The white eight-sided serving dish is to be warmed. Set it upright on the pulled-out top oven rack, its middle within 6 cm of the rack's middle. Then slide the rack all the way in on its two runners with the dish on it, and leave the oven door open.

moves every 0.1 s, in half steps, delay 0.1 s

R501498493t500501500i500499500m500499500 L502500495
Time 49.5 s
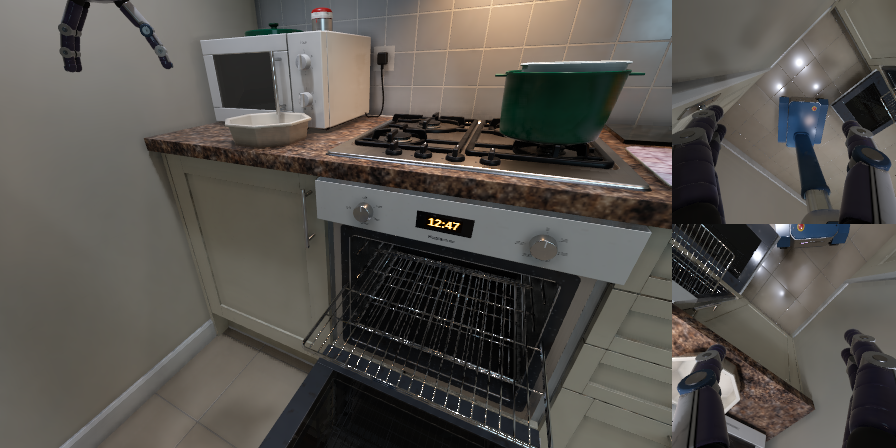C528 R404496402500600500405500470126t500425646i512574647m488574647e429413323 L305473341500600500595500530126t500575645i512426647m488426647e331391262

R503498501502504504500t500512500i500488500m500488500
R508506508506512510500
R512514513509520516500t500511499i500489499m500489499
R513516516510526520500t500507499i500490499m500490499
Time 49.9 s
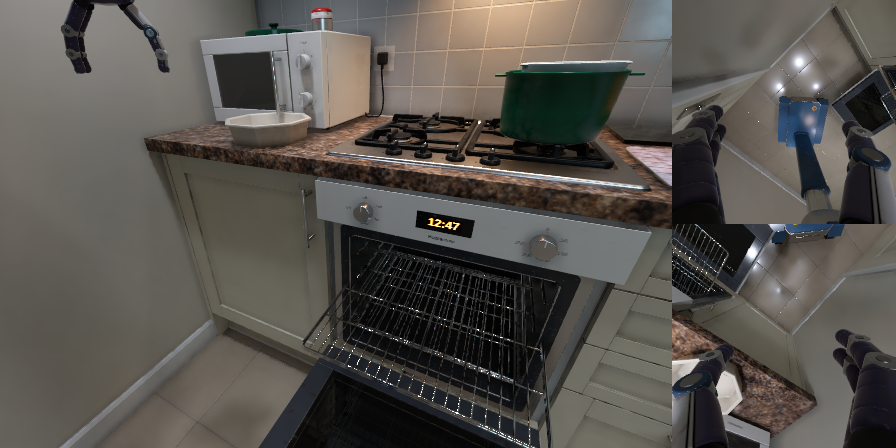C528 R404497404495600503403496475110t500436646i512563647m488563647e431414323 L305473341500600500595500530126t500575645i512426647m488426647e331391261

R513518516510528520500t500506500i500489500m500489500
R514516518510528520500t500506500i500488500m500488500
R512516519513528521500t500506500i500488500m500488500
R512516519513528521500t500507500i500488500m500488500
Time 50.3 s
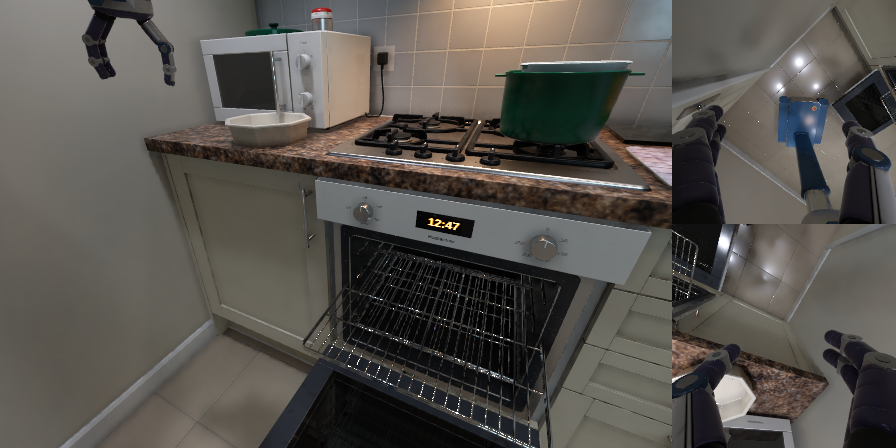C528 R406501409482598512402483494090t500443646i512550647m488550647e437413324 L305473341500600500595500530126t500575645i512426647m488426647e331391262

R514516518510528520500t500508500i500488500m500488500
R514518518510528520500t500509500i500495500m500495500
R514518518512528519500t500509500i500495500m500495500
R513516516512528519500t500509500i500497500m500497500
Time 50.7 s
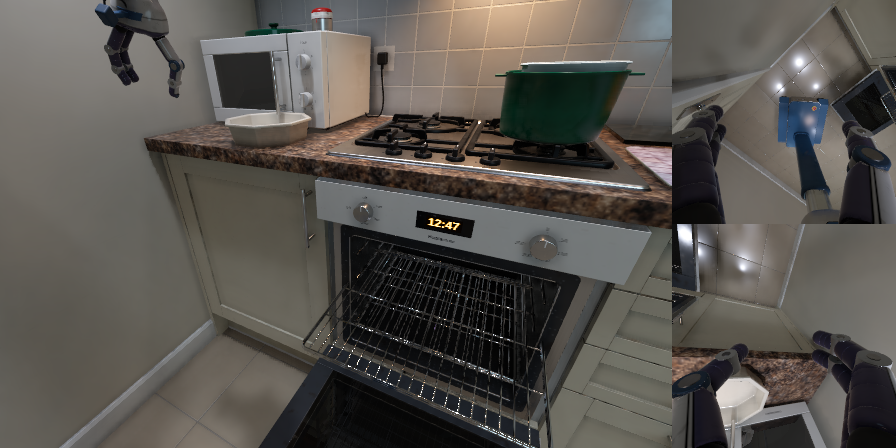C528 R408505415471592526407467514068t500454646i512539647m488539647e444413325 L305473341500600500595500530126t500575645i512426647m488426647e331391262

R513516516512530519500t500509500
R513516516512530519500t500502500i500496500m500496500
R513514516509530518500t500510499i500489499m500489499
R516514517509530516500t500504500i500497500m500497500
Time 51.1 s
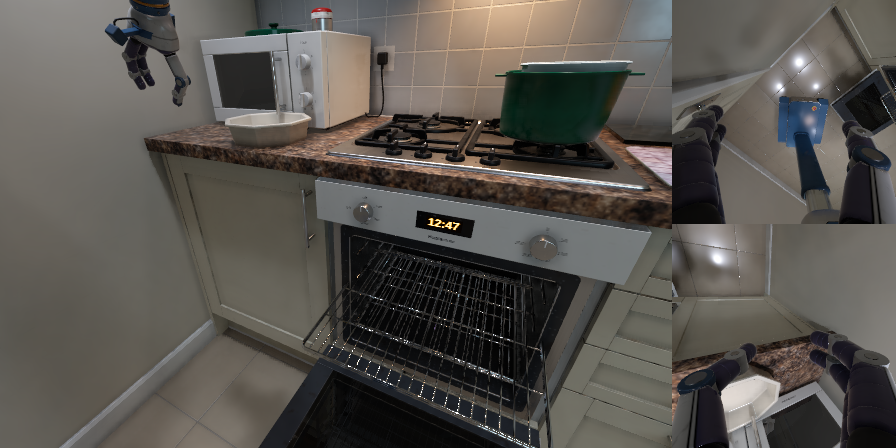C528 R410509419466586538415455528058t500460646i512536647m488536647e448413325 L305473341500600500595500530126t500575645i512426647m488426647e331391262

R516514517511532515500t500513498i500492499m500492499
R517512515510532513500t500498500i500505500m500505500
R515510511509530511500
R514508507508526508500
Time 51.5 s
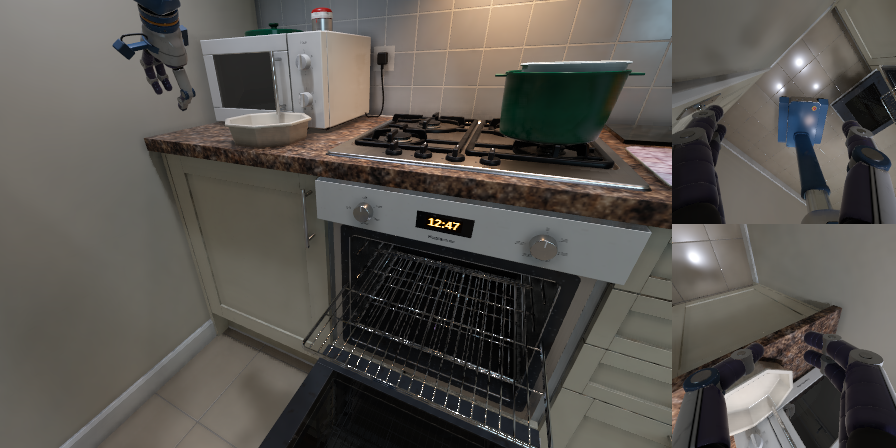C528 R413512424468580551429444543046t500468645i512531646m488531646e450415326 L305473341500600500595500530126t500575645i512426647m488426647e331391262

R510504504504518505500
R506502500
hold
hold
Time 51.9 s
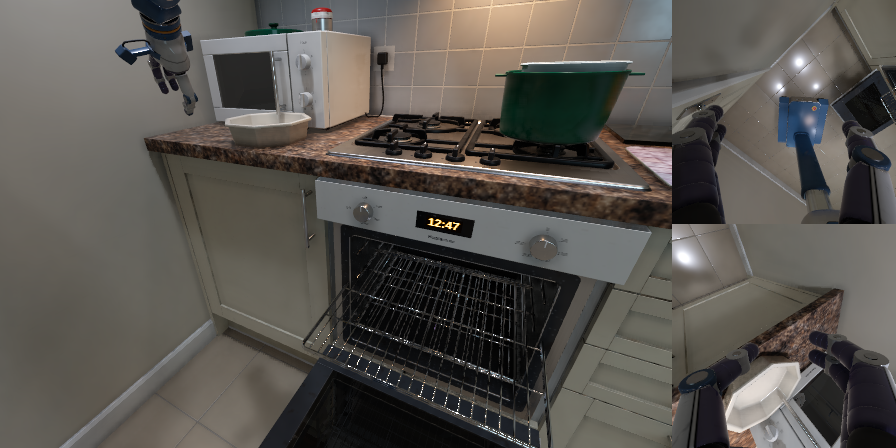C528 R415513425471578556436441549055t500463645i512535646m488535646e450415327 L305473341500600500595500530126t500575645i512426647m488426647e331391262

hold
hold
hold
R501496493
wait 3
R501498497503502501500
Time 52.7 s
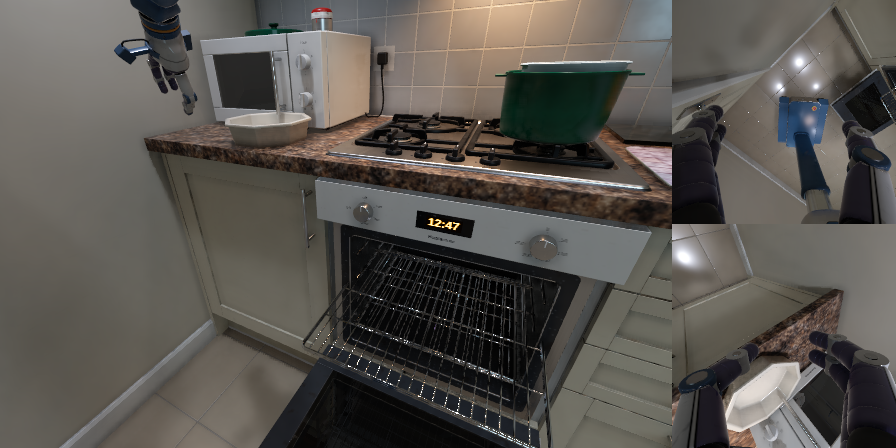C528 R414512425471578556436441549055t500463645i512535646m488535646e450415327 L305473341500600500595500530126t500575645i512426647m488426647e331391262

R502498506504506505500
R501496519508516508500
R504494531511526511500
R510498535514536514500
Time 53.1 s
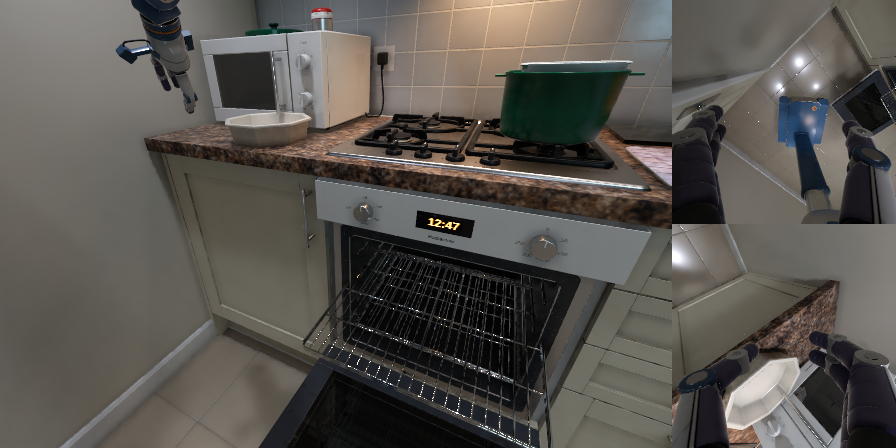C528 R415512429473575561442437552055t500463645i512535646m488535646e449416327 L305473341500600500595500530126t500575645i512426647m488426647e331391262

R520498539518548517500
R530498542520556518500
R540502535518560518500
R552512526516566517500
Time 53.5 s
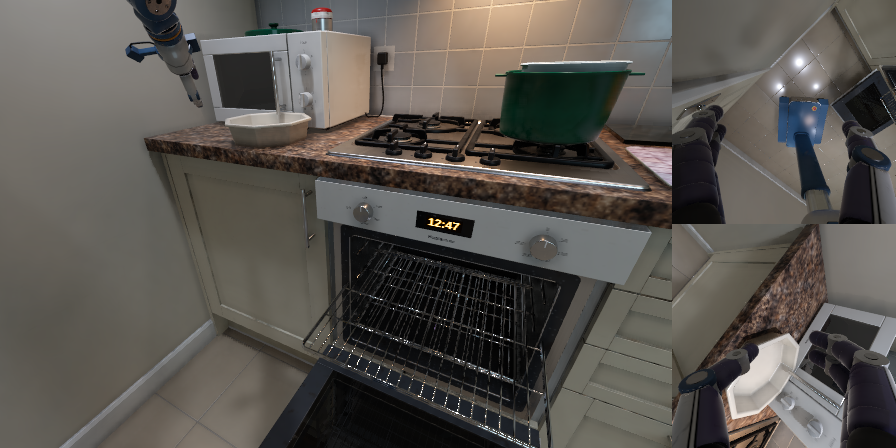C528 R420509443492563577476424560055t500463645i512535646m488535646e442421331 L305473341500600500595500530126t500575645i512426647m488426647e331391261

R553520508511566515500
R553528491505566513500
R547532478501560513500
R541536468497552510500
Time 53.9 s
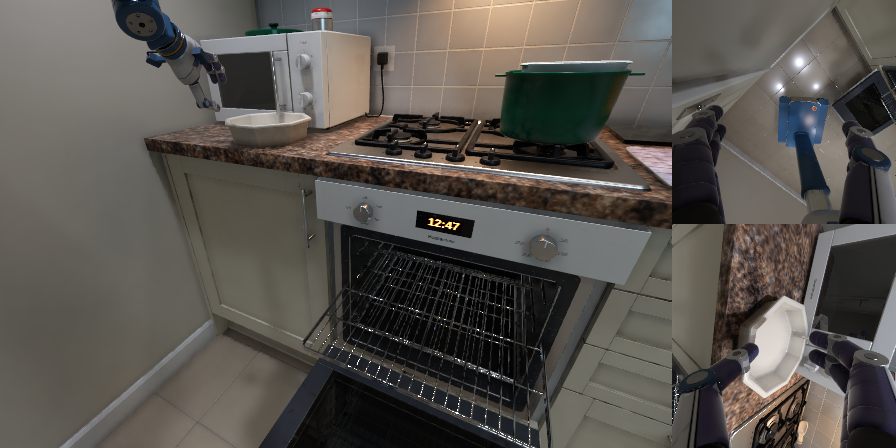C528 R429513445518561577508421560055t500463645i512535646m488535646e437426333 L305473341500600500595500530126t500575645i512426647m488426647e331391261

R530532464496542506500
R521526467495532504500
R514516475497520503500
R507504484499510503500
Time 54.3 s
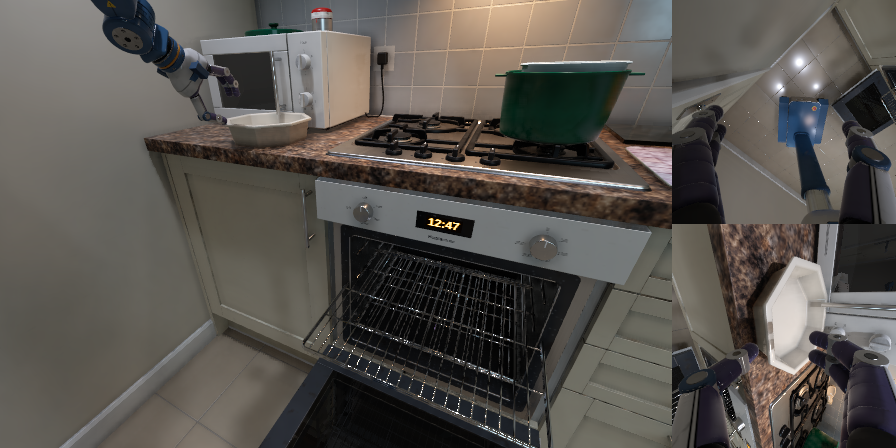C528 R434520440535565568530424557055t500463645i512535646m488535646e432431334 L305473341500600500595500530126t500575645i512426647m488426647e331391261

R506500489500504500500
hold
hold
R511514500t500503500i500497500m500497500
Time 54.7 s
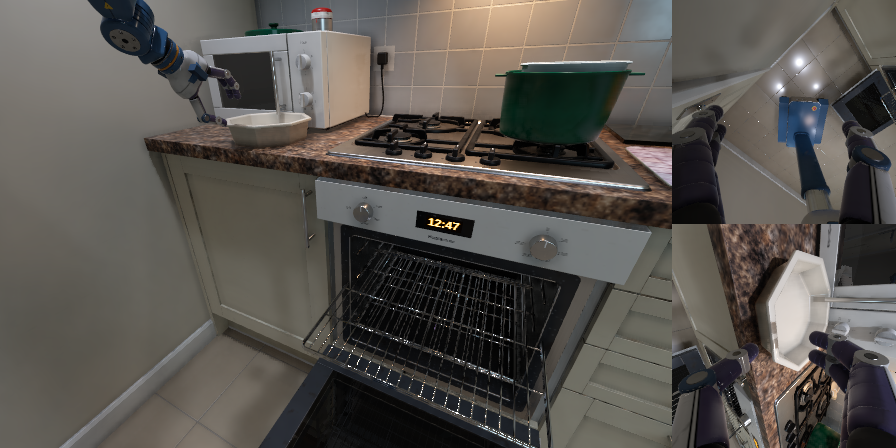C528 R435520440536565567531424557055t500463645i512535646m488535646e432431334 L305473341500600500595500530126t500575645i512426647m488426647e331391262

R515532509t500505500i500495500m500495500
R519544514
R519544514502498499500t500505500i500495500m500495500
R515536509t500505500i500496500m500496500
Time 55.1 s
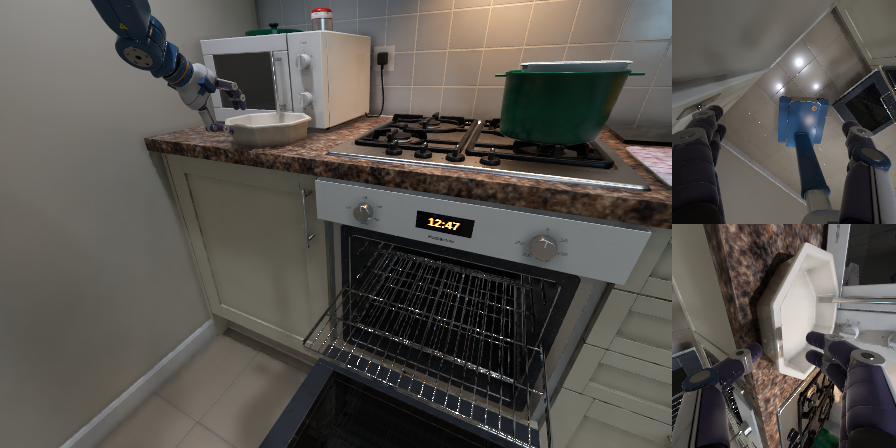C528 R437529444536565567530424557046t500468645i512531646m488531646e433440338 L305473341500600500595500530126t500575645i512426647m488426647e331391261

R512528504t500505500i500496500m500496500
R509520496t500505500i500496500m500496500
R510516492t500505500i500496500m500496500
R510514492t500505500i500496500m500496500
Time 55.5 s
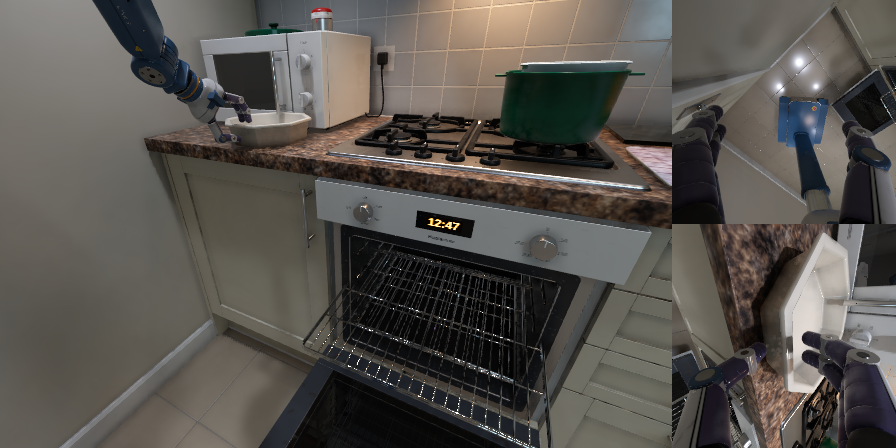C528 R438534447536565567530424557037t500473645i512527646m488527646e433445339 L305473341500600500595500530126t500575645i512426647m488426647e331391261

R510514492t500505500i500496500m500496500
R508512492t500505500i500496500m500496500
R509512490t500504500i500496500m500496500
Rt500504500i500501500m500501500
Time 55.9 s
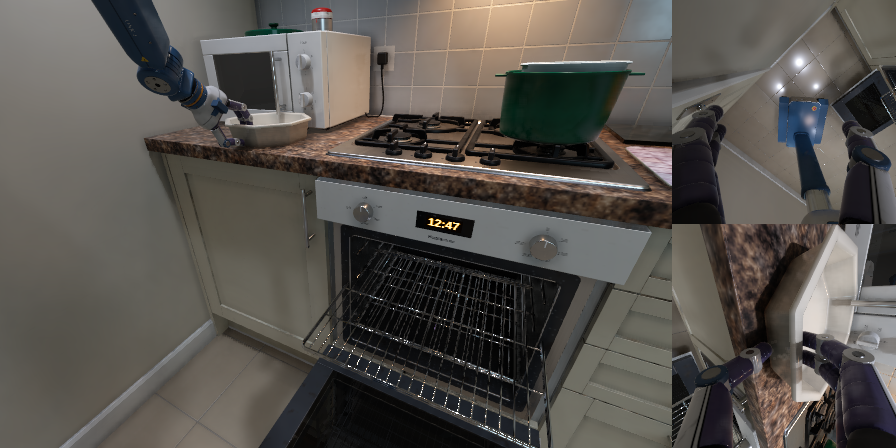C528 R439538448536565567530424557026t500479645i512522646m488522646e433449340 L305473341500600500595500530126t500575645i512426647m488426647e331391262

Rt500504500
R505496485t500504500
Rt500504500
Rt500504500
Rt500504500
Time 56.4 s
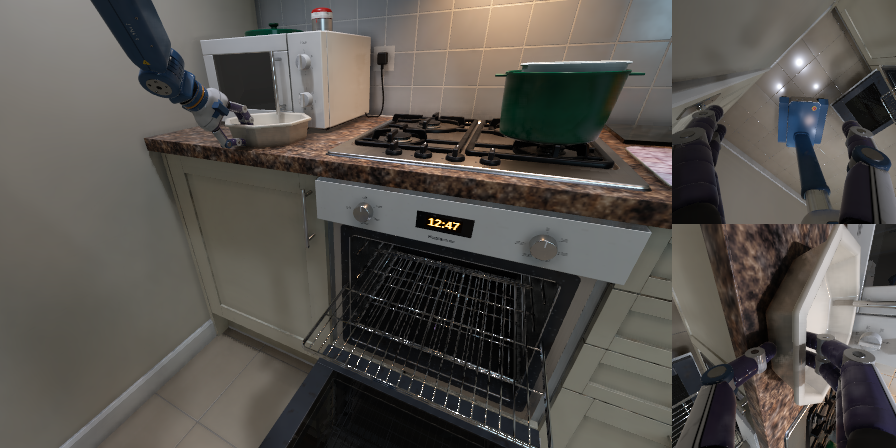C528 R439538448536565567530424557022t500484645i512524646m488524646e433451341 L305473341500600500595500530126t500575645i512426647m488426647e331391262

Rt500502499i500498500m500498500
Rt500504498i500496499m500496499
Rt500505498i500495499m500495499
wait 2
Rt500504499
Rt500504499i500499500m500499500
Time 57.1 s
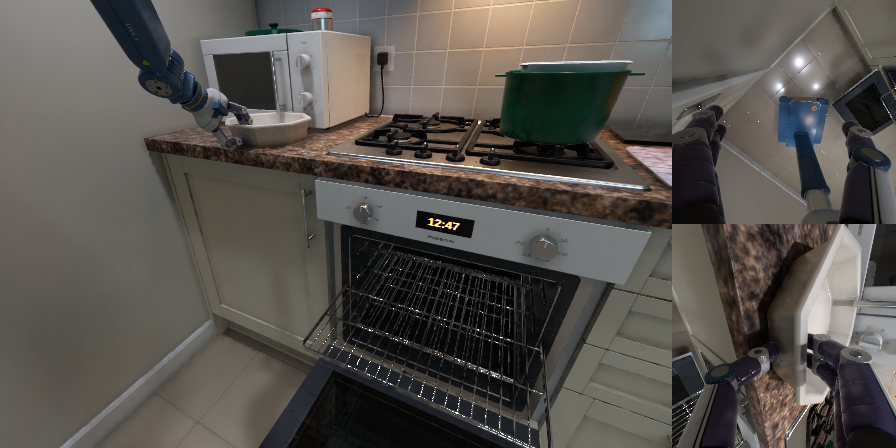C528 R439538448536565567530424557014t500487645i512519645m488519645e433451341 L305473341500600500595500530126t500575645i512426647m488426647e331391262

Ri500499500m500499500
hold
Rt500504499i500499500m500499500
Ri500499500m500499500
Ri500499500m500499500
Rt500504498i500499500m500499500
Ri500499500m500499500
Ri500499500m500499500
Rt500504499
hold
hold
Ri500499500m500499500
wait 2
R507480486493502503500
R507462484483502507500t500504499
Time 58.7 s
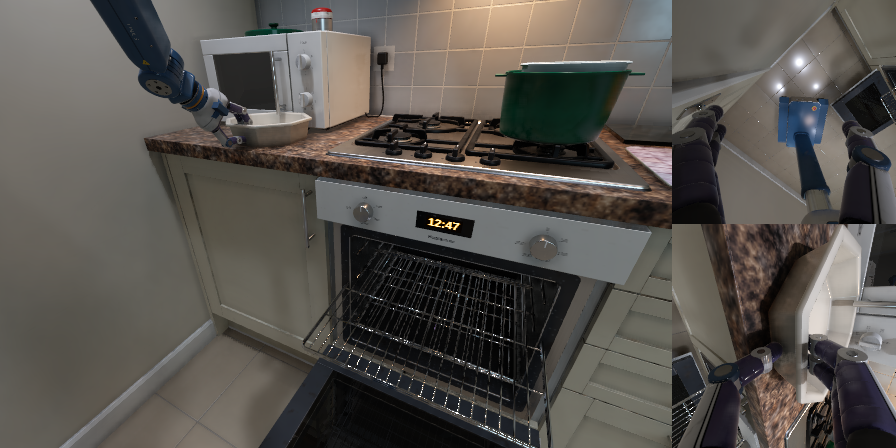C528 R439538448536565567530424557009t500490644i512516645m488516645e433451341 L305473341500600500595500530126t500575645i512426647m488426647e331391262

R506450482479500511500m500499500
R506454478475500512500i500499500
R508462473470500512500
R505470465470500510500t500506498i500498500m500498500
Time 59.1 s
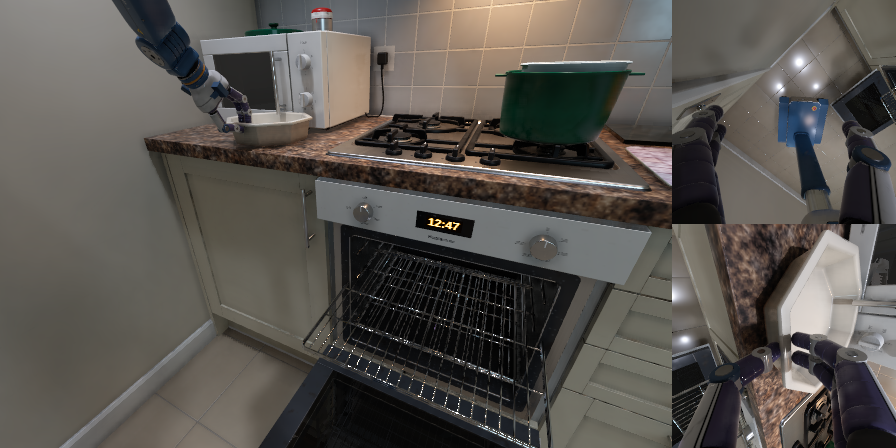C528 R439531447531576557535435567009t500490645i512516645m488516645e436445340 L305473341500600500595500530126t500575645i512426647m488426647e331391262

R493480456480500508500t500507497i500497499m500497499
R484492444t500508497i500496499m500496499
R480494441496500500500t500508496i500494498m500494498
R482494445499500498500t500509496
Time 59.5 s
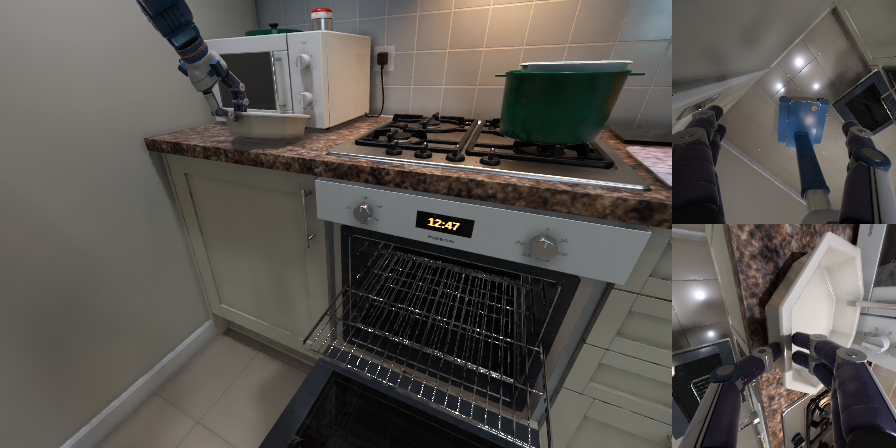C528 R437524445525584548539446575008t500491645i512516646m488516646e437440339 L305473342500600499595500530126t500575645i512426647m488426647e331391261

R487500451507502495500t500509496i500492498m500492498
R490504459515504489500t500510495i500492497
R493506468521502487500t500511495i500492497m500492497
R496506474524502486500t500512494i500491497m500491497
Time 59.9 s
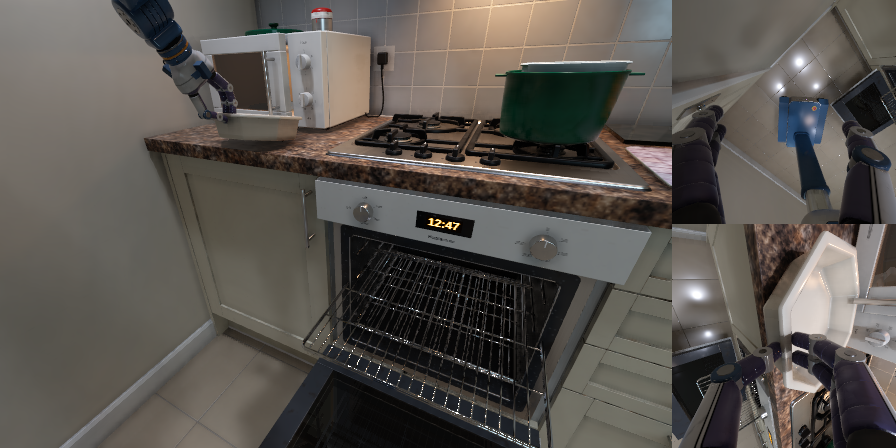C528 R433525437528581551538442572006t500492645i512515646m488515646e434433335 L305473341500600499595500530126t500575645i512426647m488426647e331391262

R498508475525502488500
R498510473525502488500t500513493i500490496m500490496
R496508474525502488500
R497506477523502488500t500514493i500489496m500488495
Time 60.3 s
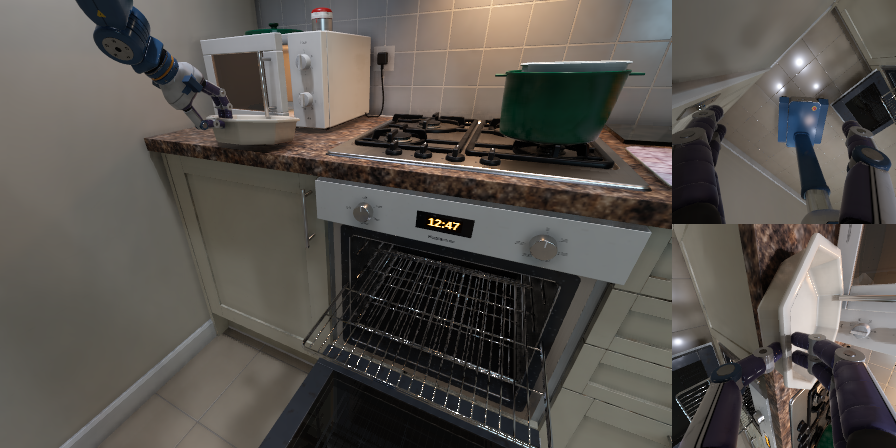C528 R431527434536566565531425559006t500492644i512515646m488515646e428432334 L305473342500600499595500530126t500575645i512426647m488426647e331391262

R499500483514500492500t500515493i500488495m500487495
R502496488
Rt500517492i500486494m500486494
hold
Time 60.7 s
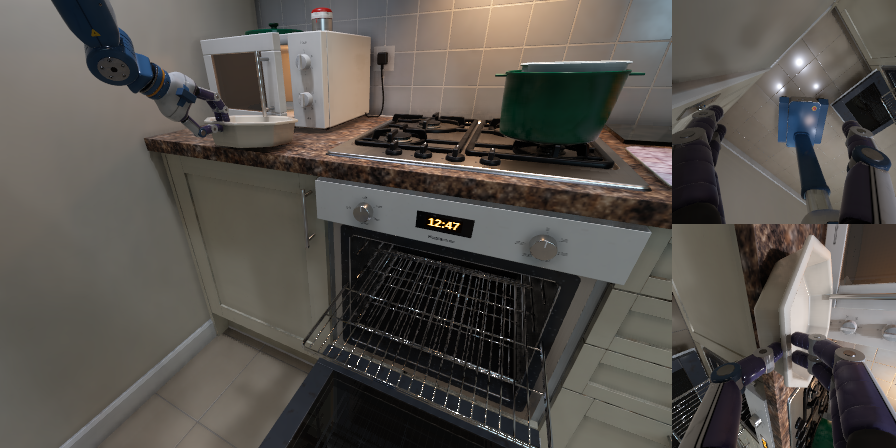C528 R430528433539560570528420552006t500492645i512515646m488515646e426433334 L305473342500600499595500530126t500575645i512426647m488426647e331391261

Rt500518490i500485494m500485493
hold
Rt500520489i500484493m500484492
R504492490
R504492490504502498500t500521488i500483492m500482492
hold
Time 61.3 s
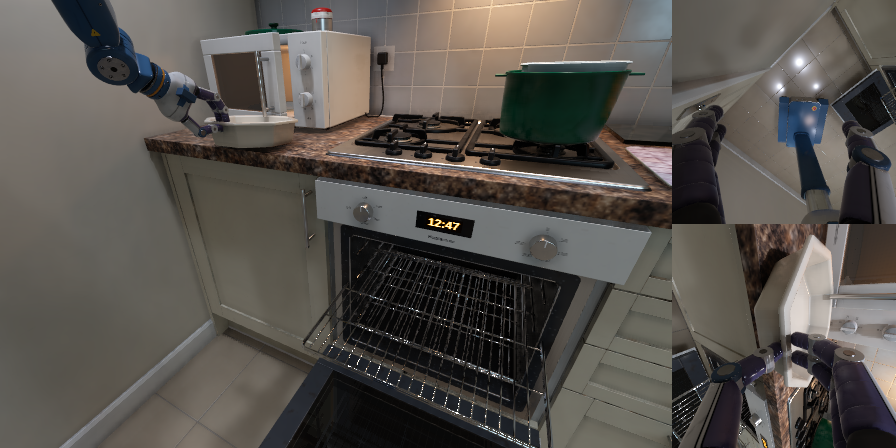C528 R431528433539560570528420553005t500492645i512515646m488515646e426433333 L305473342500600499595500530126t500575645i512426647m488426647e331391261

Rt500522488i500482492m500481492
Rt500523487m500481491
R503498492500500500500
R503506492497500503500
R503512492495500504500
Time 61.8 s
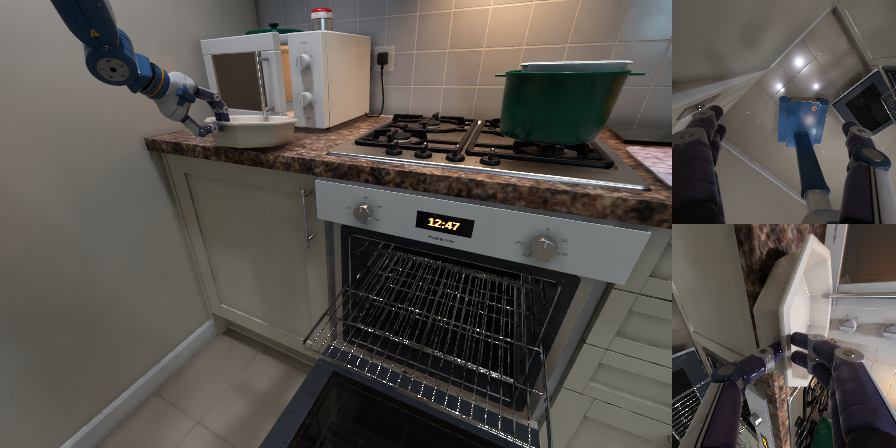C528 R431529432539560570528420553005t500492645i512514646m488515646e426433334 L305473341500600499595500530126t500575645i512426647m488426647e331391261

R505516491493500505500
R505512491
R506504493498500501500
hold
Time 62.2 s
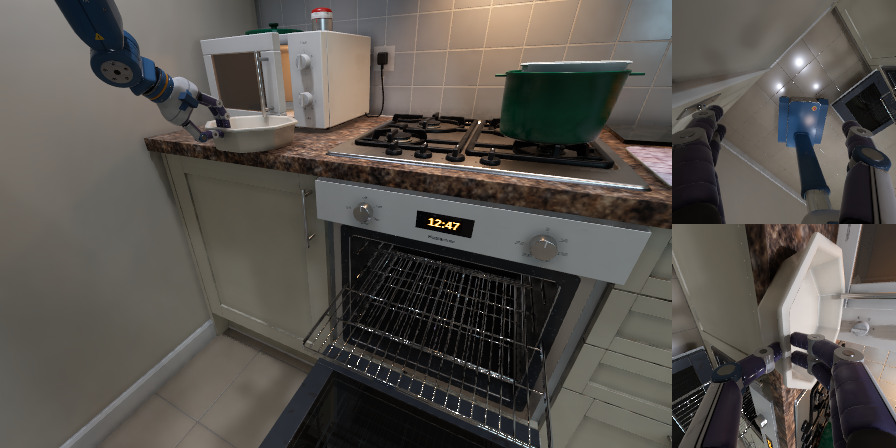C528 R431532432537564567531423556004t500492645i512514646m488514645e427435335 L305473341500600500595500530126t500575645i512426647m488426647e331391262

hold
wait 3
R507498491
hold
hold
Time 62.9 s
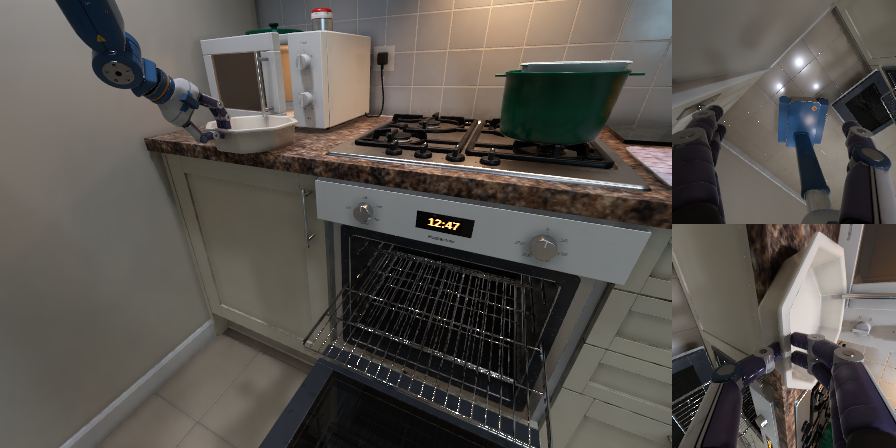C528 R431532432537564567530423556004t500492645i512514646m488514645e427435335 L305473341500600500595500530126t500575645i512426647m488426647e331391262

hold
R505498491498500501500t500512494i500491496m500490496
Rt500501500i500499500m500499500
R503498490t500498500i500502500m500502500
Rt500496500i500504500m500504500
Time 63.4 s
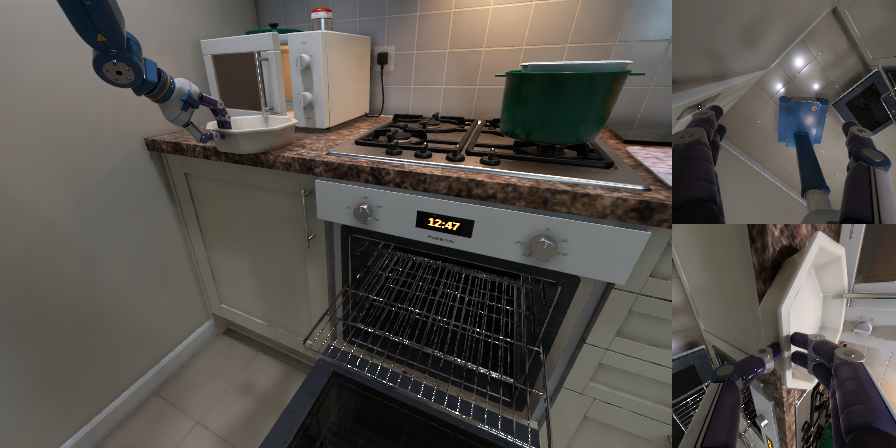C528 R431532432537565567531424557008t500490645i512515646m488516646e427435335 L305473341500600500595500530126t500575645i512426647m488426647e331391262

Rt500486499i500511500m500511500
R505498491t500477499i500520500m500521500
Rt500481500i500514501m500515501
Ri500506501m500506501
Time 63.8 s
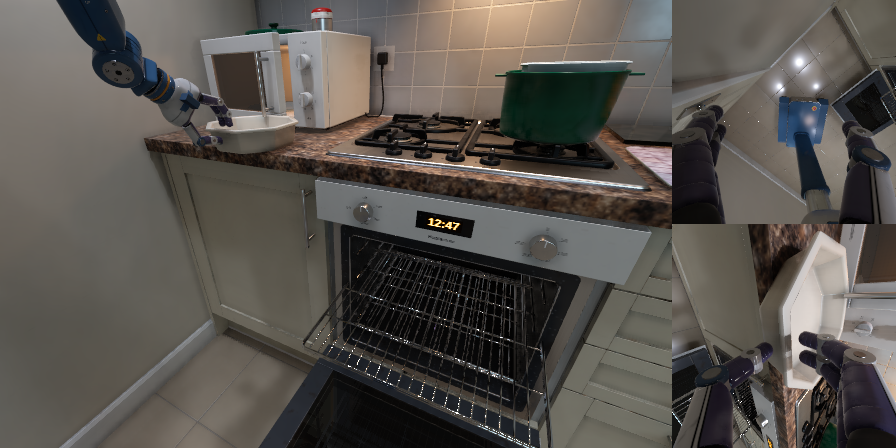C528 R431532432537565567531424557036t500475645i512528646m488529646e427435335 L305473341500600500595500530126t500575645i512426647m488426647e331391262

hold
Rt500500501
R503498492
hold
R503496490
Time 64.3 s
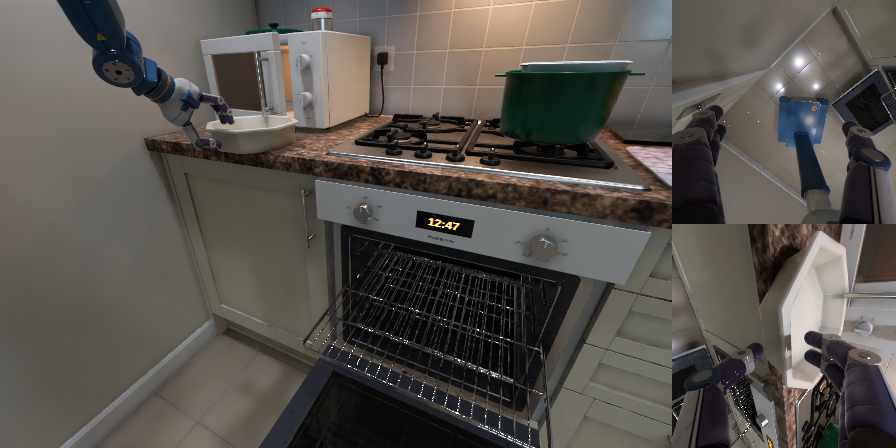C528 R431532432537565567531424557045t500469646i512530647m488531647e427435335 L305473341500600500595500530126t500575645i512426647m488426647e331391262

hold
hold
R504496490
hold
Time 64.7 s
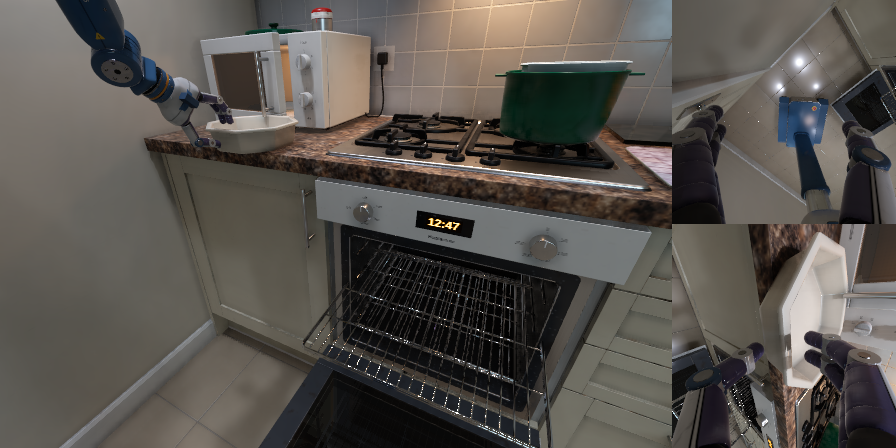C528 R431532432537565567531424557044t500469646i512530647m488531647e427434334 L305473341500600500595500530126t500575645i512426647m488426647e331391262

hold
R503496492
R503496490
hold
hold
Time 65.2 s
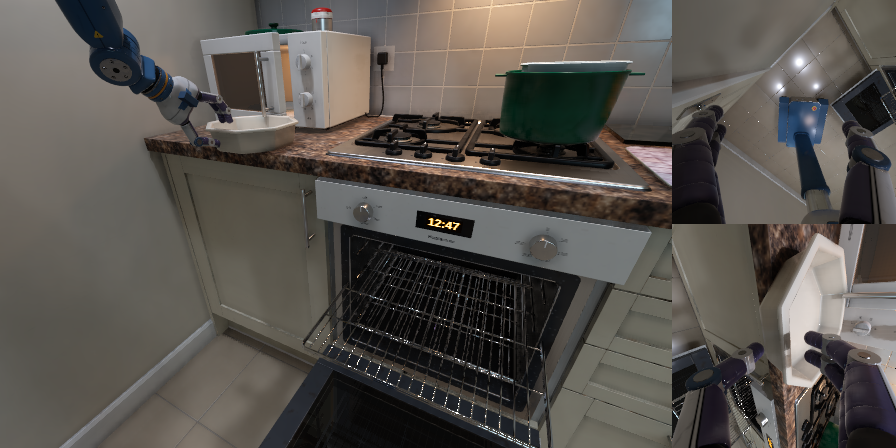C528 R430532431537565567531424557044t500469646i512530647m488531647e427434334 L305473341500600500595500530126t500575645i512426647m488426647e331391262

hold
R507504495t500506500i500494500m500495500
R510510498
R510514498502498499500t500506500i500494500m500495500
R508514499t500506500i500494500m500495500
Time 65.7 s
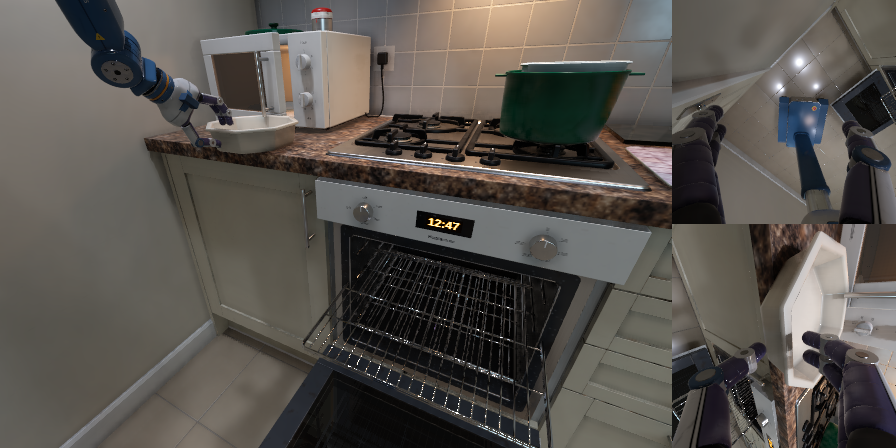C528 R431533432537565567531424557035t500474646i512526647m488527647e428436335 L305473341500600500595500530126t500575645i512426647m488426647e331391262

R508514499500498500500t500506500i500494500m500495500
R510514498500498500500t500506500i500494500m500495500
R510512498t500506500i500494500m500495500
R509512496502498499500t500506500i500494500m500495500
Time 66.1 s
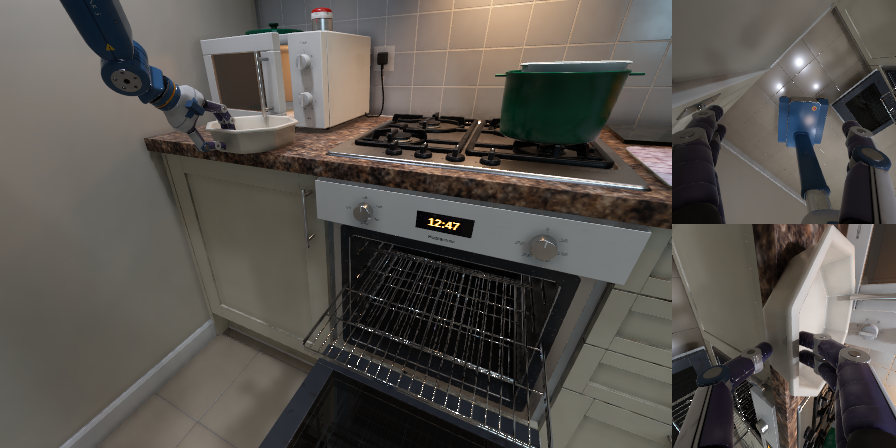C528 R432536433536565567530424558024t500479646i512520647m488522647e428438336 L305473341500600500595500530126t500575645i512426647m488426647e331391262

R508506494t500506500i500494500m500495500
Rt500506500i500494500m500495500
R505498491500500500500t500500499i500494500m500495500
Ri500494500m500495500
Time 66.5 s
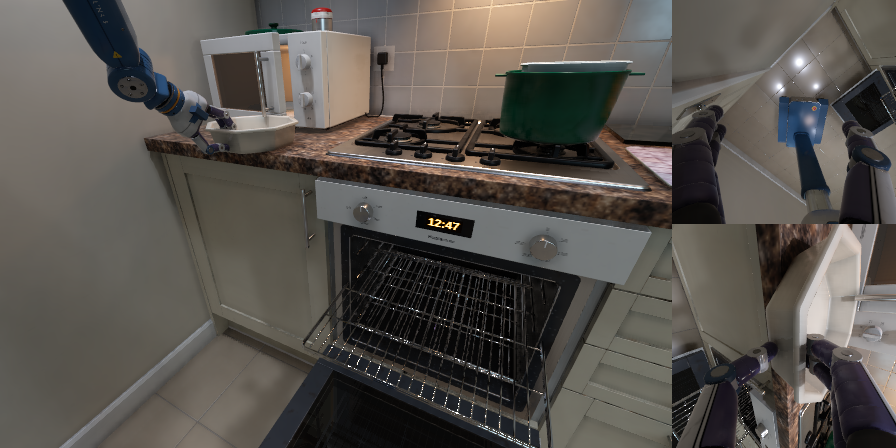C528 R432538434535565568529424558012t500485646i512513647m488516647e429440337 L305473341500600500595500530126t500575645i512426647m488426647e331391262

Rt500499499i500494499m500494499
Ri500493499m500494500
Ri500499499m500495500
Rm500495500
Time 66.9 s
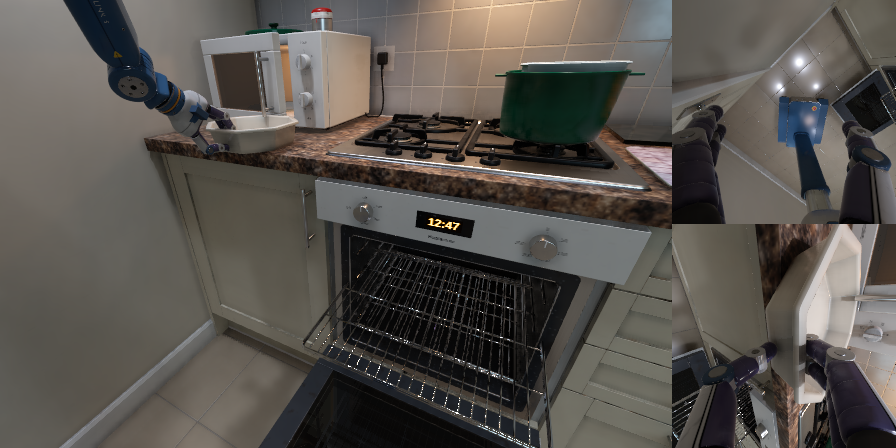C528 R432538434535565568529424558008t500484645i512509647m488511646e429440337 L305473341500600500595500530126t500575645i512426647m488426647e331391262

Rm500494500
Rt500509496i500490496m500493496
Rt500519492i500482493m500486493
Rt500525487i500477489m500481489
hold
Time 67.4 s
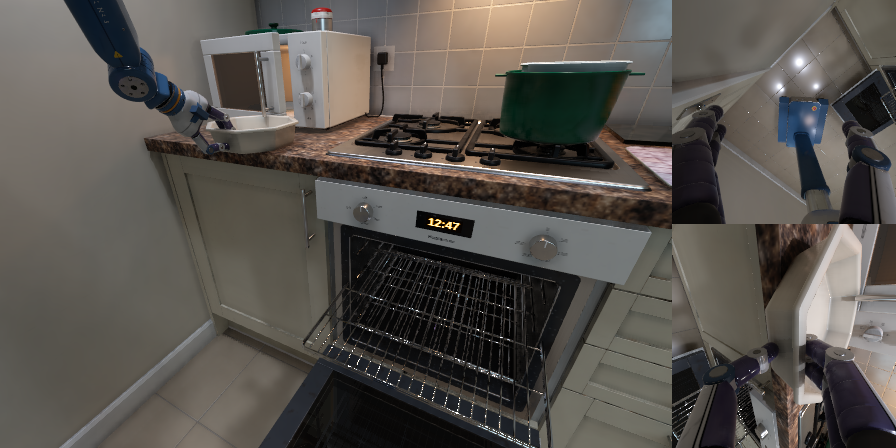C528 R433538434535565568529424558003t500487644i512507647m488507646e429440337 L305473341500600500595500530126t500575645i512426647m488426647e331391262

Rm500481490
hold
hold
Rt500521489
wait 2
R503480492494500502500
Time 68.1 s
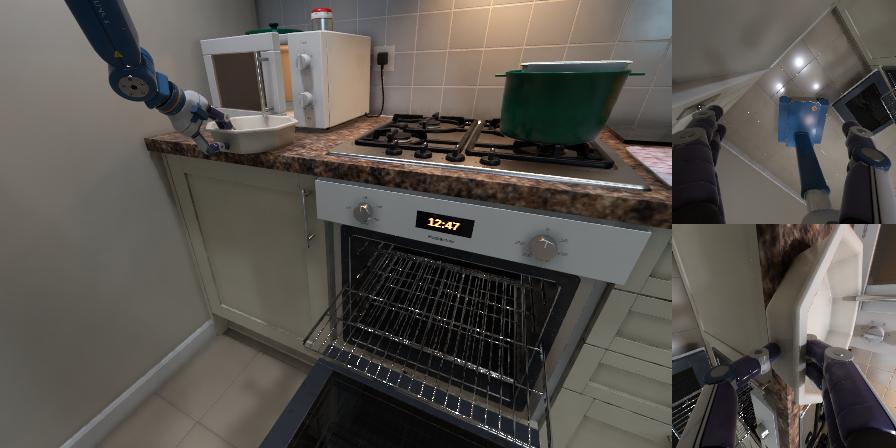C528 R433539434535565567529424558002t500488644i512507647m488507646e429440337 L305473341500600500595500530126t500575645i512426647m488426647e331391262

R502464495485500506500
R500450500482500509500
R499448498480500510500
R500446500480500510500
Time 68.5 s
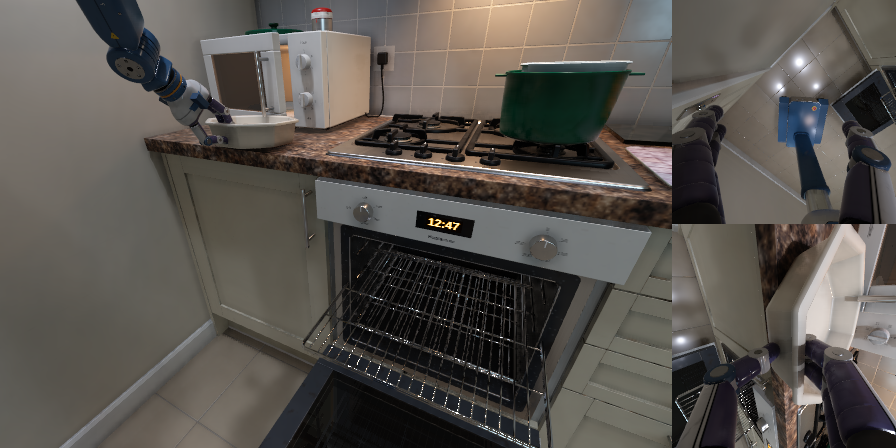C528 R432534435532573560533432565002t500488644i512506647m488506646e431436336 L305473342500600499595500530126t500575645i512426647m488426647e331391261

R498446501480500510500
R496452500482500509500
R493458494484498509500
R485470480492498506500
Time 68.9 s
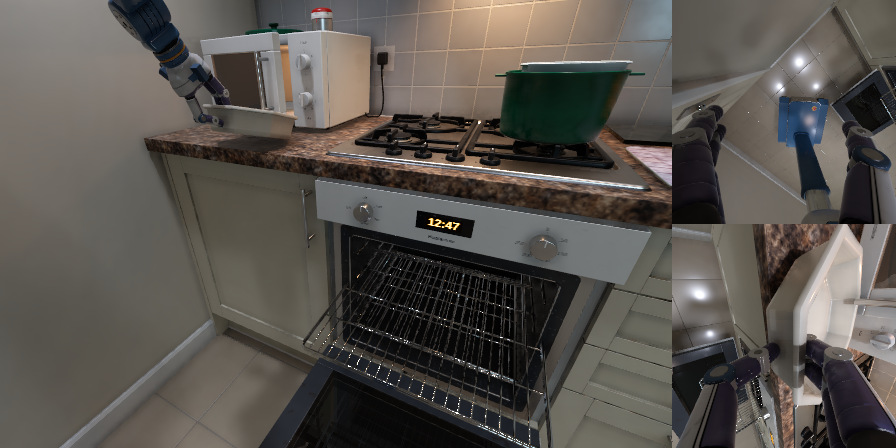C528 R431525437525584548538446575002t500488644i512507647m488506646e435433336 L305473342500600499595500530126t500575645i512426647m488426647e331391261

R479482465
R475490456
R477494460505500496500
R483502468513500490500
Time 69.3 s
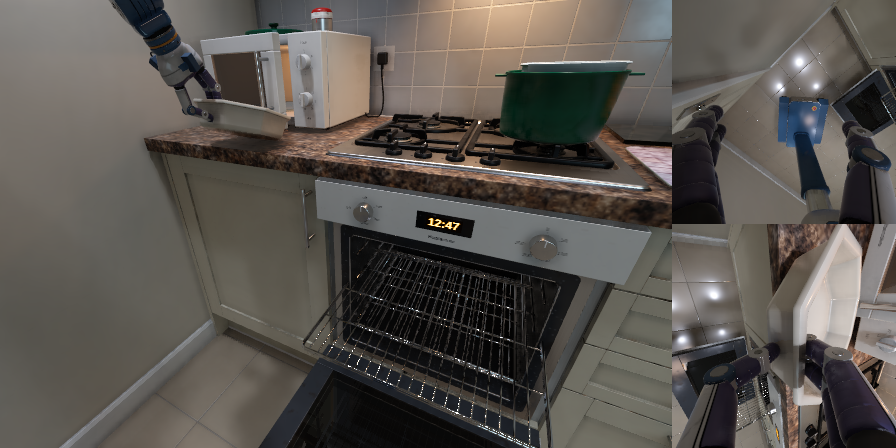C528 R427522432522587544539451578002t500488644i512507647m488506646e433429333 L305473342500600499595500530126t500575645i512426647m488426647e331391261

R491512478523500486500
R495516483529500486500
R495516483529500486500
R493516483531500485500
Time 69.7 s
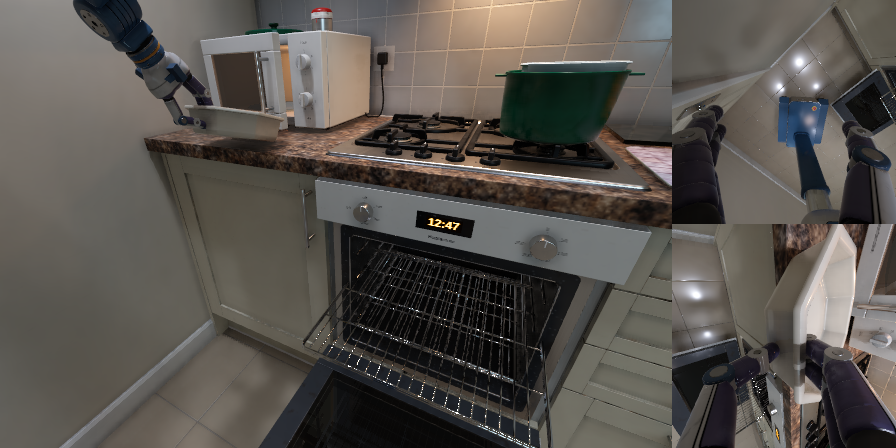C528 R424526429528580554536440571003t500487644i512507647m488507646e428427331 L305473342500600499595500530126t500575645i512426647m488426647e331391262

R492516482533500484500
R493512483533500484500
R494510485529500486500
R497504488520500490500
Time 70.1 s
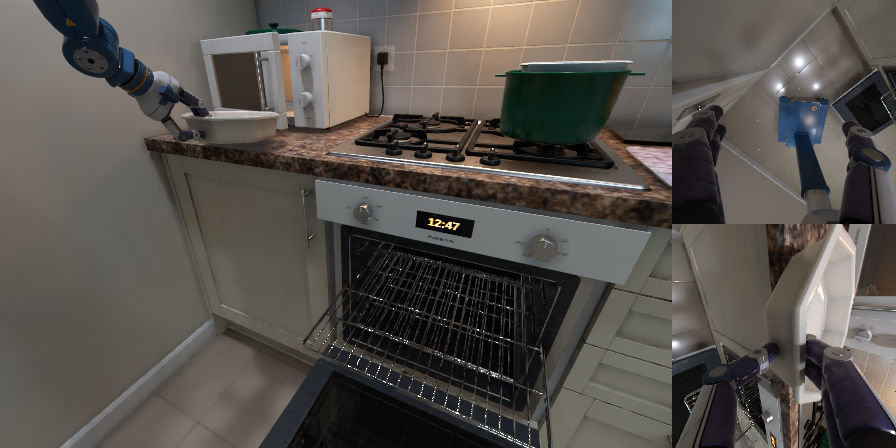C528 R422531427535564569528423557003t500487644i512506647m488507646e420432331 L305473342500600499595500530126t500575645i512426647m488426647e331391261

hold
R503490492507500497500
hold
R503490492507500497500
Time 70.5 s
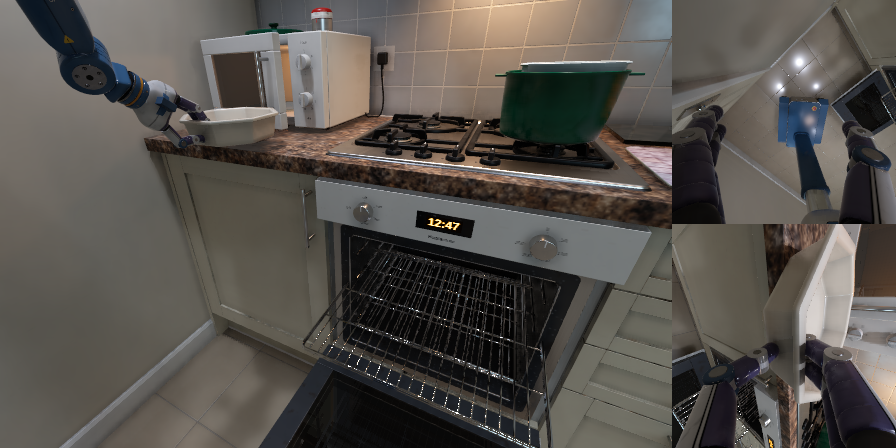C528 R422532427536560571527420554003t500486644i512506647m488506646e419433331 L305473342500600499595500530126t500575645i512426647m488426647e331391261

hold
R501492493507500497500
hold
hold
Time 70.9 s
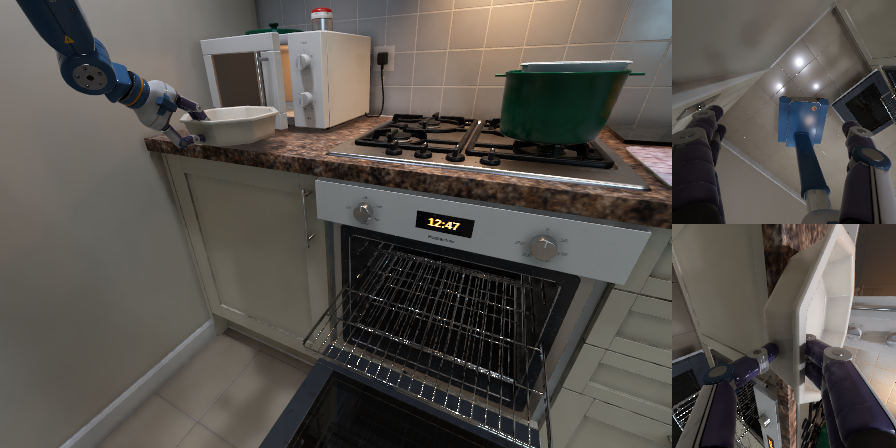C528 R422532427537560571527420553003t500486644i512506647m488506646e419433331 L305473342500600499595500530126t500575645i512426647m488426647e331391261

hold
R501490491507500497500
R504490498
R509492511
R515492520
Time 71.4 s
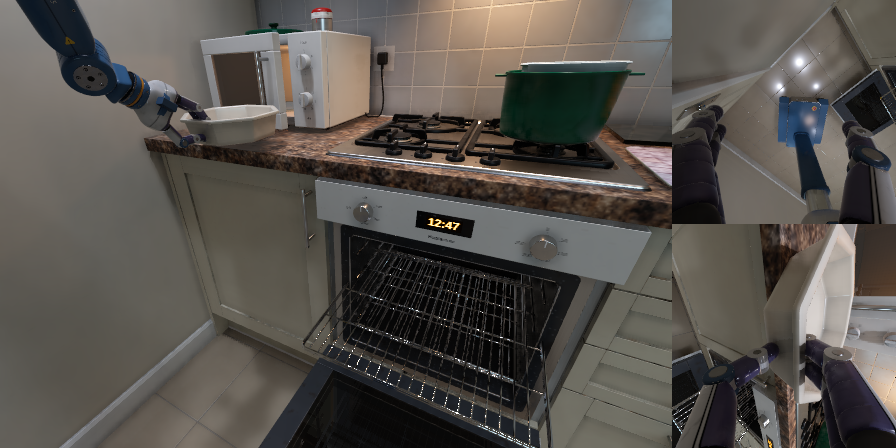C528 R422531428537559572526419553003t500486644i512506647m488506646e419433331 L305473342500600499595500530126t500575645i512426647m488426647e331391261

R518492523
R516490524m500481489
R515490522
R515490520
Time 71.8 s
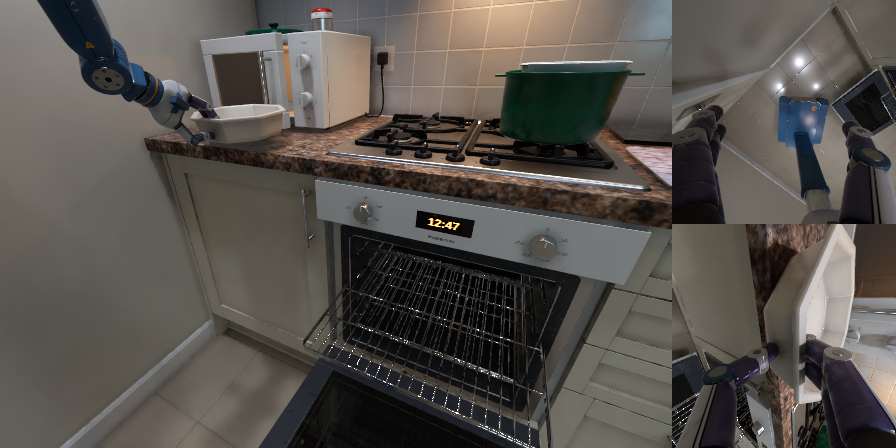C528 R426532435537559572527419553003t500486644i512506647m488506646e423438334 L305473342500600499595500530126t500575645i512426647m488426647e331391261

R517490521
R516490517
R512490513506500498500
R510490509
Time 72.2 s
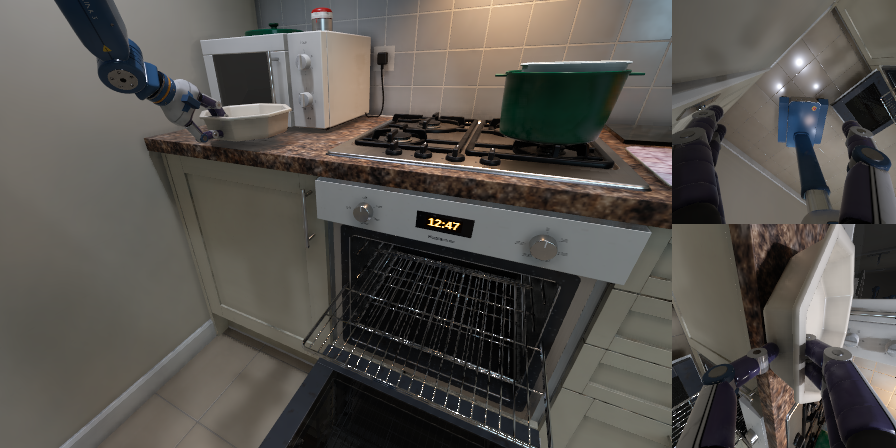C528 R428532441537559572527419553003t500486644i512506647m488506646e426440336 L305473342500600499595500530126t500575645i512426647m488426647e331391261

R510490504
R508488499
R504490494
hold
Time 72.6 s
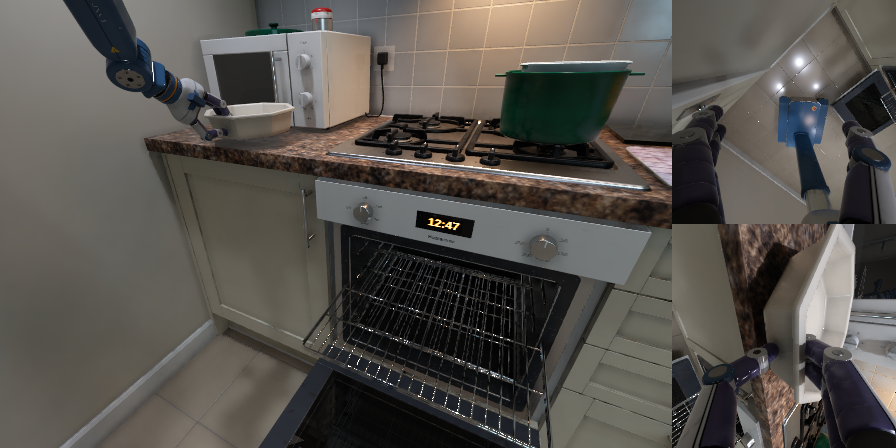C528 R430532443537560571527420553003t500486644i512506647m488506646e427443337 L305473342500600499595500530126t500575645i512426647m488426647e331391261

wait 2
R503490490
R503490486
R510488466507502497500
R516486444506506498500
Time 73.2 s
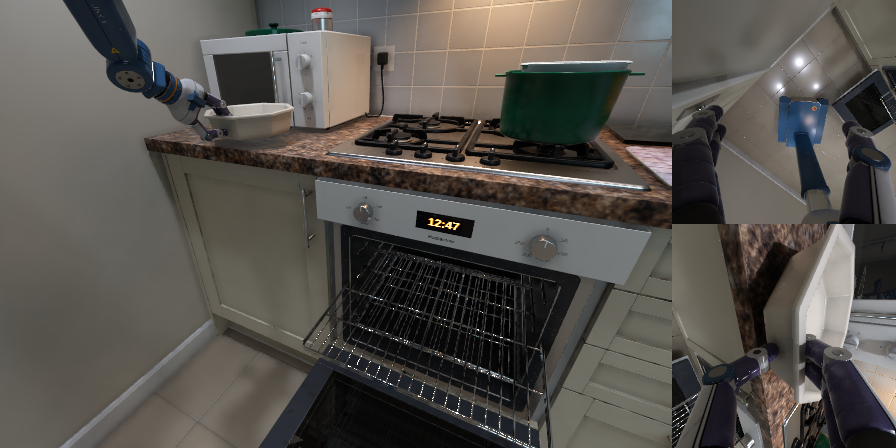C528 R430532443537560571527420553003t500486644i512506647m488506646e427443337 L305473342500600499595500530126t500575645i512426647m488426647e331391261

R521484420506508498500
R528484404506510498500
R531484396506512498500
R532488398504514498500
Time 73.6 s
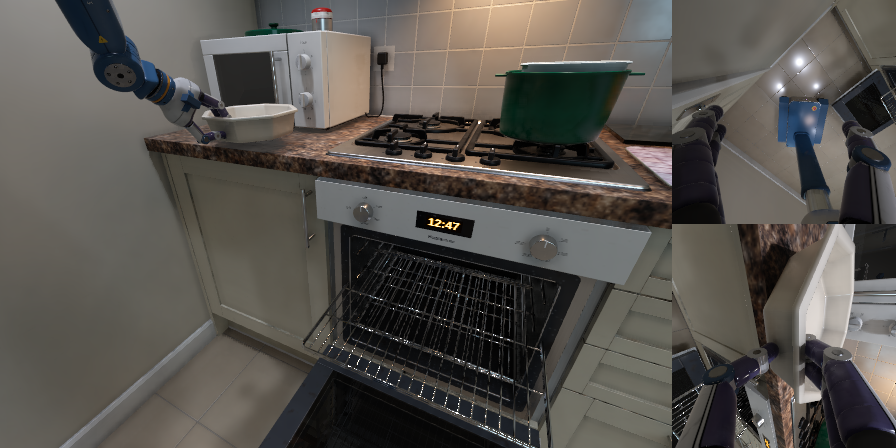C528 R434530427540560569530420552003t500486644i512506647m488506646e427429332 L305473342500600499595500530126t500575645i512426647m488426647e331391262

R534492398504514498500
R536494399503516497500t500522490m500481489
R538494398505518496500
R540496397505520496500
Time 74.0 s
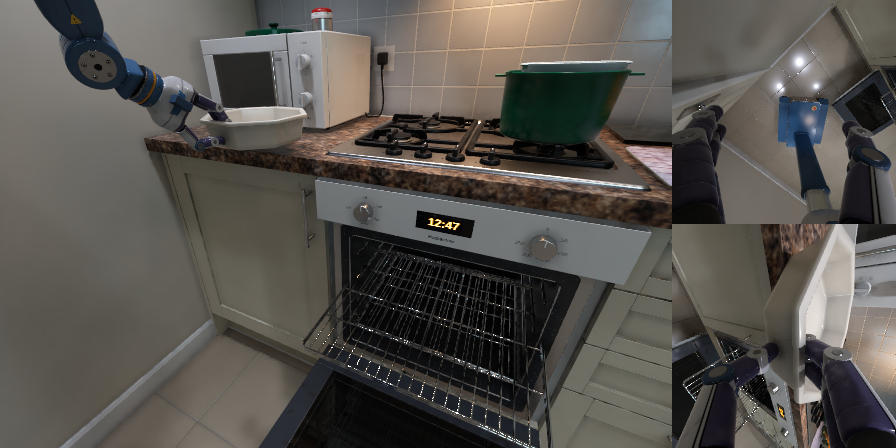C528 R440530409545561565535421550003t500486644i512506647m488506646e427422328 L305473342500600499595500530126t500575645i512426647m488426647e331391262

R541498399505522496500
R541500399503522497500
R541502401505524496500
R544506402505524496500
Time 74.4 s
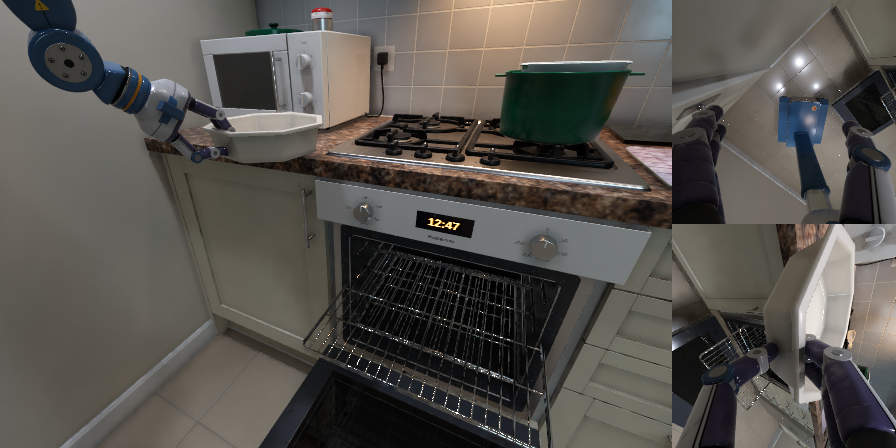C528 R448531389554561558542421544003t500486644i512506647m488506646e425417324 L305473342500600499595500530126t500575645i512426647m488426647e331391262

R546506401505526496500
R545506404505526496500
R546506406504526494500
R546506406502524495500
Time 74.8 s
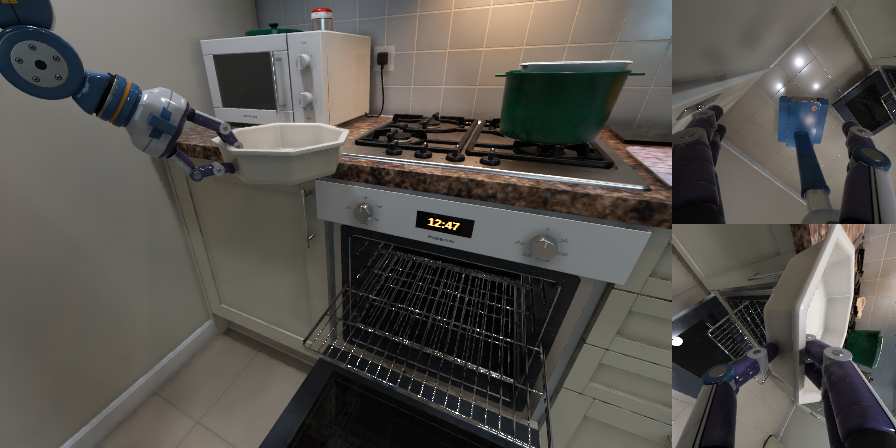C528 R457533370563561548550421536003t500486644i512506647m488506646e423417323 L305473342500600499595500530126t500575645i512426647m488426647e331391262

R539506417502522495500
R529502434504518494500
R517498463504510494500
R507496484
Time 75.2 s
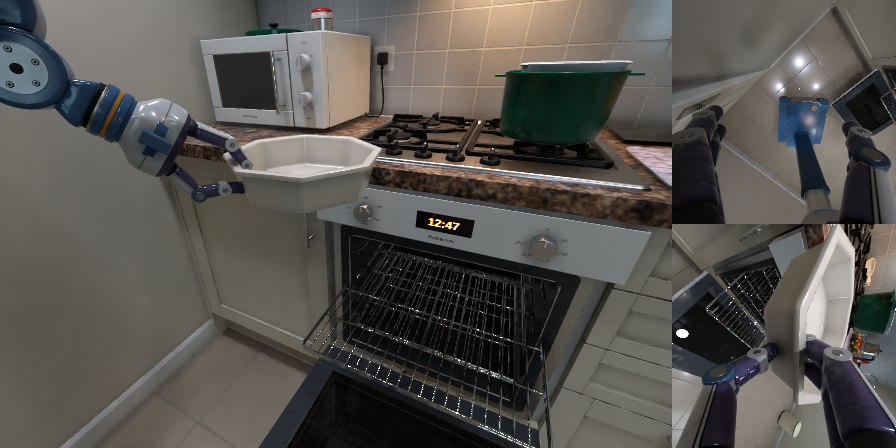C528 R465535353569562538555421528003t500486644i512506647m488506646e423418324 L305473341500600499595500530126t500575645i512426647m488426647e331391262

hold
R502494495501500493500
R502494495
hold
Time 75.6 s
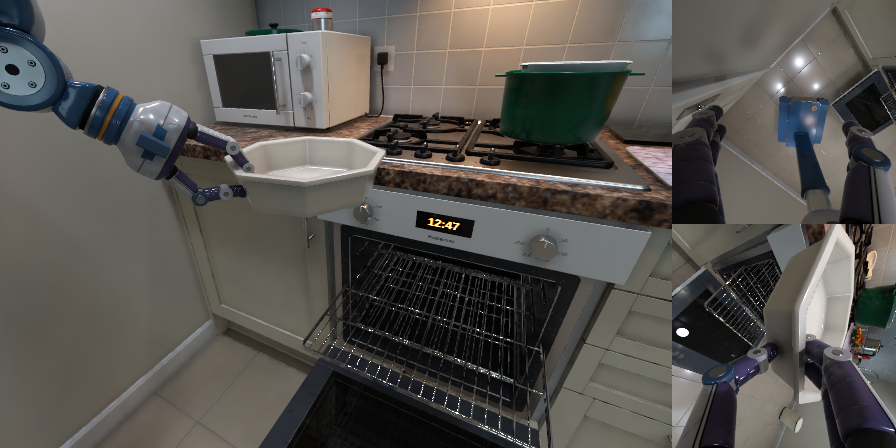C528 R466536352570562537555421528003t500486644i512506647m488506646e424418324 L305473342500600499595500530126t500575645i512426647m488426647e331391262

hold
R500500496 L500502494
R500510496503500492500e499528509 L500514494e484542545
R500522496i500479488e500540506 L500526494e486556545
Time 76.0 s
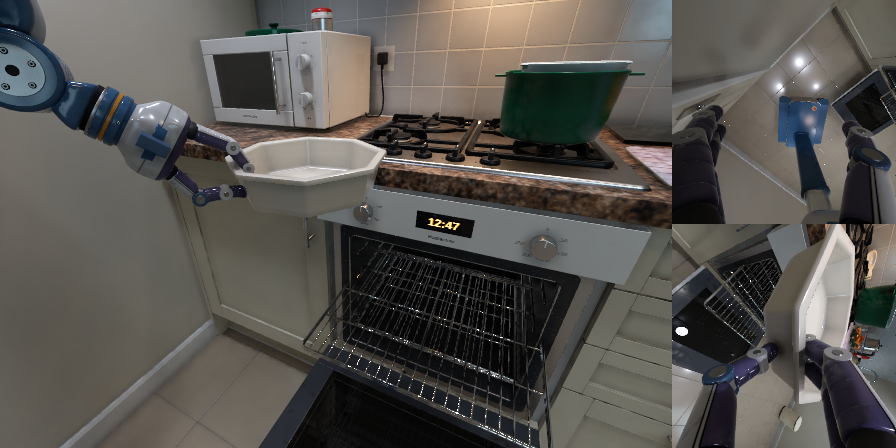C528 R466536352570561536555421528003t500486644i512506647m488506646e423419324 L305473341500600500595500530126t500575645i512426647m488426647e331391262

R500532496e500550506 L500536494e486568545
R500540496e497558510 L500542496e486570545
R500550494e495568515 L500554494e485572547
R500548494e495566515 L500550494e485570547
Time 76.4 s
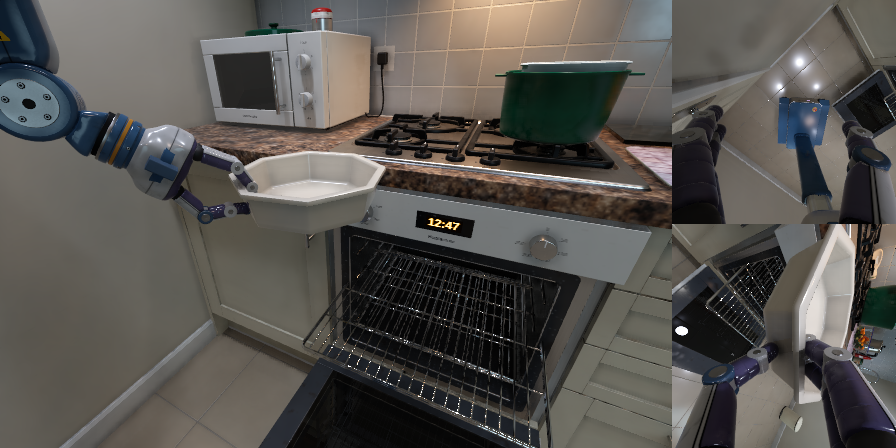C528 R466544352570561536555421528003t500486644i512506646m488506646e424426324 L305481341500600500595500530126t500575645i512426647m488426647e330399262

R500544496e496562512 L500548494e484570545
R500540496e497558508 L500542494e486570545
R500538494e496556506 L501540493e486570545
R500540494e497558508 L501544493e486570545
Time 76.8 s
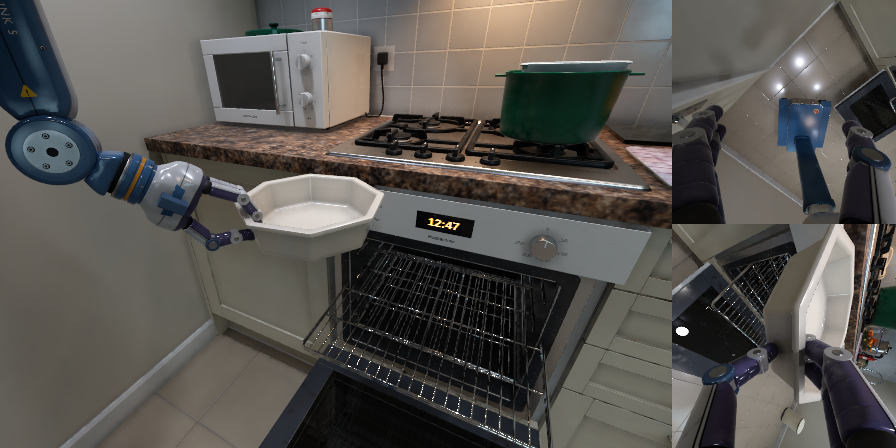C528 R466555352570561536555421528003t500486644i512506646m488506646e424437325 L305492341500600499595500530126t500575645i512426647m488426647e330409262

R500540494e497558508 L500544496e486568545
R500538496e496556506 L500540496e485568543
R498538496e496554506 L500540496e487568542
R500538494e496556506 L500542494e487568542
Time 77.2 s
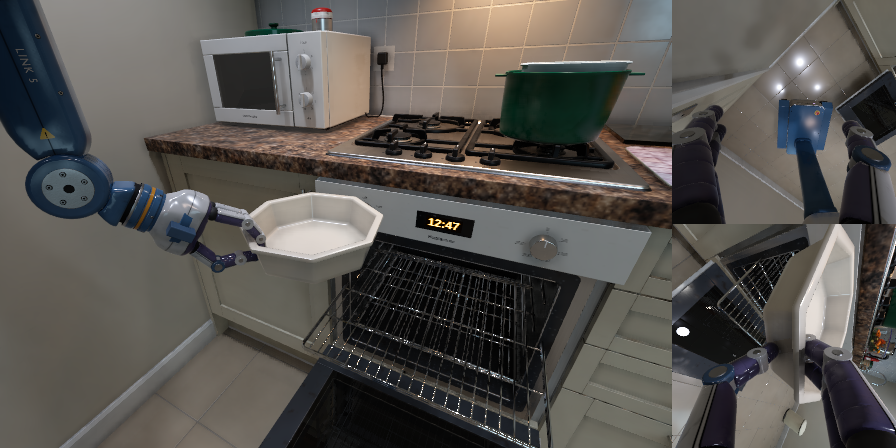C528 R466564352570561536555421528003t500486644i512506646m488506646e424447325 L305502342500600499595500530126t500575645i512426647m488426647e330419262

R500538494e497556508 L500542494e487568542
R500538496e499554507 L500540494e486566540
R498540496e497556508 L500542494e486568540
R498538496e496554506 L500540496e486568540
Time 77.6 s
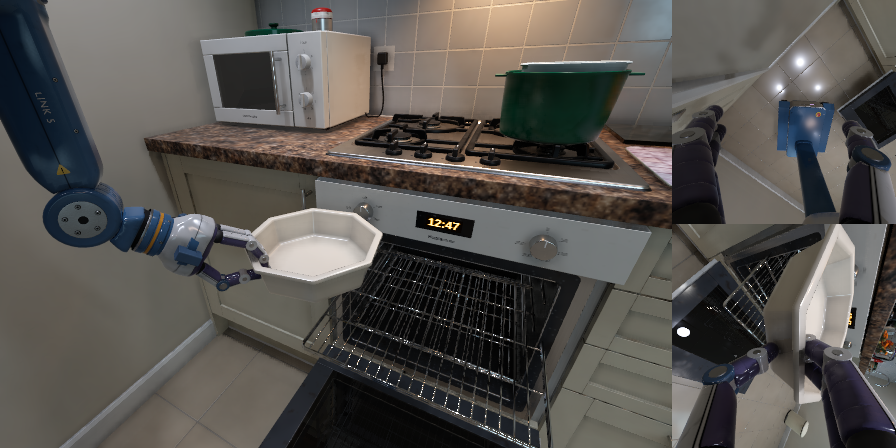C528 R466575352570561536555421528003t500486644i512506646m488506646e424459325 L305512341500600500595500530126t500575645i512426647m488426647e330430262

R500536496e497552503 L500540496e486568540
R500528496e498546501 L500532494e487568538
R500518496e500538504 L500520494e487554538
L500508494e488536539
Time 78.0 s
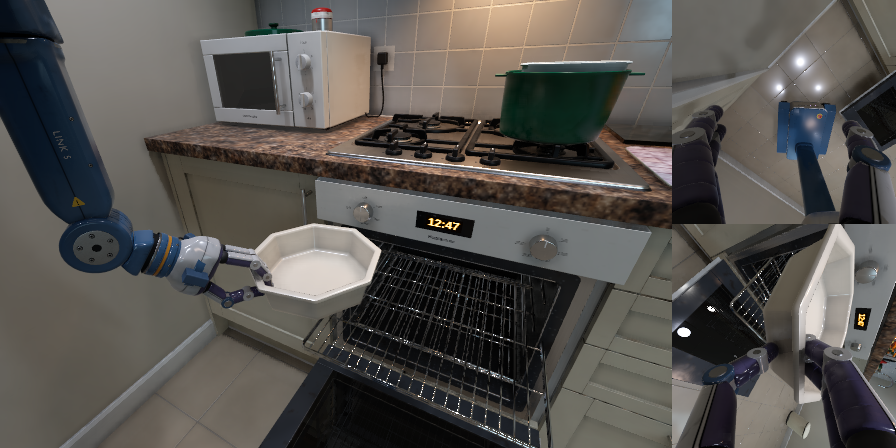C528 R466582352570561536555421528003t500486644i512506646m488506646e424465325 L305520341500600499595500530126t500575645i512426647m488426647e330438262

hold
hold
R500496496 L500500496
hold
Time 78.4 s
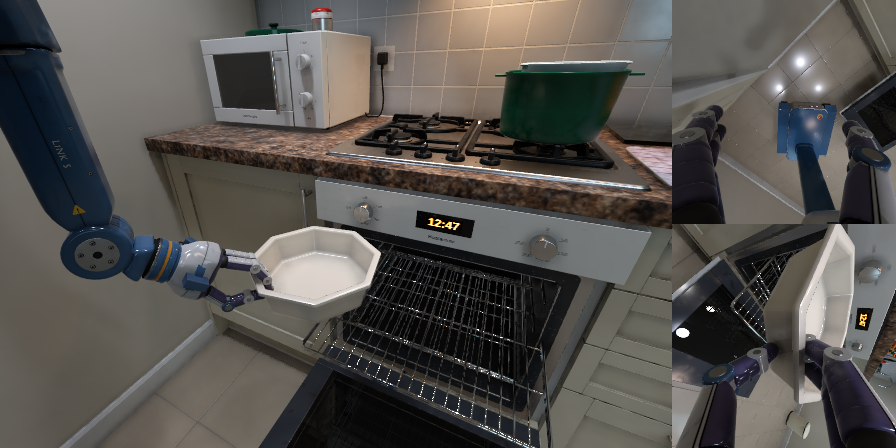C528 R466584352571561536554421528003t500486644i512506646m488506646e423467324 L305521341500600500595500530126t500575645i512426647m488426647e330439262

hold
R508512494
R517536495
R530562494
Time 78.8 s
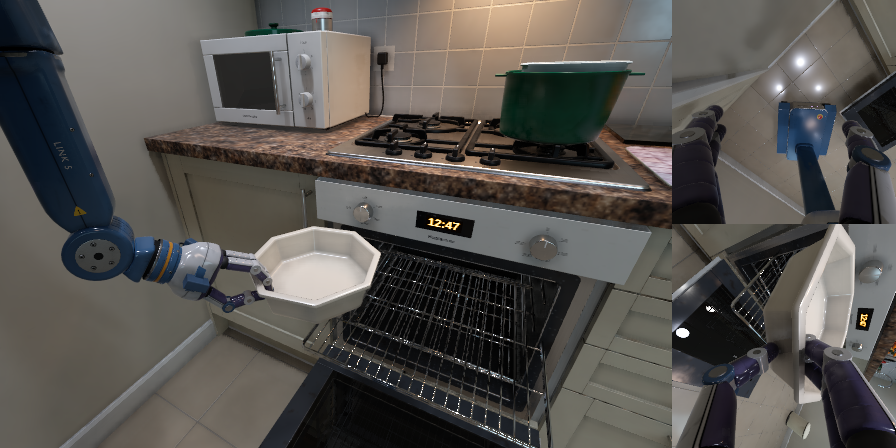C528 R467586352571561536554420528003t500486644i512506646m488506646e426471328 L305521341500600500595500530126t500575645i512426647m488426647e330439262

R539580495
R548588495
R554582499
R566570508
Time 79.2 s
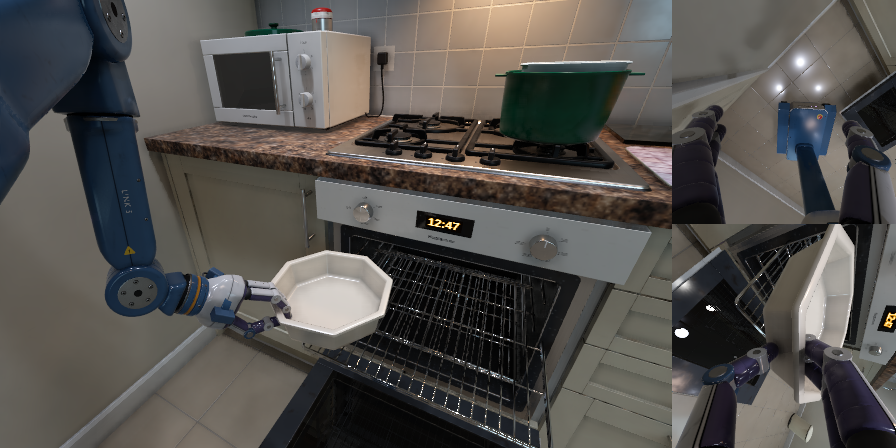C528 R474602352571561536554421528003t500486644i512506646m488506646e436485337 L305521342500600500595500530126t500575645i512426647m488426647e330439262

R577552518t500522490m500480488
R587534527
R591520532
R590510534
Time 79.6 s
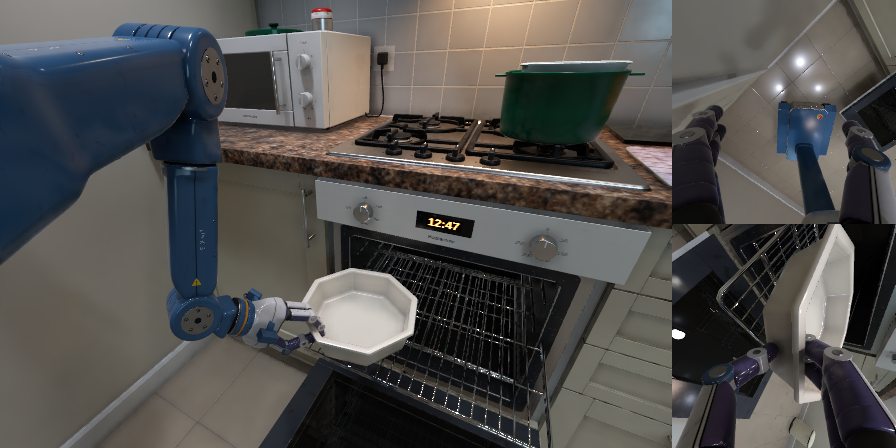C528 R489615356571561536554421528003t500486644i512506646m488506646e459499341 L305521342500600500595500530126t500575645i512426647m488426647e330439262

R591506536
R591504536
R591504536
R591504536
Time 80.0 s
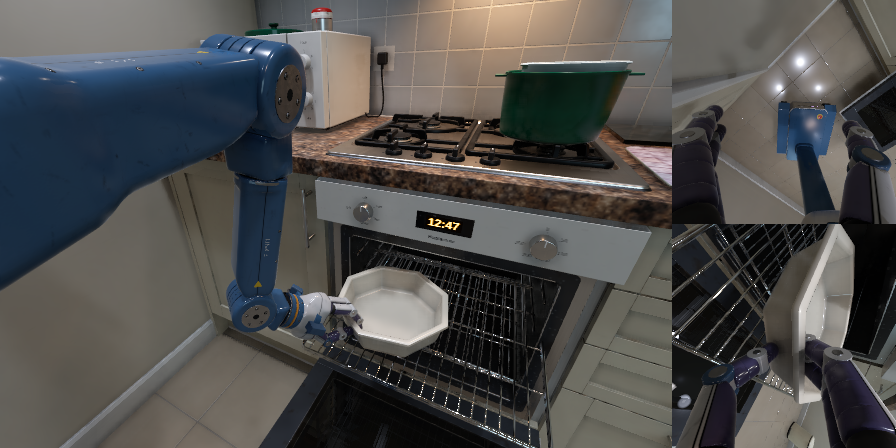C528 R510620365571561536554421528003t500486644i512506646m488506646e485504334 L305521341500600499595500530126t500575645i512426647m488426647e330440262

R589504537
R575508530
R557514522
R533514512
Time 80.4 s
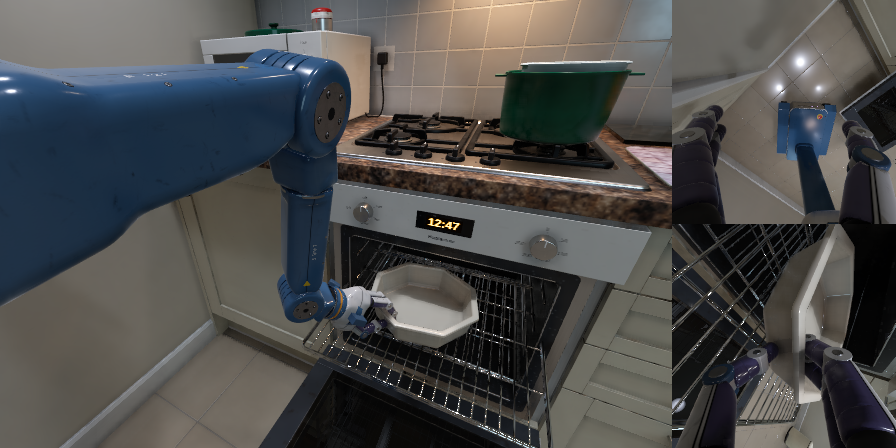C528 R527624372571561536554421528003t500486644i512506646m488506646e491509331 L305521341500600500595500530126t500575645i512426647m488426647e330439262

R513512505
R500510500
R498510496
R500506494
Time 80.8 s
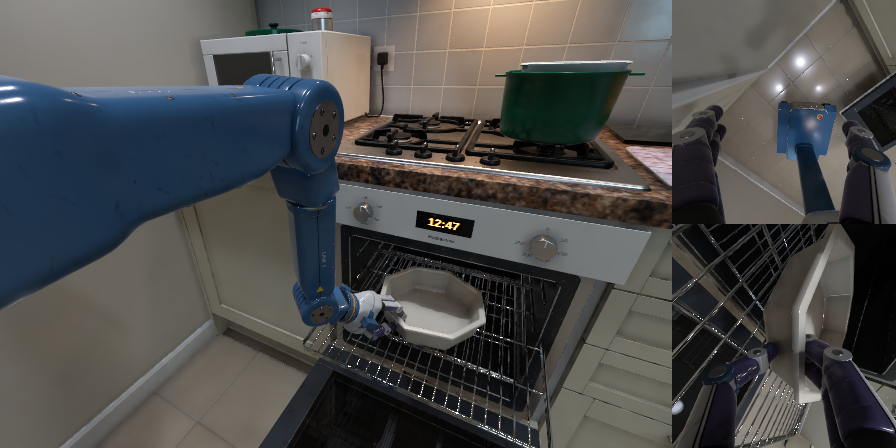C528 R530628374571560536554420527002t500487644i512506646m488506646e488513333 L305521341500600500595500530126t500575645i512426647m488426647e330439262

R500506496t500520492i500478488m500479488
hold
hold
R502504495t500517493i500479489m500480489
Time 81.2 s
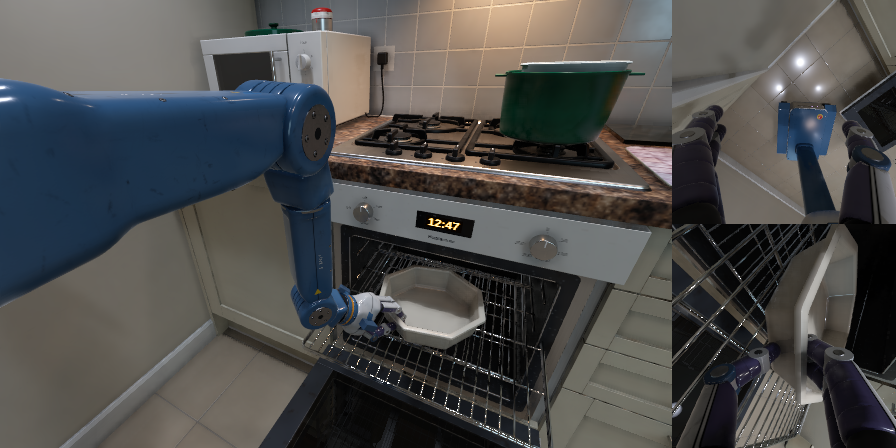C528 R530628374571560537553420527002t500488644i512507647m488507646e487514333 L305521341500600500595500530126t500575645i512426647m488426647e330439262

R502506495497500503500t500508497i500490496m500490496
Rt500499500i500500501m500501500
Rt500497500i500502500m500502500
Rt500494500i500502499m500503499
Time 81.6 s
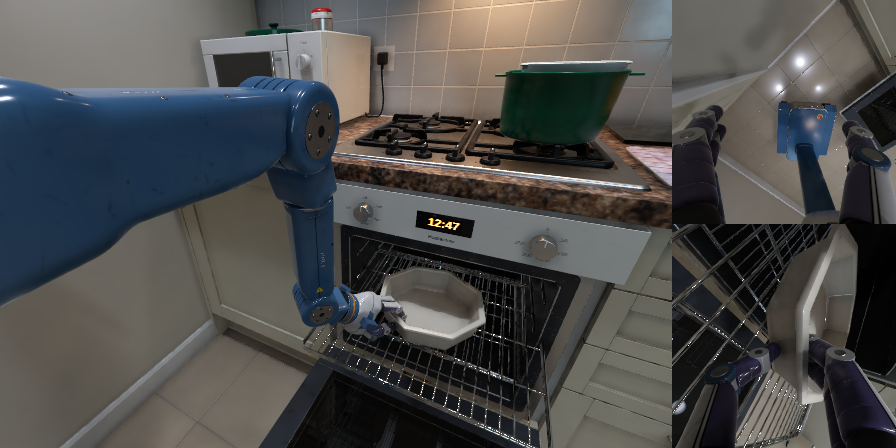C528 R530628374570562536555421528004t500488644i512510647m488510647e488513333 L305521341500600500595500530126t500575645i512426647m488426647e330440262

R500502494t500484501i500514498m500514499
R497490493t500472501i500525497m500521499
R496478491t500481501i500527497m500525499
R488472487t500485501i500514499m500514500
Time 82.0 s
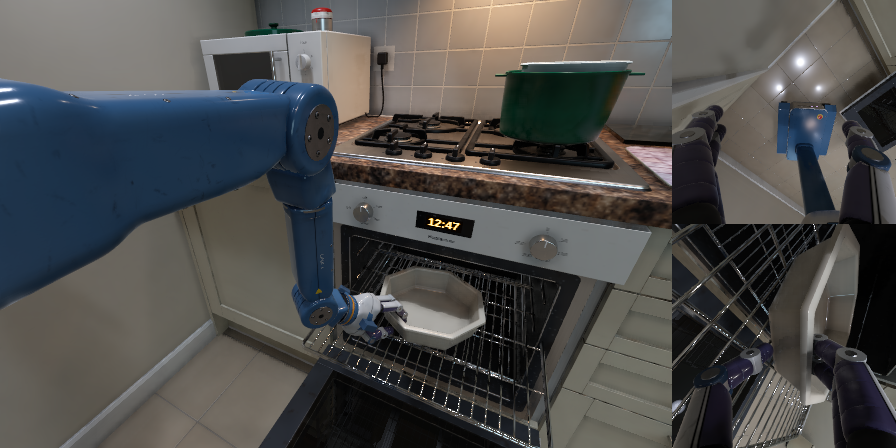C528 R529628374570561536554421528028t500476644i512522646m488521646e488513333 L305521341500600500595500530126t500575645i512426647m488426647e330440262

R480470482t500491501i500503501m500504500
R469464478t500498501i500497502
R463460474t500503500
R465464473t500504500
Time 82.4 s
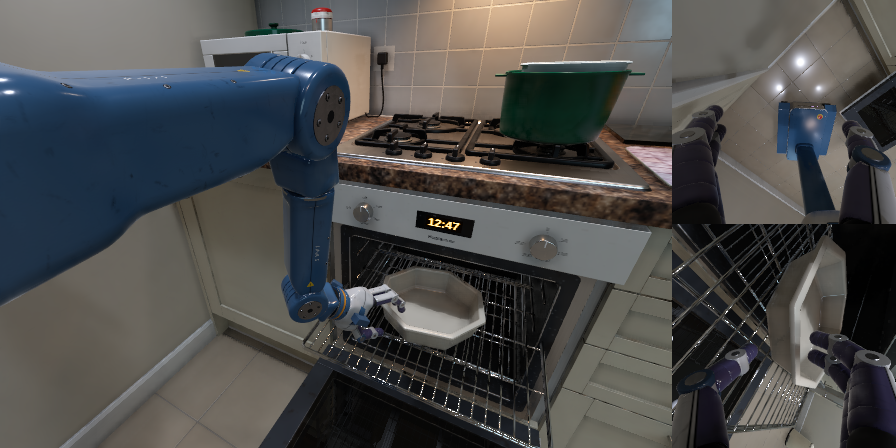C528 R524623371570561536555421528056t500461645i512535646m488534646e491507331 L305521341500600499595500530126t500575645i512426647m488426647e330440262

R471470477
R483482485i500499500
hold
hold
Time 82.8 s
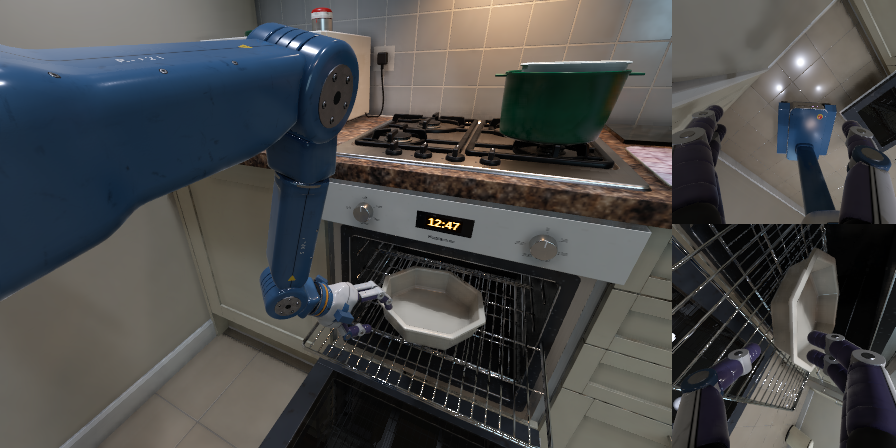C528 R517617368570561536555421528051t500465645i512534647m488533646e493502329 L305521341500600500595500530126t500575645i512426647m488426647e330440262

R505496496
hold
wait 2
R505494496
hold
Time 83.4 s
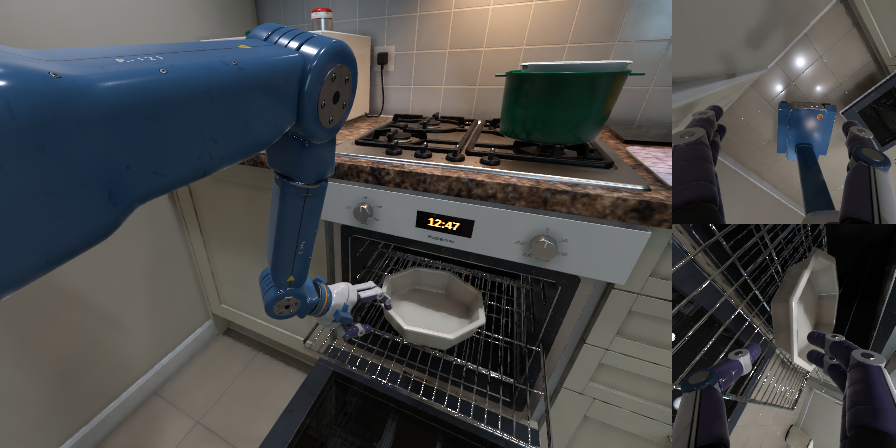C528 R517617368570561536554421528051t500465645i512533647m488533646e493502329 L305521341500600500595500530126t500575645i512426647m488426647e330439262

hold
hold
R502500467501500497500t500505501i500495500m500496501
R499502435502500495500
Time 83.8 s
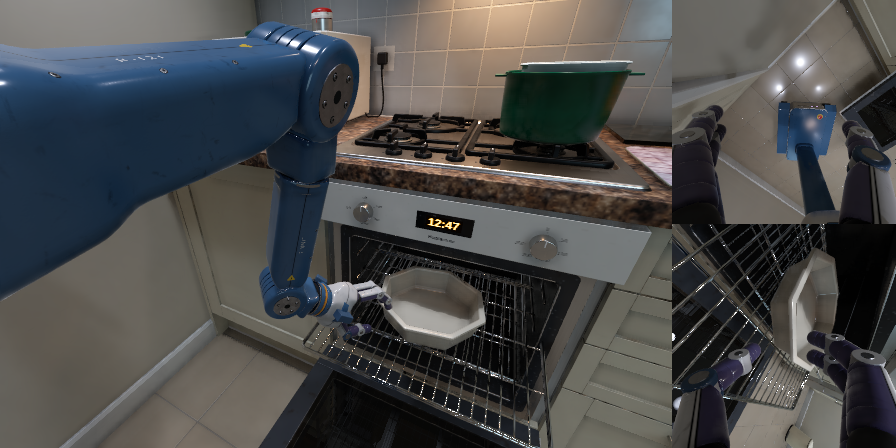C528 R517617367571561536554421528051t500465645i512533647m488533646e493502329 L305521341500600500595500530126t500575645i512426647m488426647e330439262

R497504408504498494500t500505500i500495499m500496500
R495506394503496492500t500506500i500494500m500495500
R494508386503496492500t500506500i500495500m500494500
R493510388503498492500t500506500i500495500
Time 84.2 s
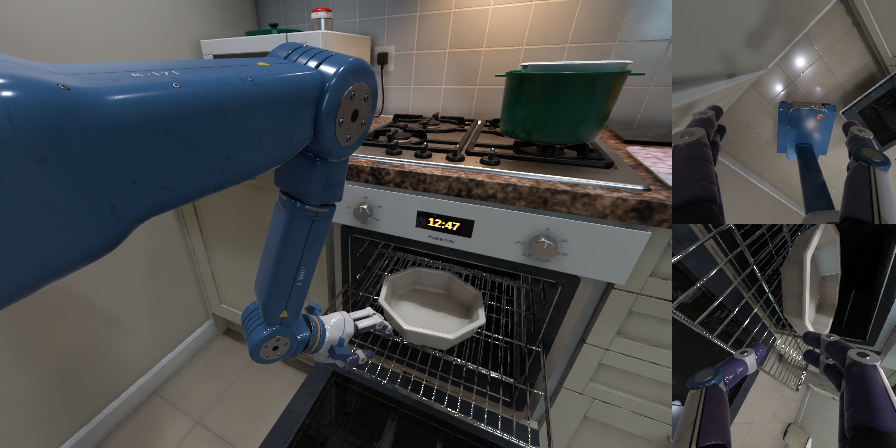C528 R516618348572557539550418527038t500472646i512527647m488528647e497507327 L305521341500600500595500530126t500575645i512426647m488426647e330440262

R493526404502498495500t500506500i500495500m500495500
R496544426500498496500t500506500i500495500m500495500
R500556457500500496500t500506500i500495500m500495500
R501562480t500506500i500495500m500495500
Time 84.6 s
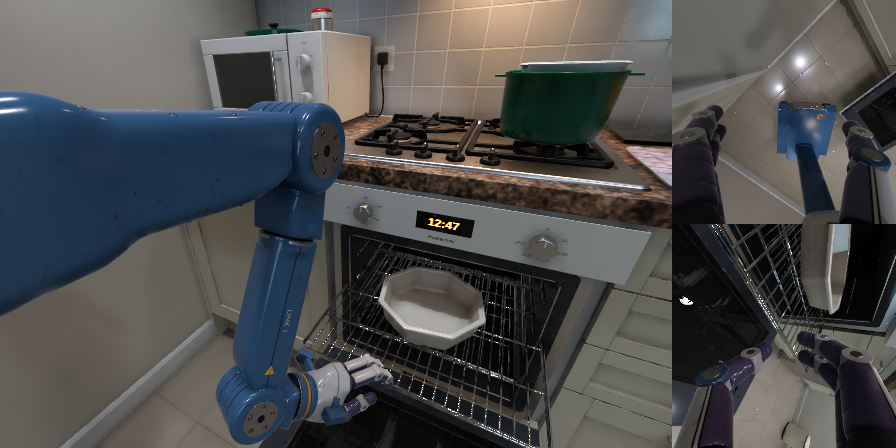C528 R514625330574553541547415526025t500479646i512521647m488522647e489519332 L305521341500600500595500530126t500575645i512426647m488426647e330439262

R502564495t500506500i500495500m500495500
R503560501t500506500i500495500m500495500
R507550512498498501500t500506500i500495500m500495500
R513536521t500506500i500495500m500495500
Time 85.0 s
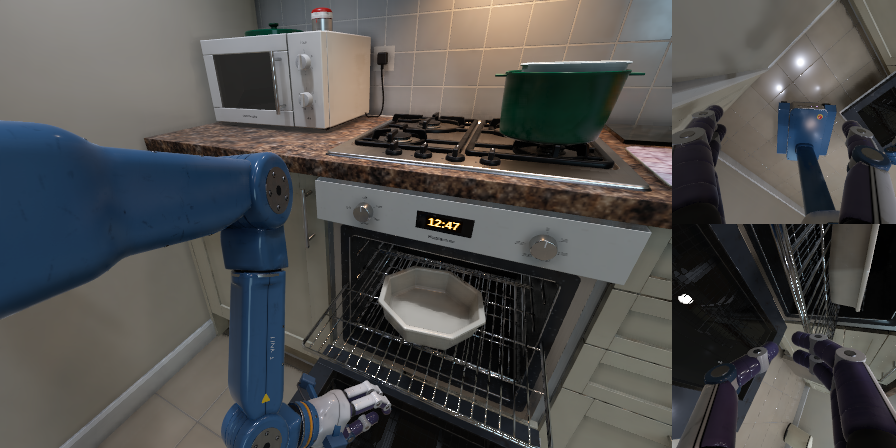C528 R514639330574553541546415526013t500486646i512516647m488517647e472534336 L305521341500600500595500530126t500575645i512426647m488426647e330439262

R517518525t500506500i500495500m500495500
R517504530501498502500t500506500i500495500m500494500
R517498530i500495500m500494500
R518498529500496500500i500495500m500494500
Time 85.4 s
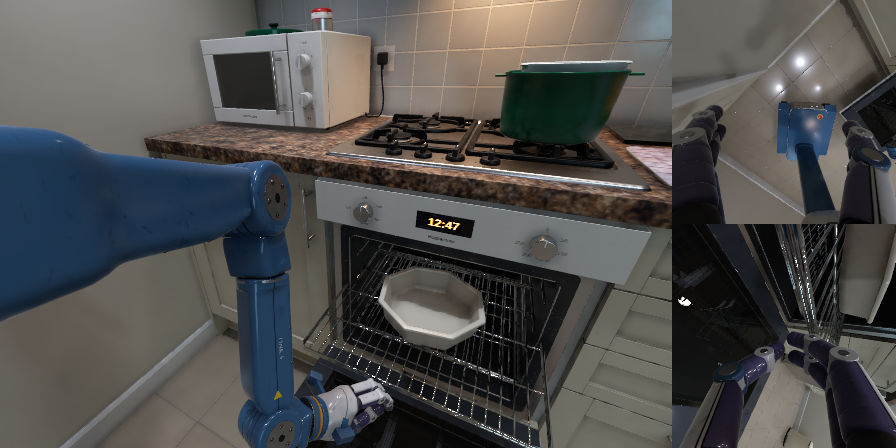C528 R517643336573553543546415526000t500493646i512510647m488511647e471536336 L305521341500600500595500530126t500575645i512426647m488426647e330439262

R522498537i500494500m500494500
R525498546500496500500t500506497i500497499m500495498
R532498556500494500500t500513493i500492496m500490495
R537498563500492500500t500515492i500490495m500489495
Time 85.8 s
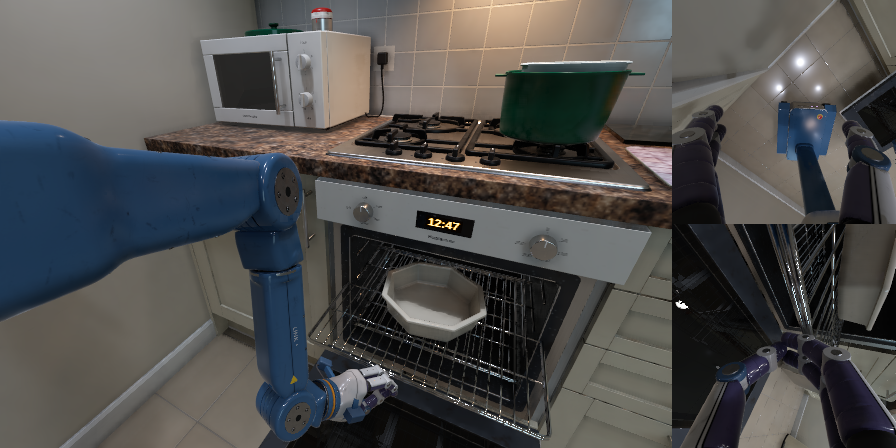C528 R523643346572553545545415528000t500496645i512504646m488504646e477533335 L305521341500600500595500530126t500575645i512426647m488426647e330440262

R538498566500494500500t500523486i500483491m500483491
R538498566500494500500t500522486i500483491m500483491
R537496569500494500500t500519488i500486492m500486492
R536496565500494500500t500515491i500489494m500488494
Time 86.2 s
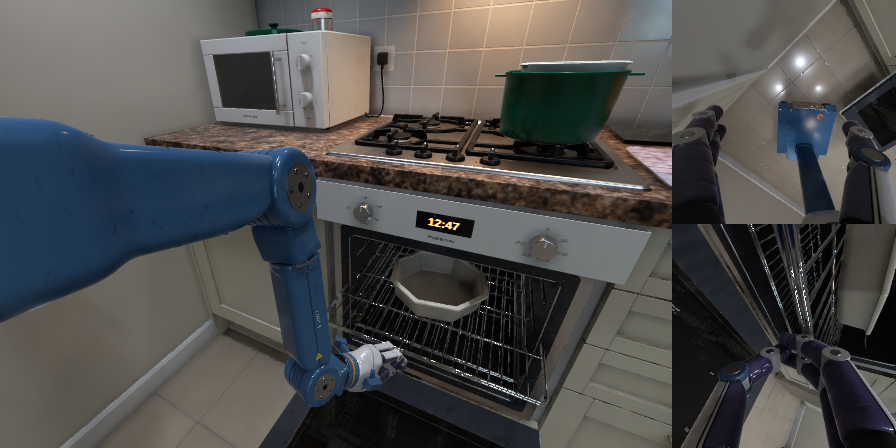C528 R530643359570553548544415530000t500500643i512502645m488503645e480532334 L305521341500600500595500530126t500575645i512426647m488426647e330440262

R537496565500494500500t500516490i500488493m500487493
R537496565500494500500t500517489i500487493
R538496566500492500500
R537496565m500486493
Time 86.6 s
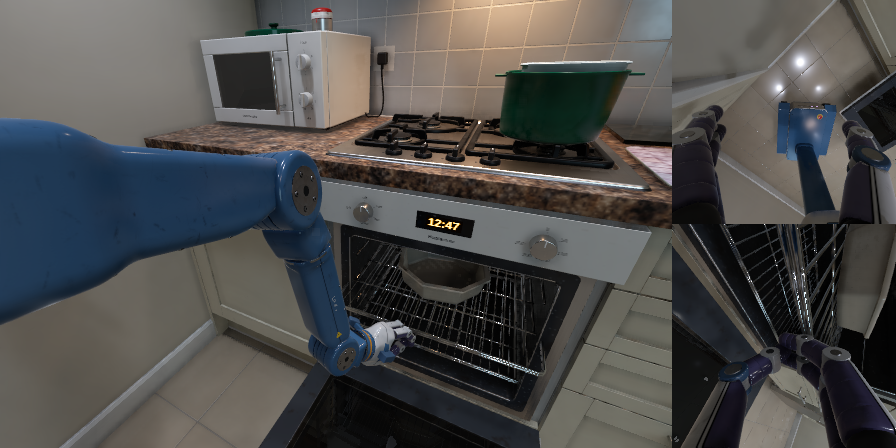C528 R537643374568553551542415532000t500499643i512502645m488503645e482533333 L305521341500600500595500530126t500575645i512426647m488426647e330439262

R537496565500494500500
R535494559500494500500
R529494549500494500500
R520494533
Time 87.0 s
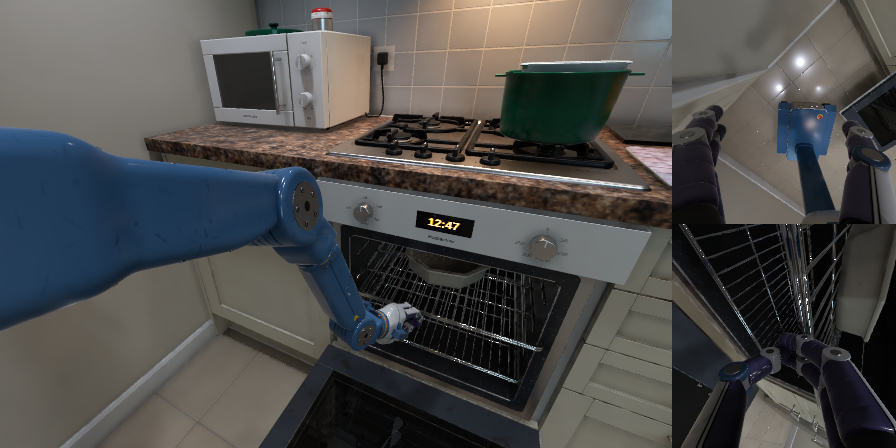C528 R545643388566553554541415534000t500500643i512502645m488503645e482538331 L305521341500600500595500530126t500575645i512426647m488426647e330439262

R515494522500498500500
R513492516
R512492514500498500500
R511492511
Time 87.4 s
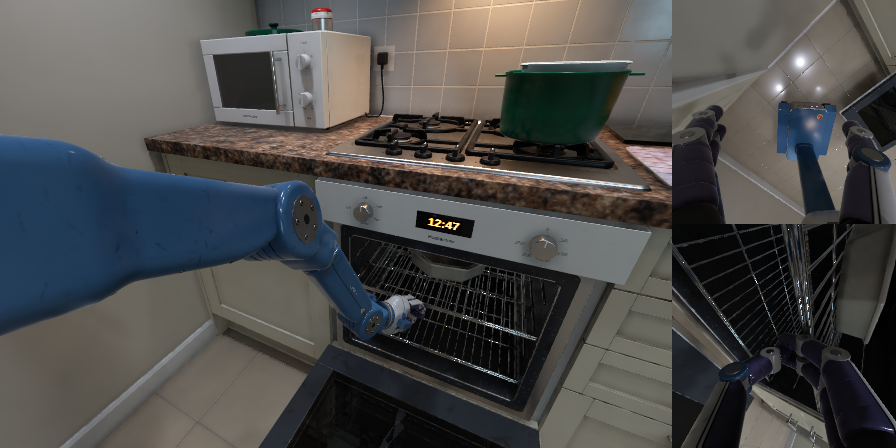C528 R548643394565553555540415534000t500500643i512502645m488503645e482542330 L305521341500600500595500530126t500575645i512426647m488426647e330439262

R507492501
hold
R502492495
hold
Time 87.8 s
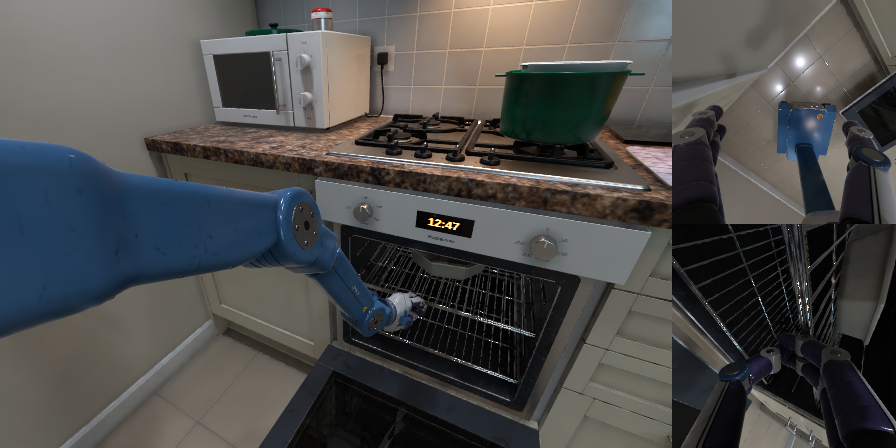C528 R549643396564553555540415535000t500500643i512502645m488503645e482544329 L305521341500600500595500530126t500575645i512426647m488426647e330439262

hold
R502492495499500498500
hold
hold
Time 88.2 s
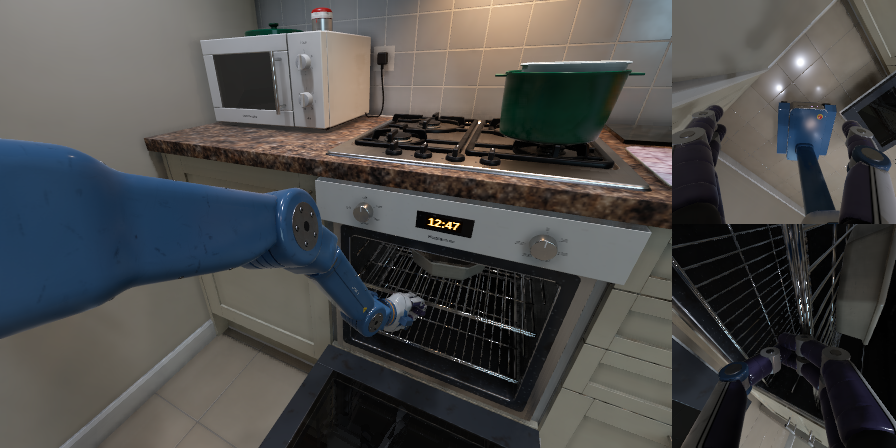C528 R549643396564553555540415535000t500500643i512502645m488503645e482544329 L305521341500600500595500530126t500575645i512426647m488426647e330440262

hold
hold
hold
hold
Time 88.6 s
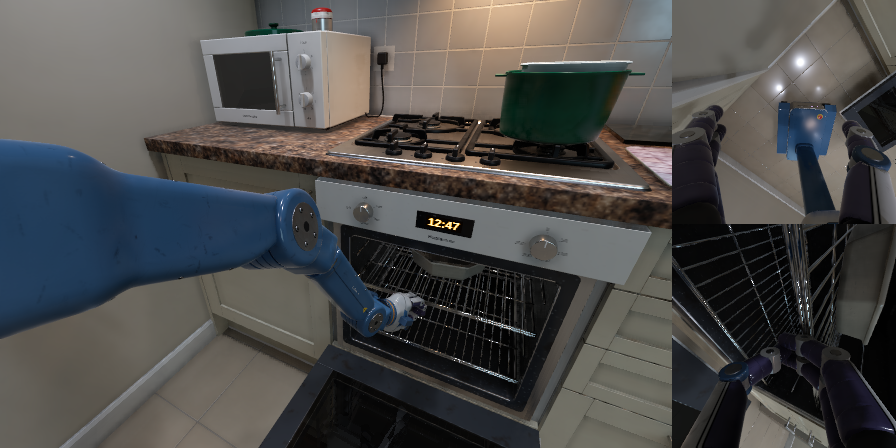C528 R549643396564553555540415535000t500500643i512502645m488503645e482544329 L305521341500600500595500530126t500575645i512426647m488426647e330440262

hold
hold
hold
hold
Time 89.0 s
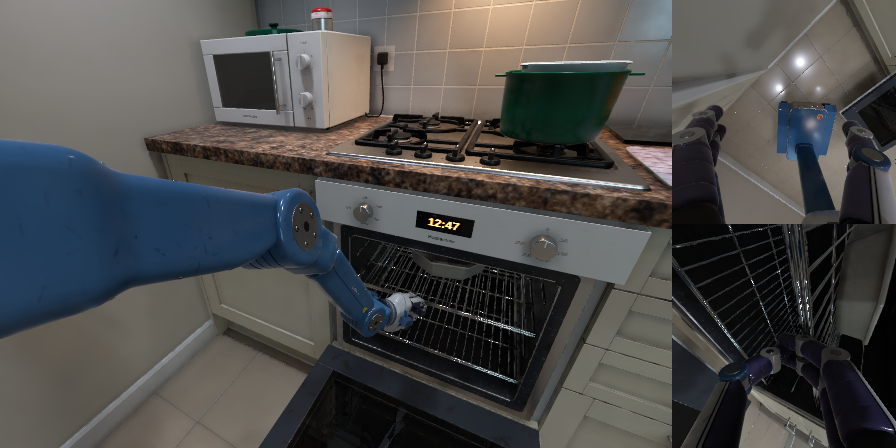C528 R549643396564553555540415535000t500500643i512502645m488503645e482544329 L305521341500600500595500530126t500575645i512426647m488426647e330440262

hold
hold
hold
hold
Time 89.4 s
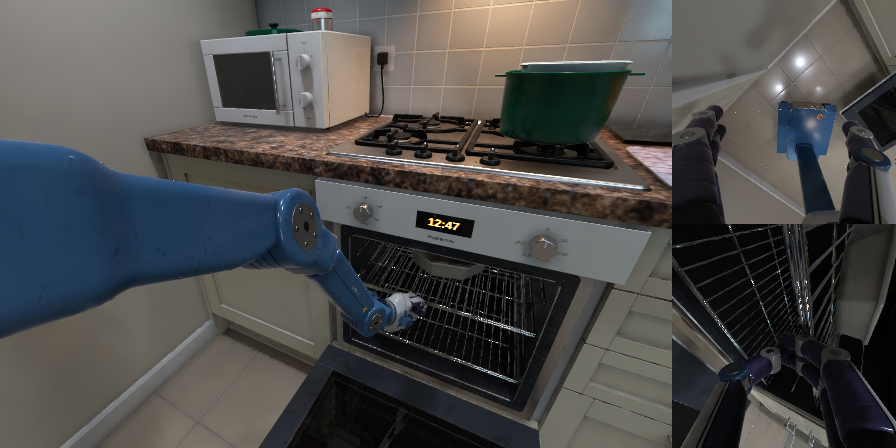C528 R549643396564553555540415535000t500500643i512502645m488503645e482544329 L305521341500600500595500530126t500575645i512426647m488426647e330440262

hold
hold
hold
hold
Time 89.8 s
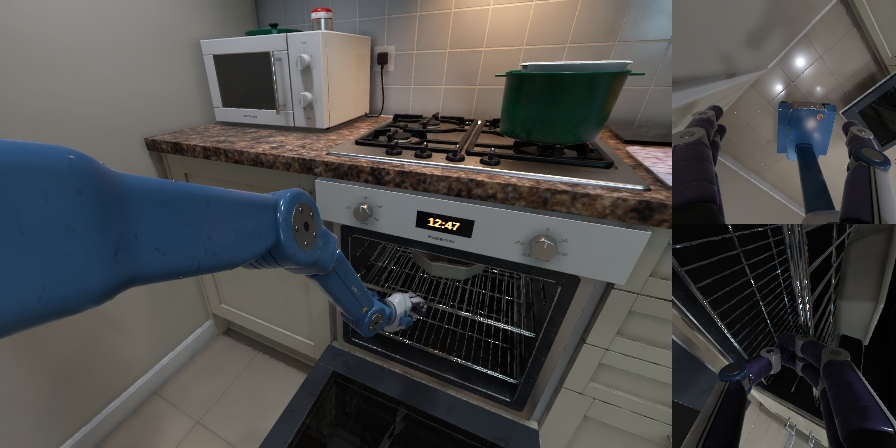C528 R549643396564553555540415535000t500500643i512502645m488503645e482544329 L305521341500600500595500530126t500575645i512426647m488426647e330440262

hold
hold
hold
hold
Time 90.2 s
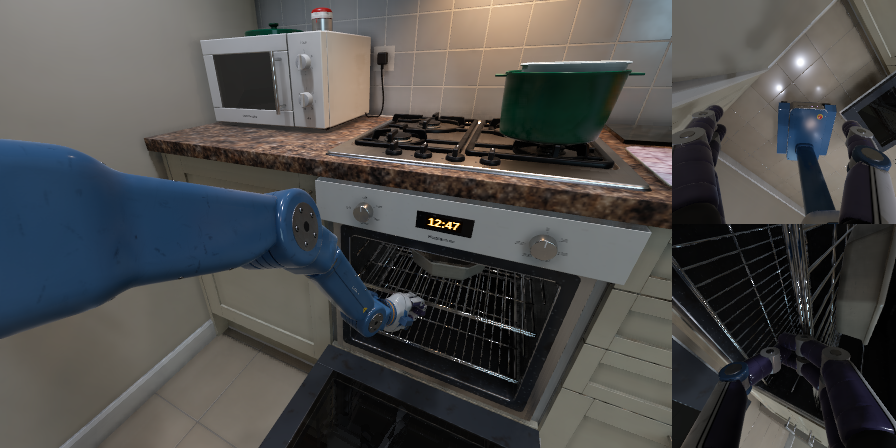C528 R549643396564553555540415535000t500500643i512502645m488503645e482544329 L305521341500600500595500530126t500575645i512426647m488426647e330440262

R506492498
R507492501
R505492502m500486492
Rt500518488
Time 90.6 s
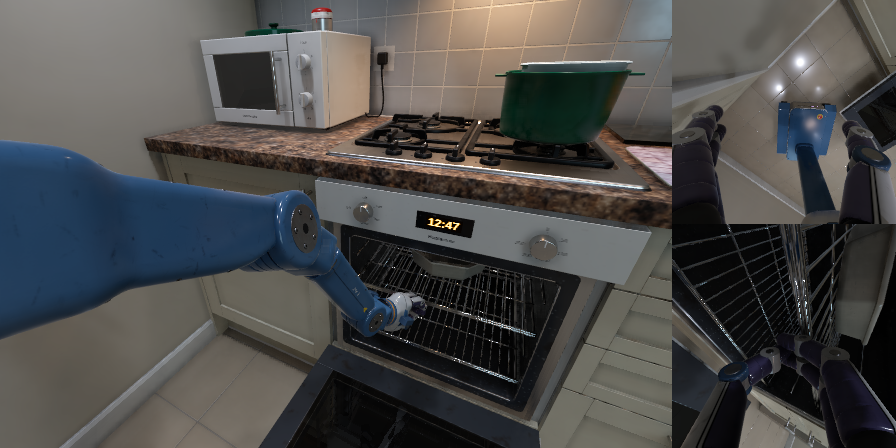C528 R549643396564553556540415534000t500499644i512500644m488503645e481545328 L305521341500600500595500530126t500575645i512426647m488426647e330439262

hold
Rt500519488i500488493m500485492
Rt500520487i500487493
hold
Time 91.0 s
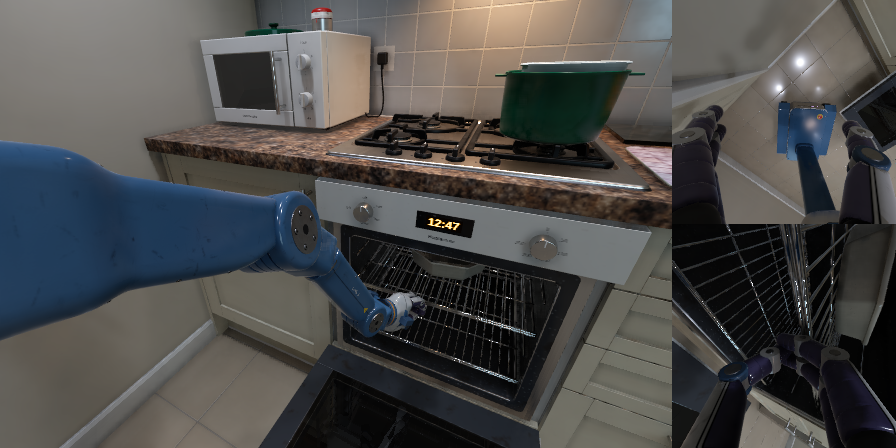C528 R549643396564552556540415534000t500499643i512500644m488502645e481545328 L305521341500600500595500530126t500575645i512426647m488426647e330440262

hold
Rt500519487i500488493
Rt500519488
hold
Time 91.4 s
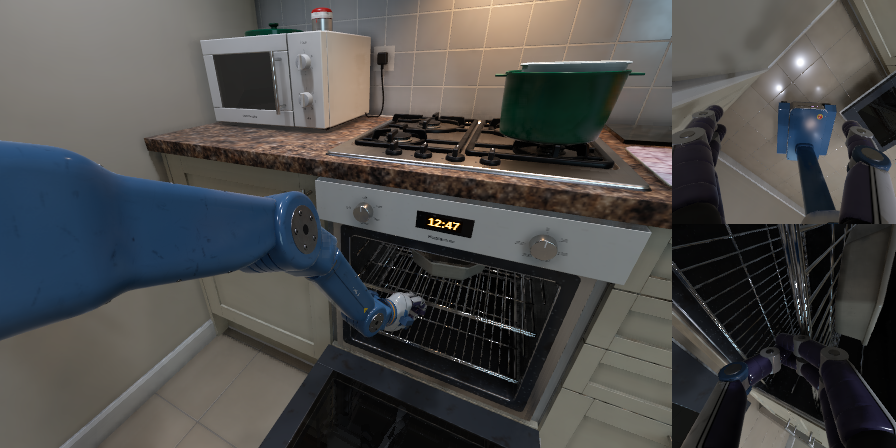C528 R549643397564552556540415534000t500500643i512499644m488502645e481545328 L305521341500600500595500530126t500575645i512426647m488426647e330440262

R505492496t500519487
R496494480497504499500t500509493i500498497m500494495
R484494457t500488500i500515502m500512500
R470492428498506501500t500473503i500522503m500517501
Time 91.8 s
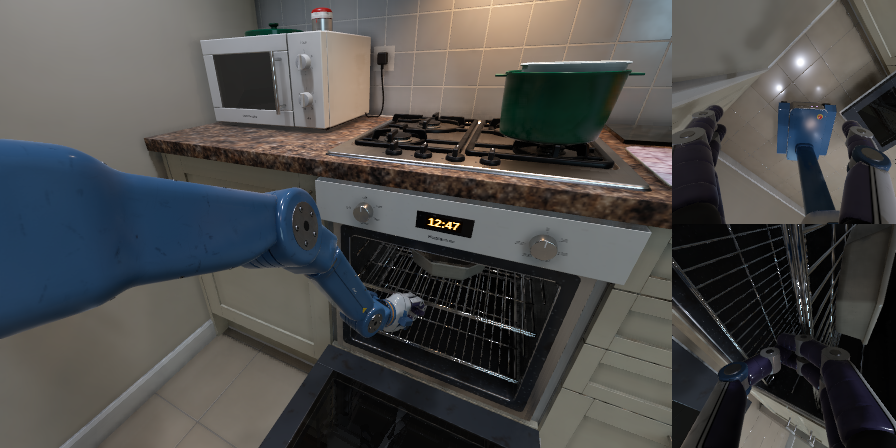C528 R547643393565553555540415534000t500499642i512503644m488504644e482541330 L305521342500600499595500530126t500575645i512426647m488426647e330440262

R460484413500508500500i500520503m500523502
R458476407500508500500t500480502i500519502m500518502
R455470406500508500500
R459466411499508498500t500496500
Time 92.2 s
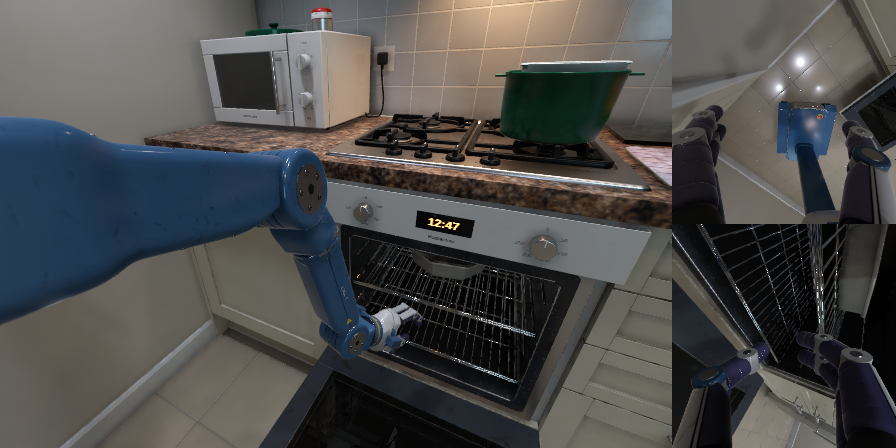C528 R539640378567553552542415532033t500474645i512524647m488525646e484532332 L305521341500600500595500530126t500575645i512426647m488426647e330439262

R461464415499508498500
R469470429499506498500
R477476445500506500500
R489486468
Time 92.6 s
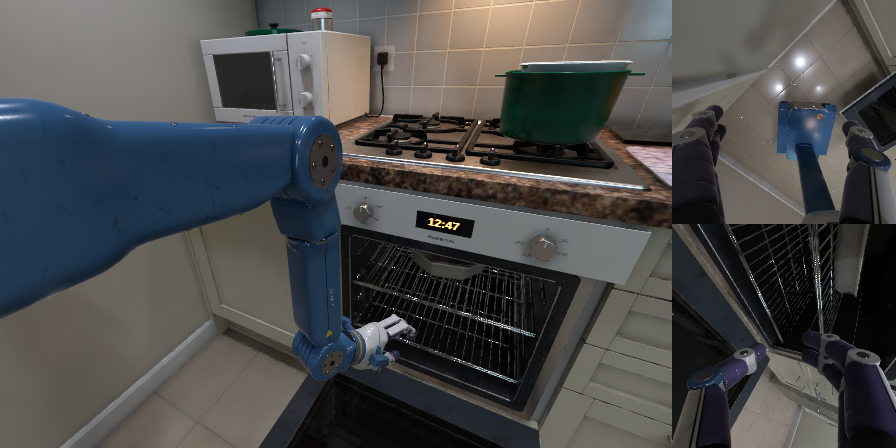C528 R530633361570553548544415530039t500471645i512528647m488527646e489521331 L305521341500600500595500530126t500575645i512426647m488426647e330440262

hold
hold
hold
hold
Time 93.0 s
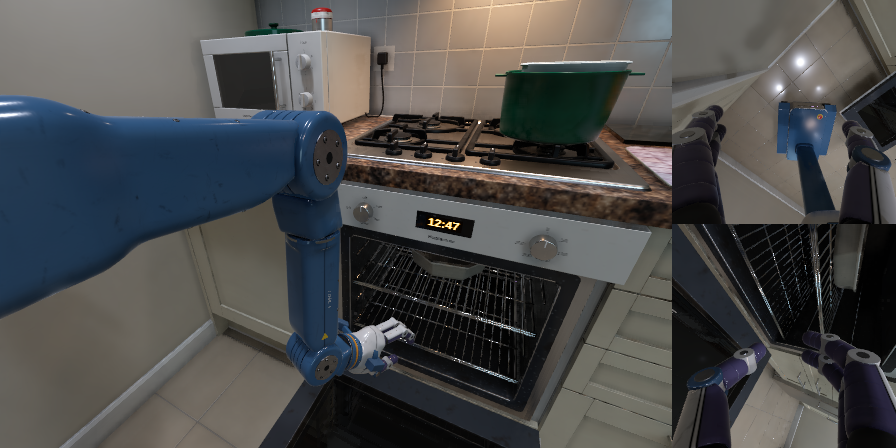C528 R530633360570553548544415530039t500471645i512528647m488527646e490521331 L305521341500600500595500530126t500575645i512426647m488426647e330440262

hold
hold
hold
hold
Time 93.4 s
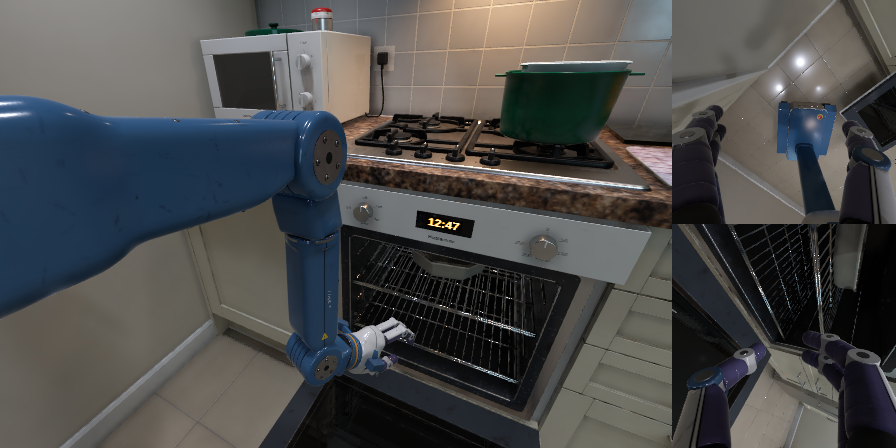C528 R530633360570553548544415530039t500471645i512528647m488527646e490521331 L305521341500600500595500530126t500575645i512426647m488426647e330439262

hold
hold
hold
hold
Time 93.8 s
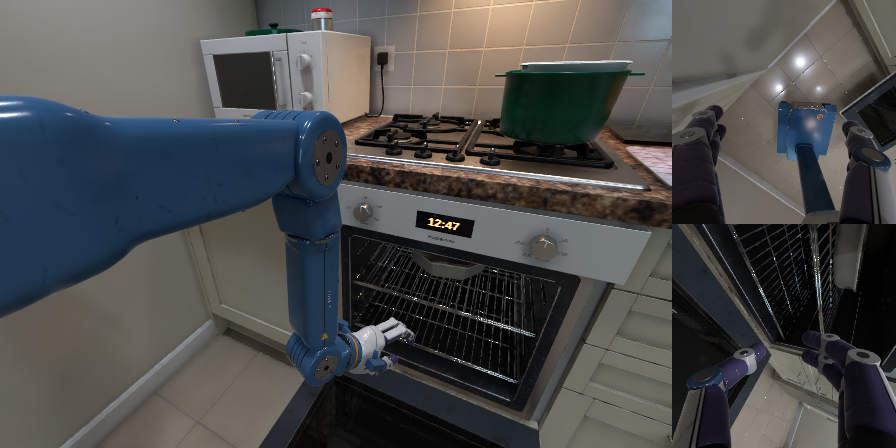C528 R530633360570553548544415530039t500471645i512528647m488527646e490521331 L305521341500600500595500530126t500575645i512426647m488426647e330439262

hold
hold
hold
hold
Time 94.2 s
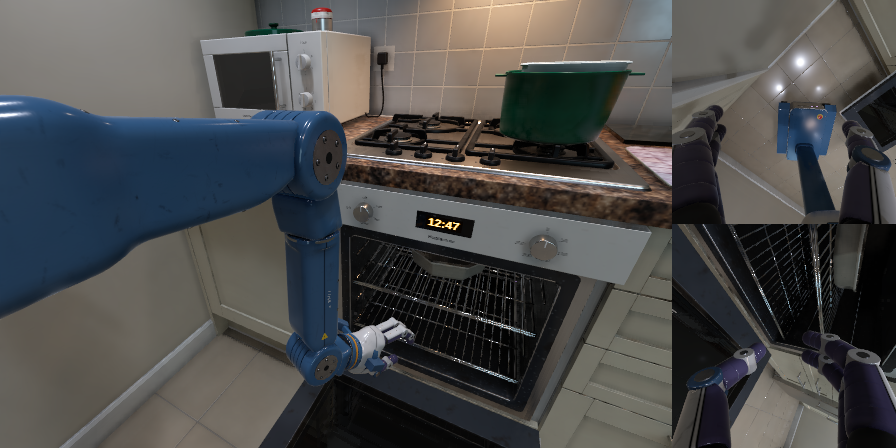C528 R530633360570553548544415530039t500471645i512528647m488527646e490521331 L305521341500600500595500530126t500575645i512426647m488426647e330439262

done
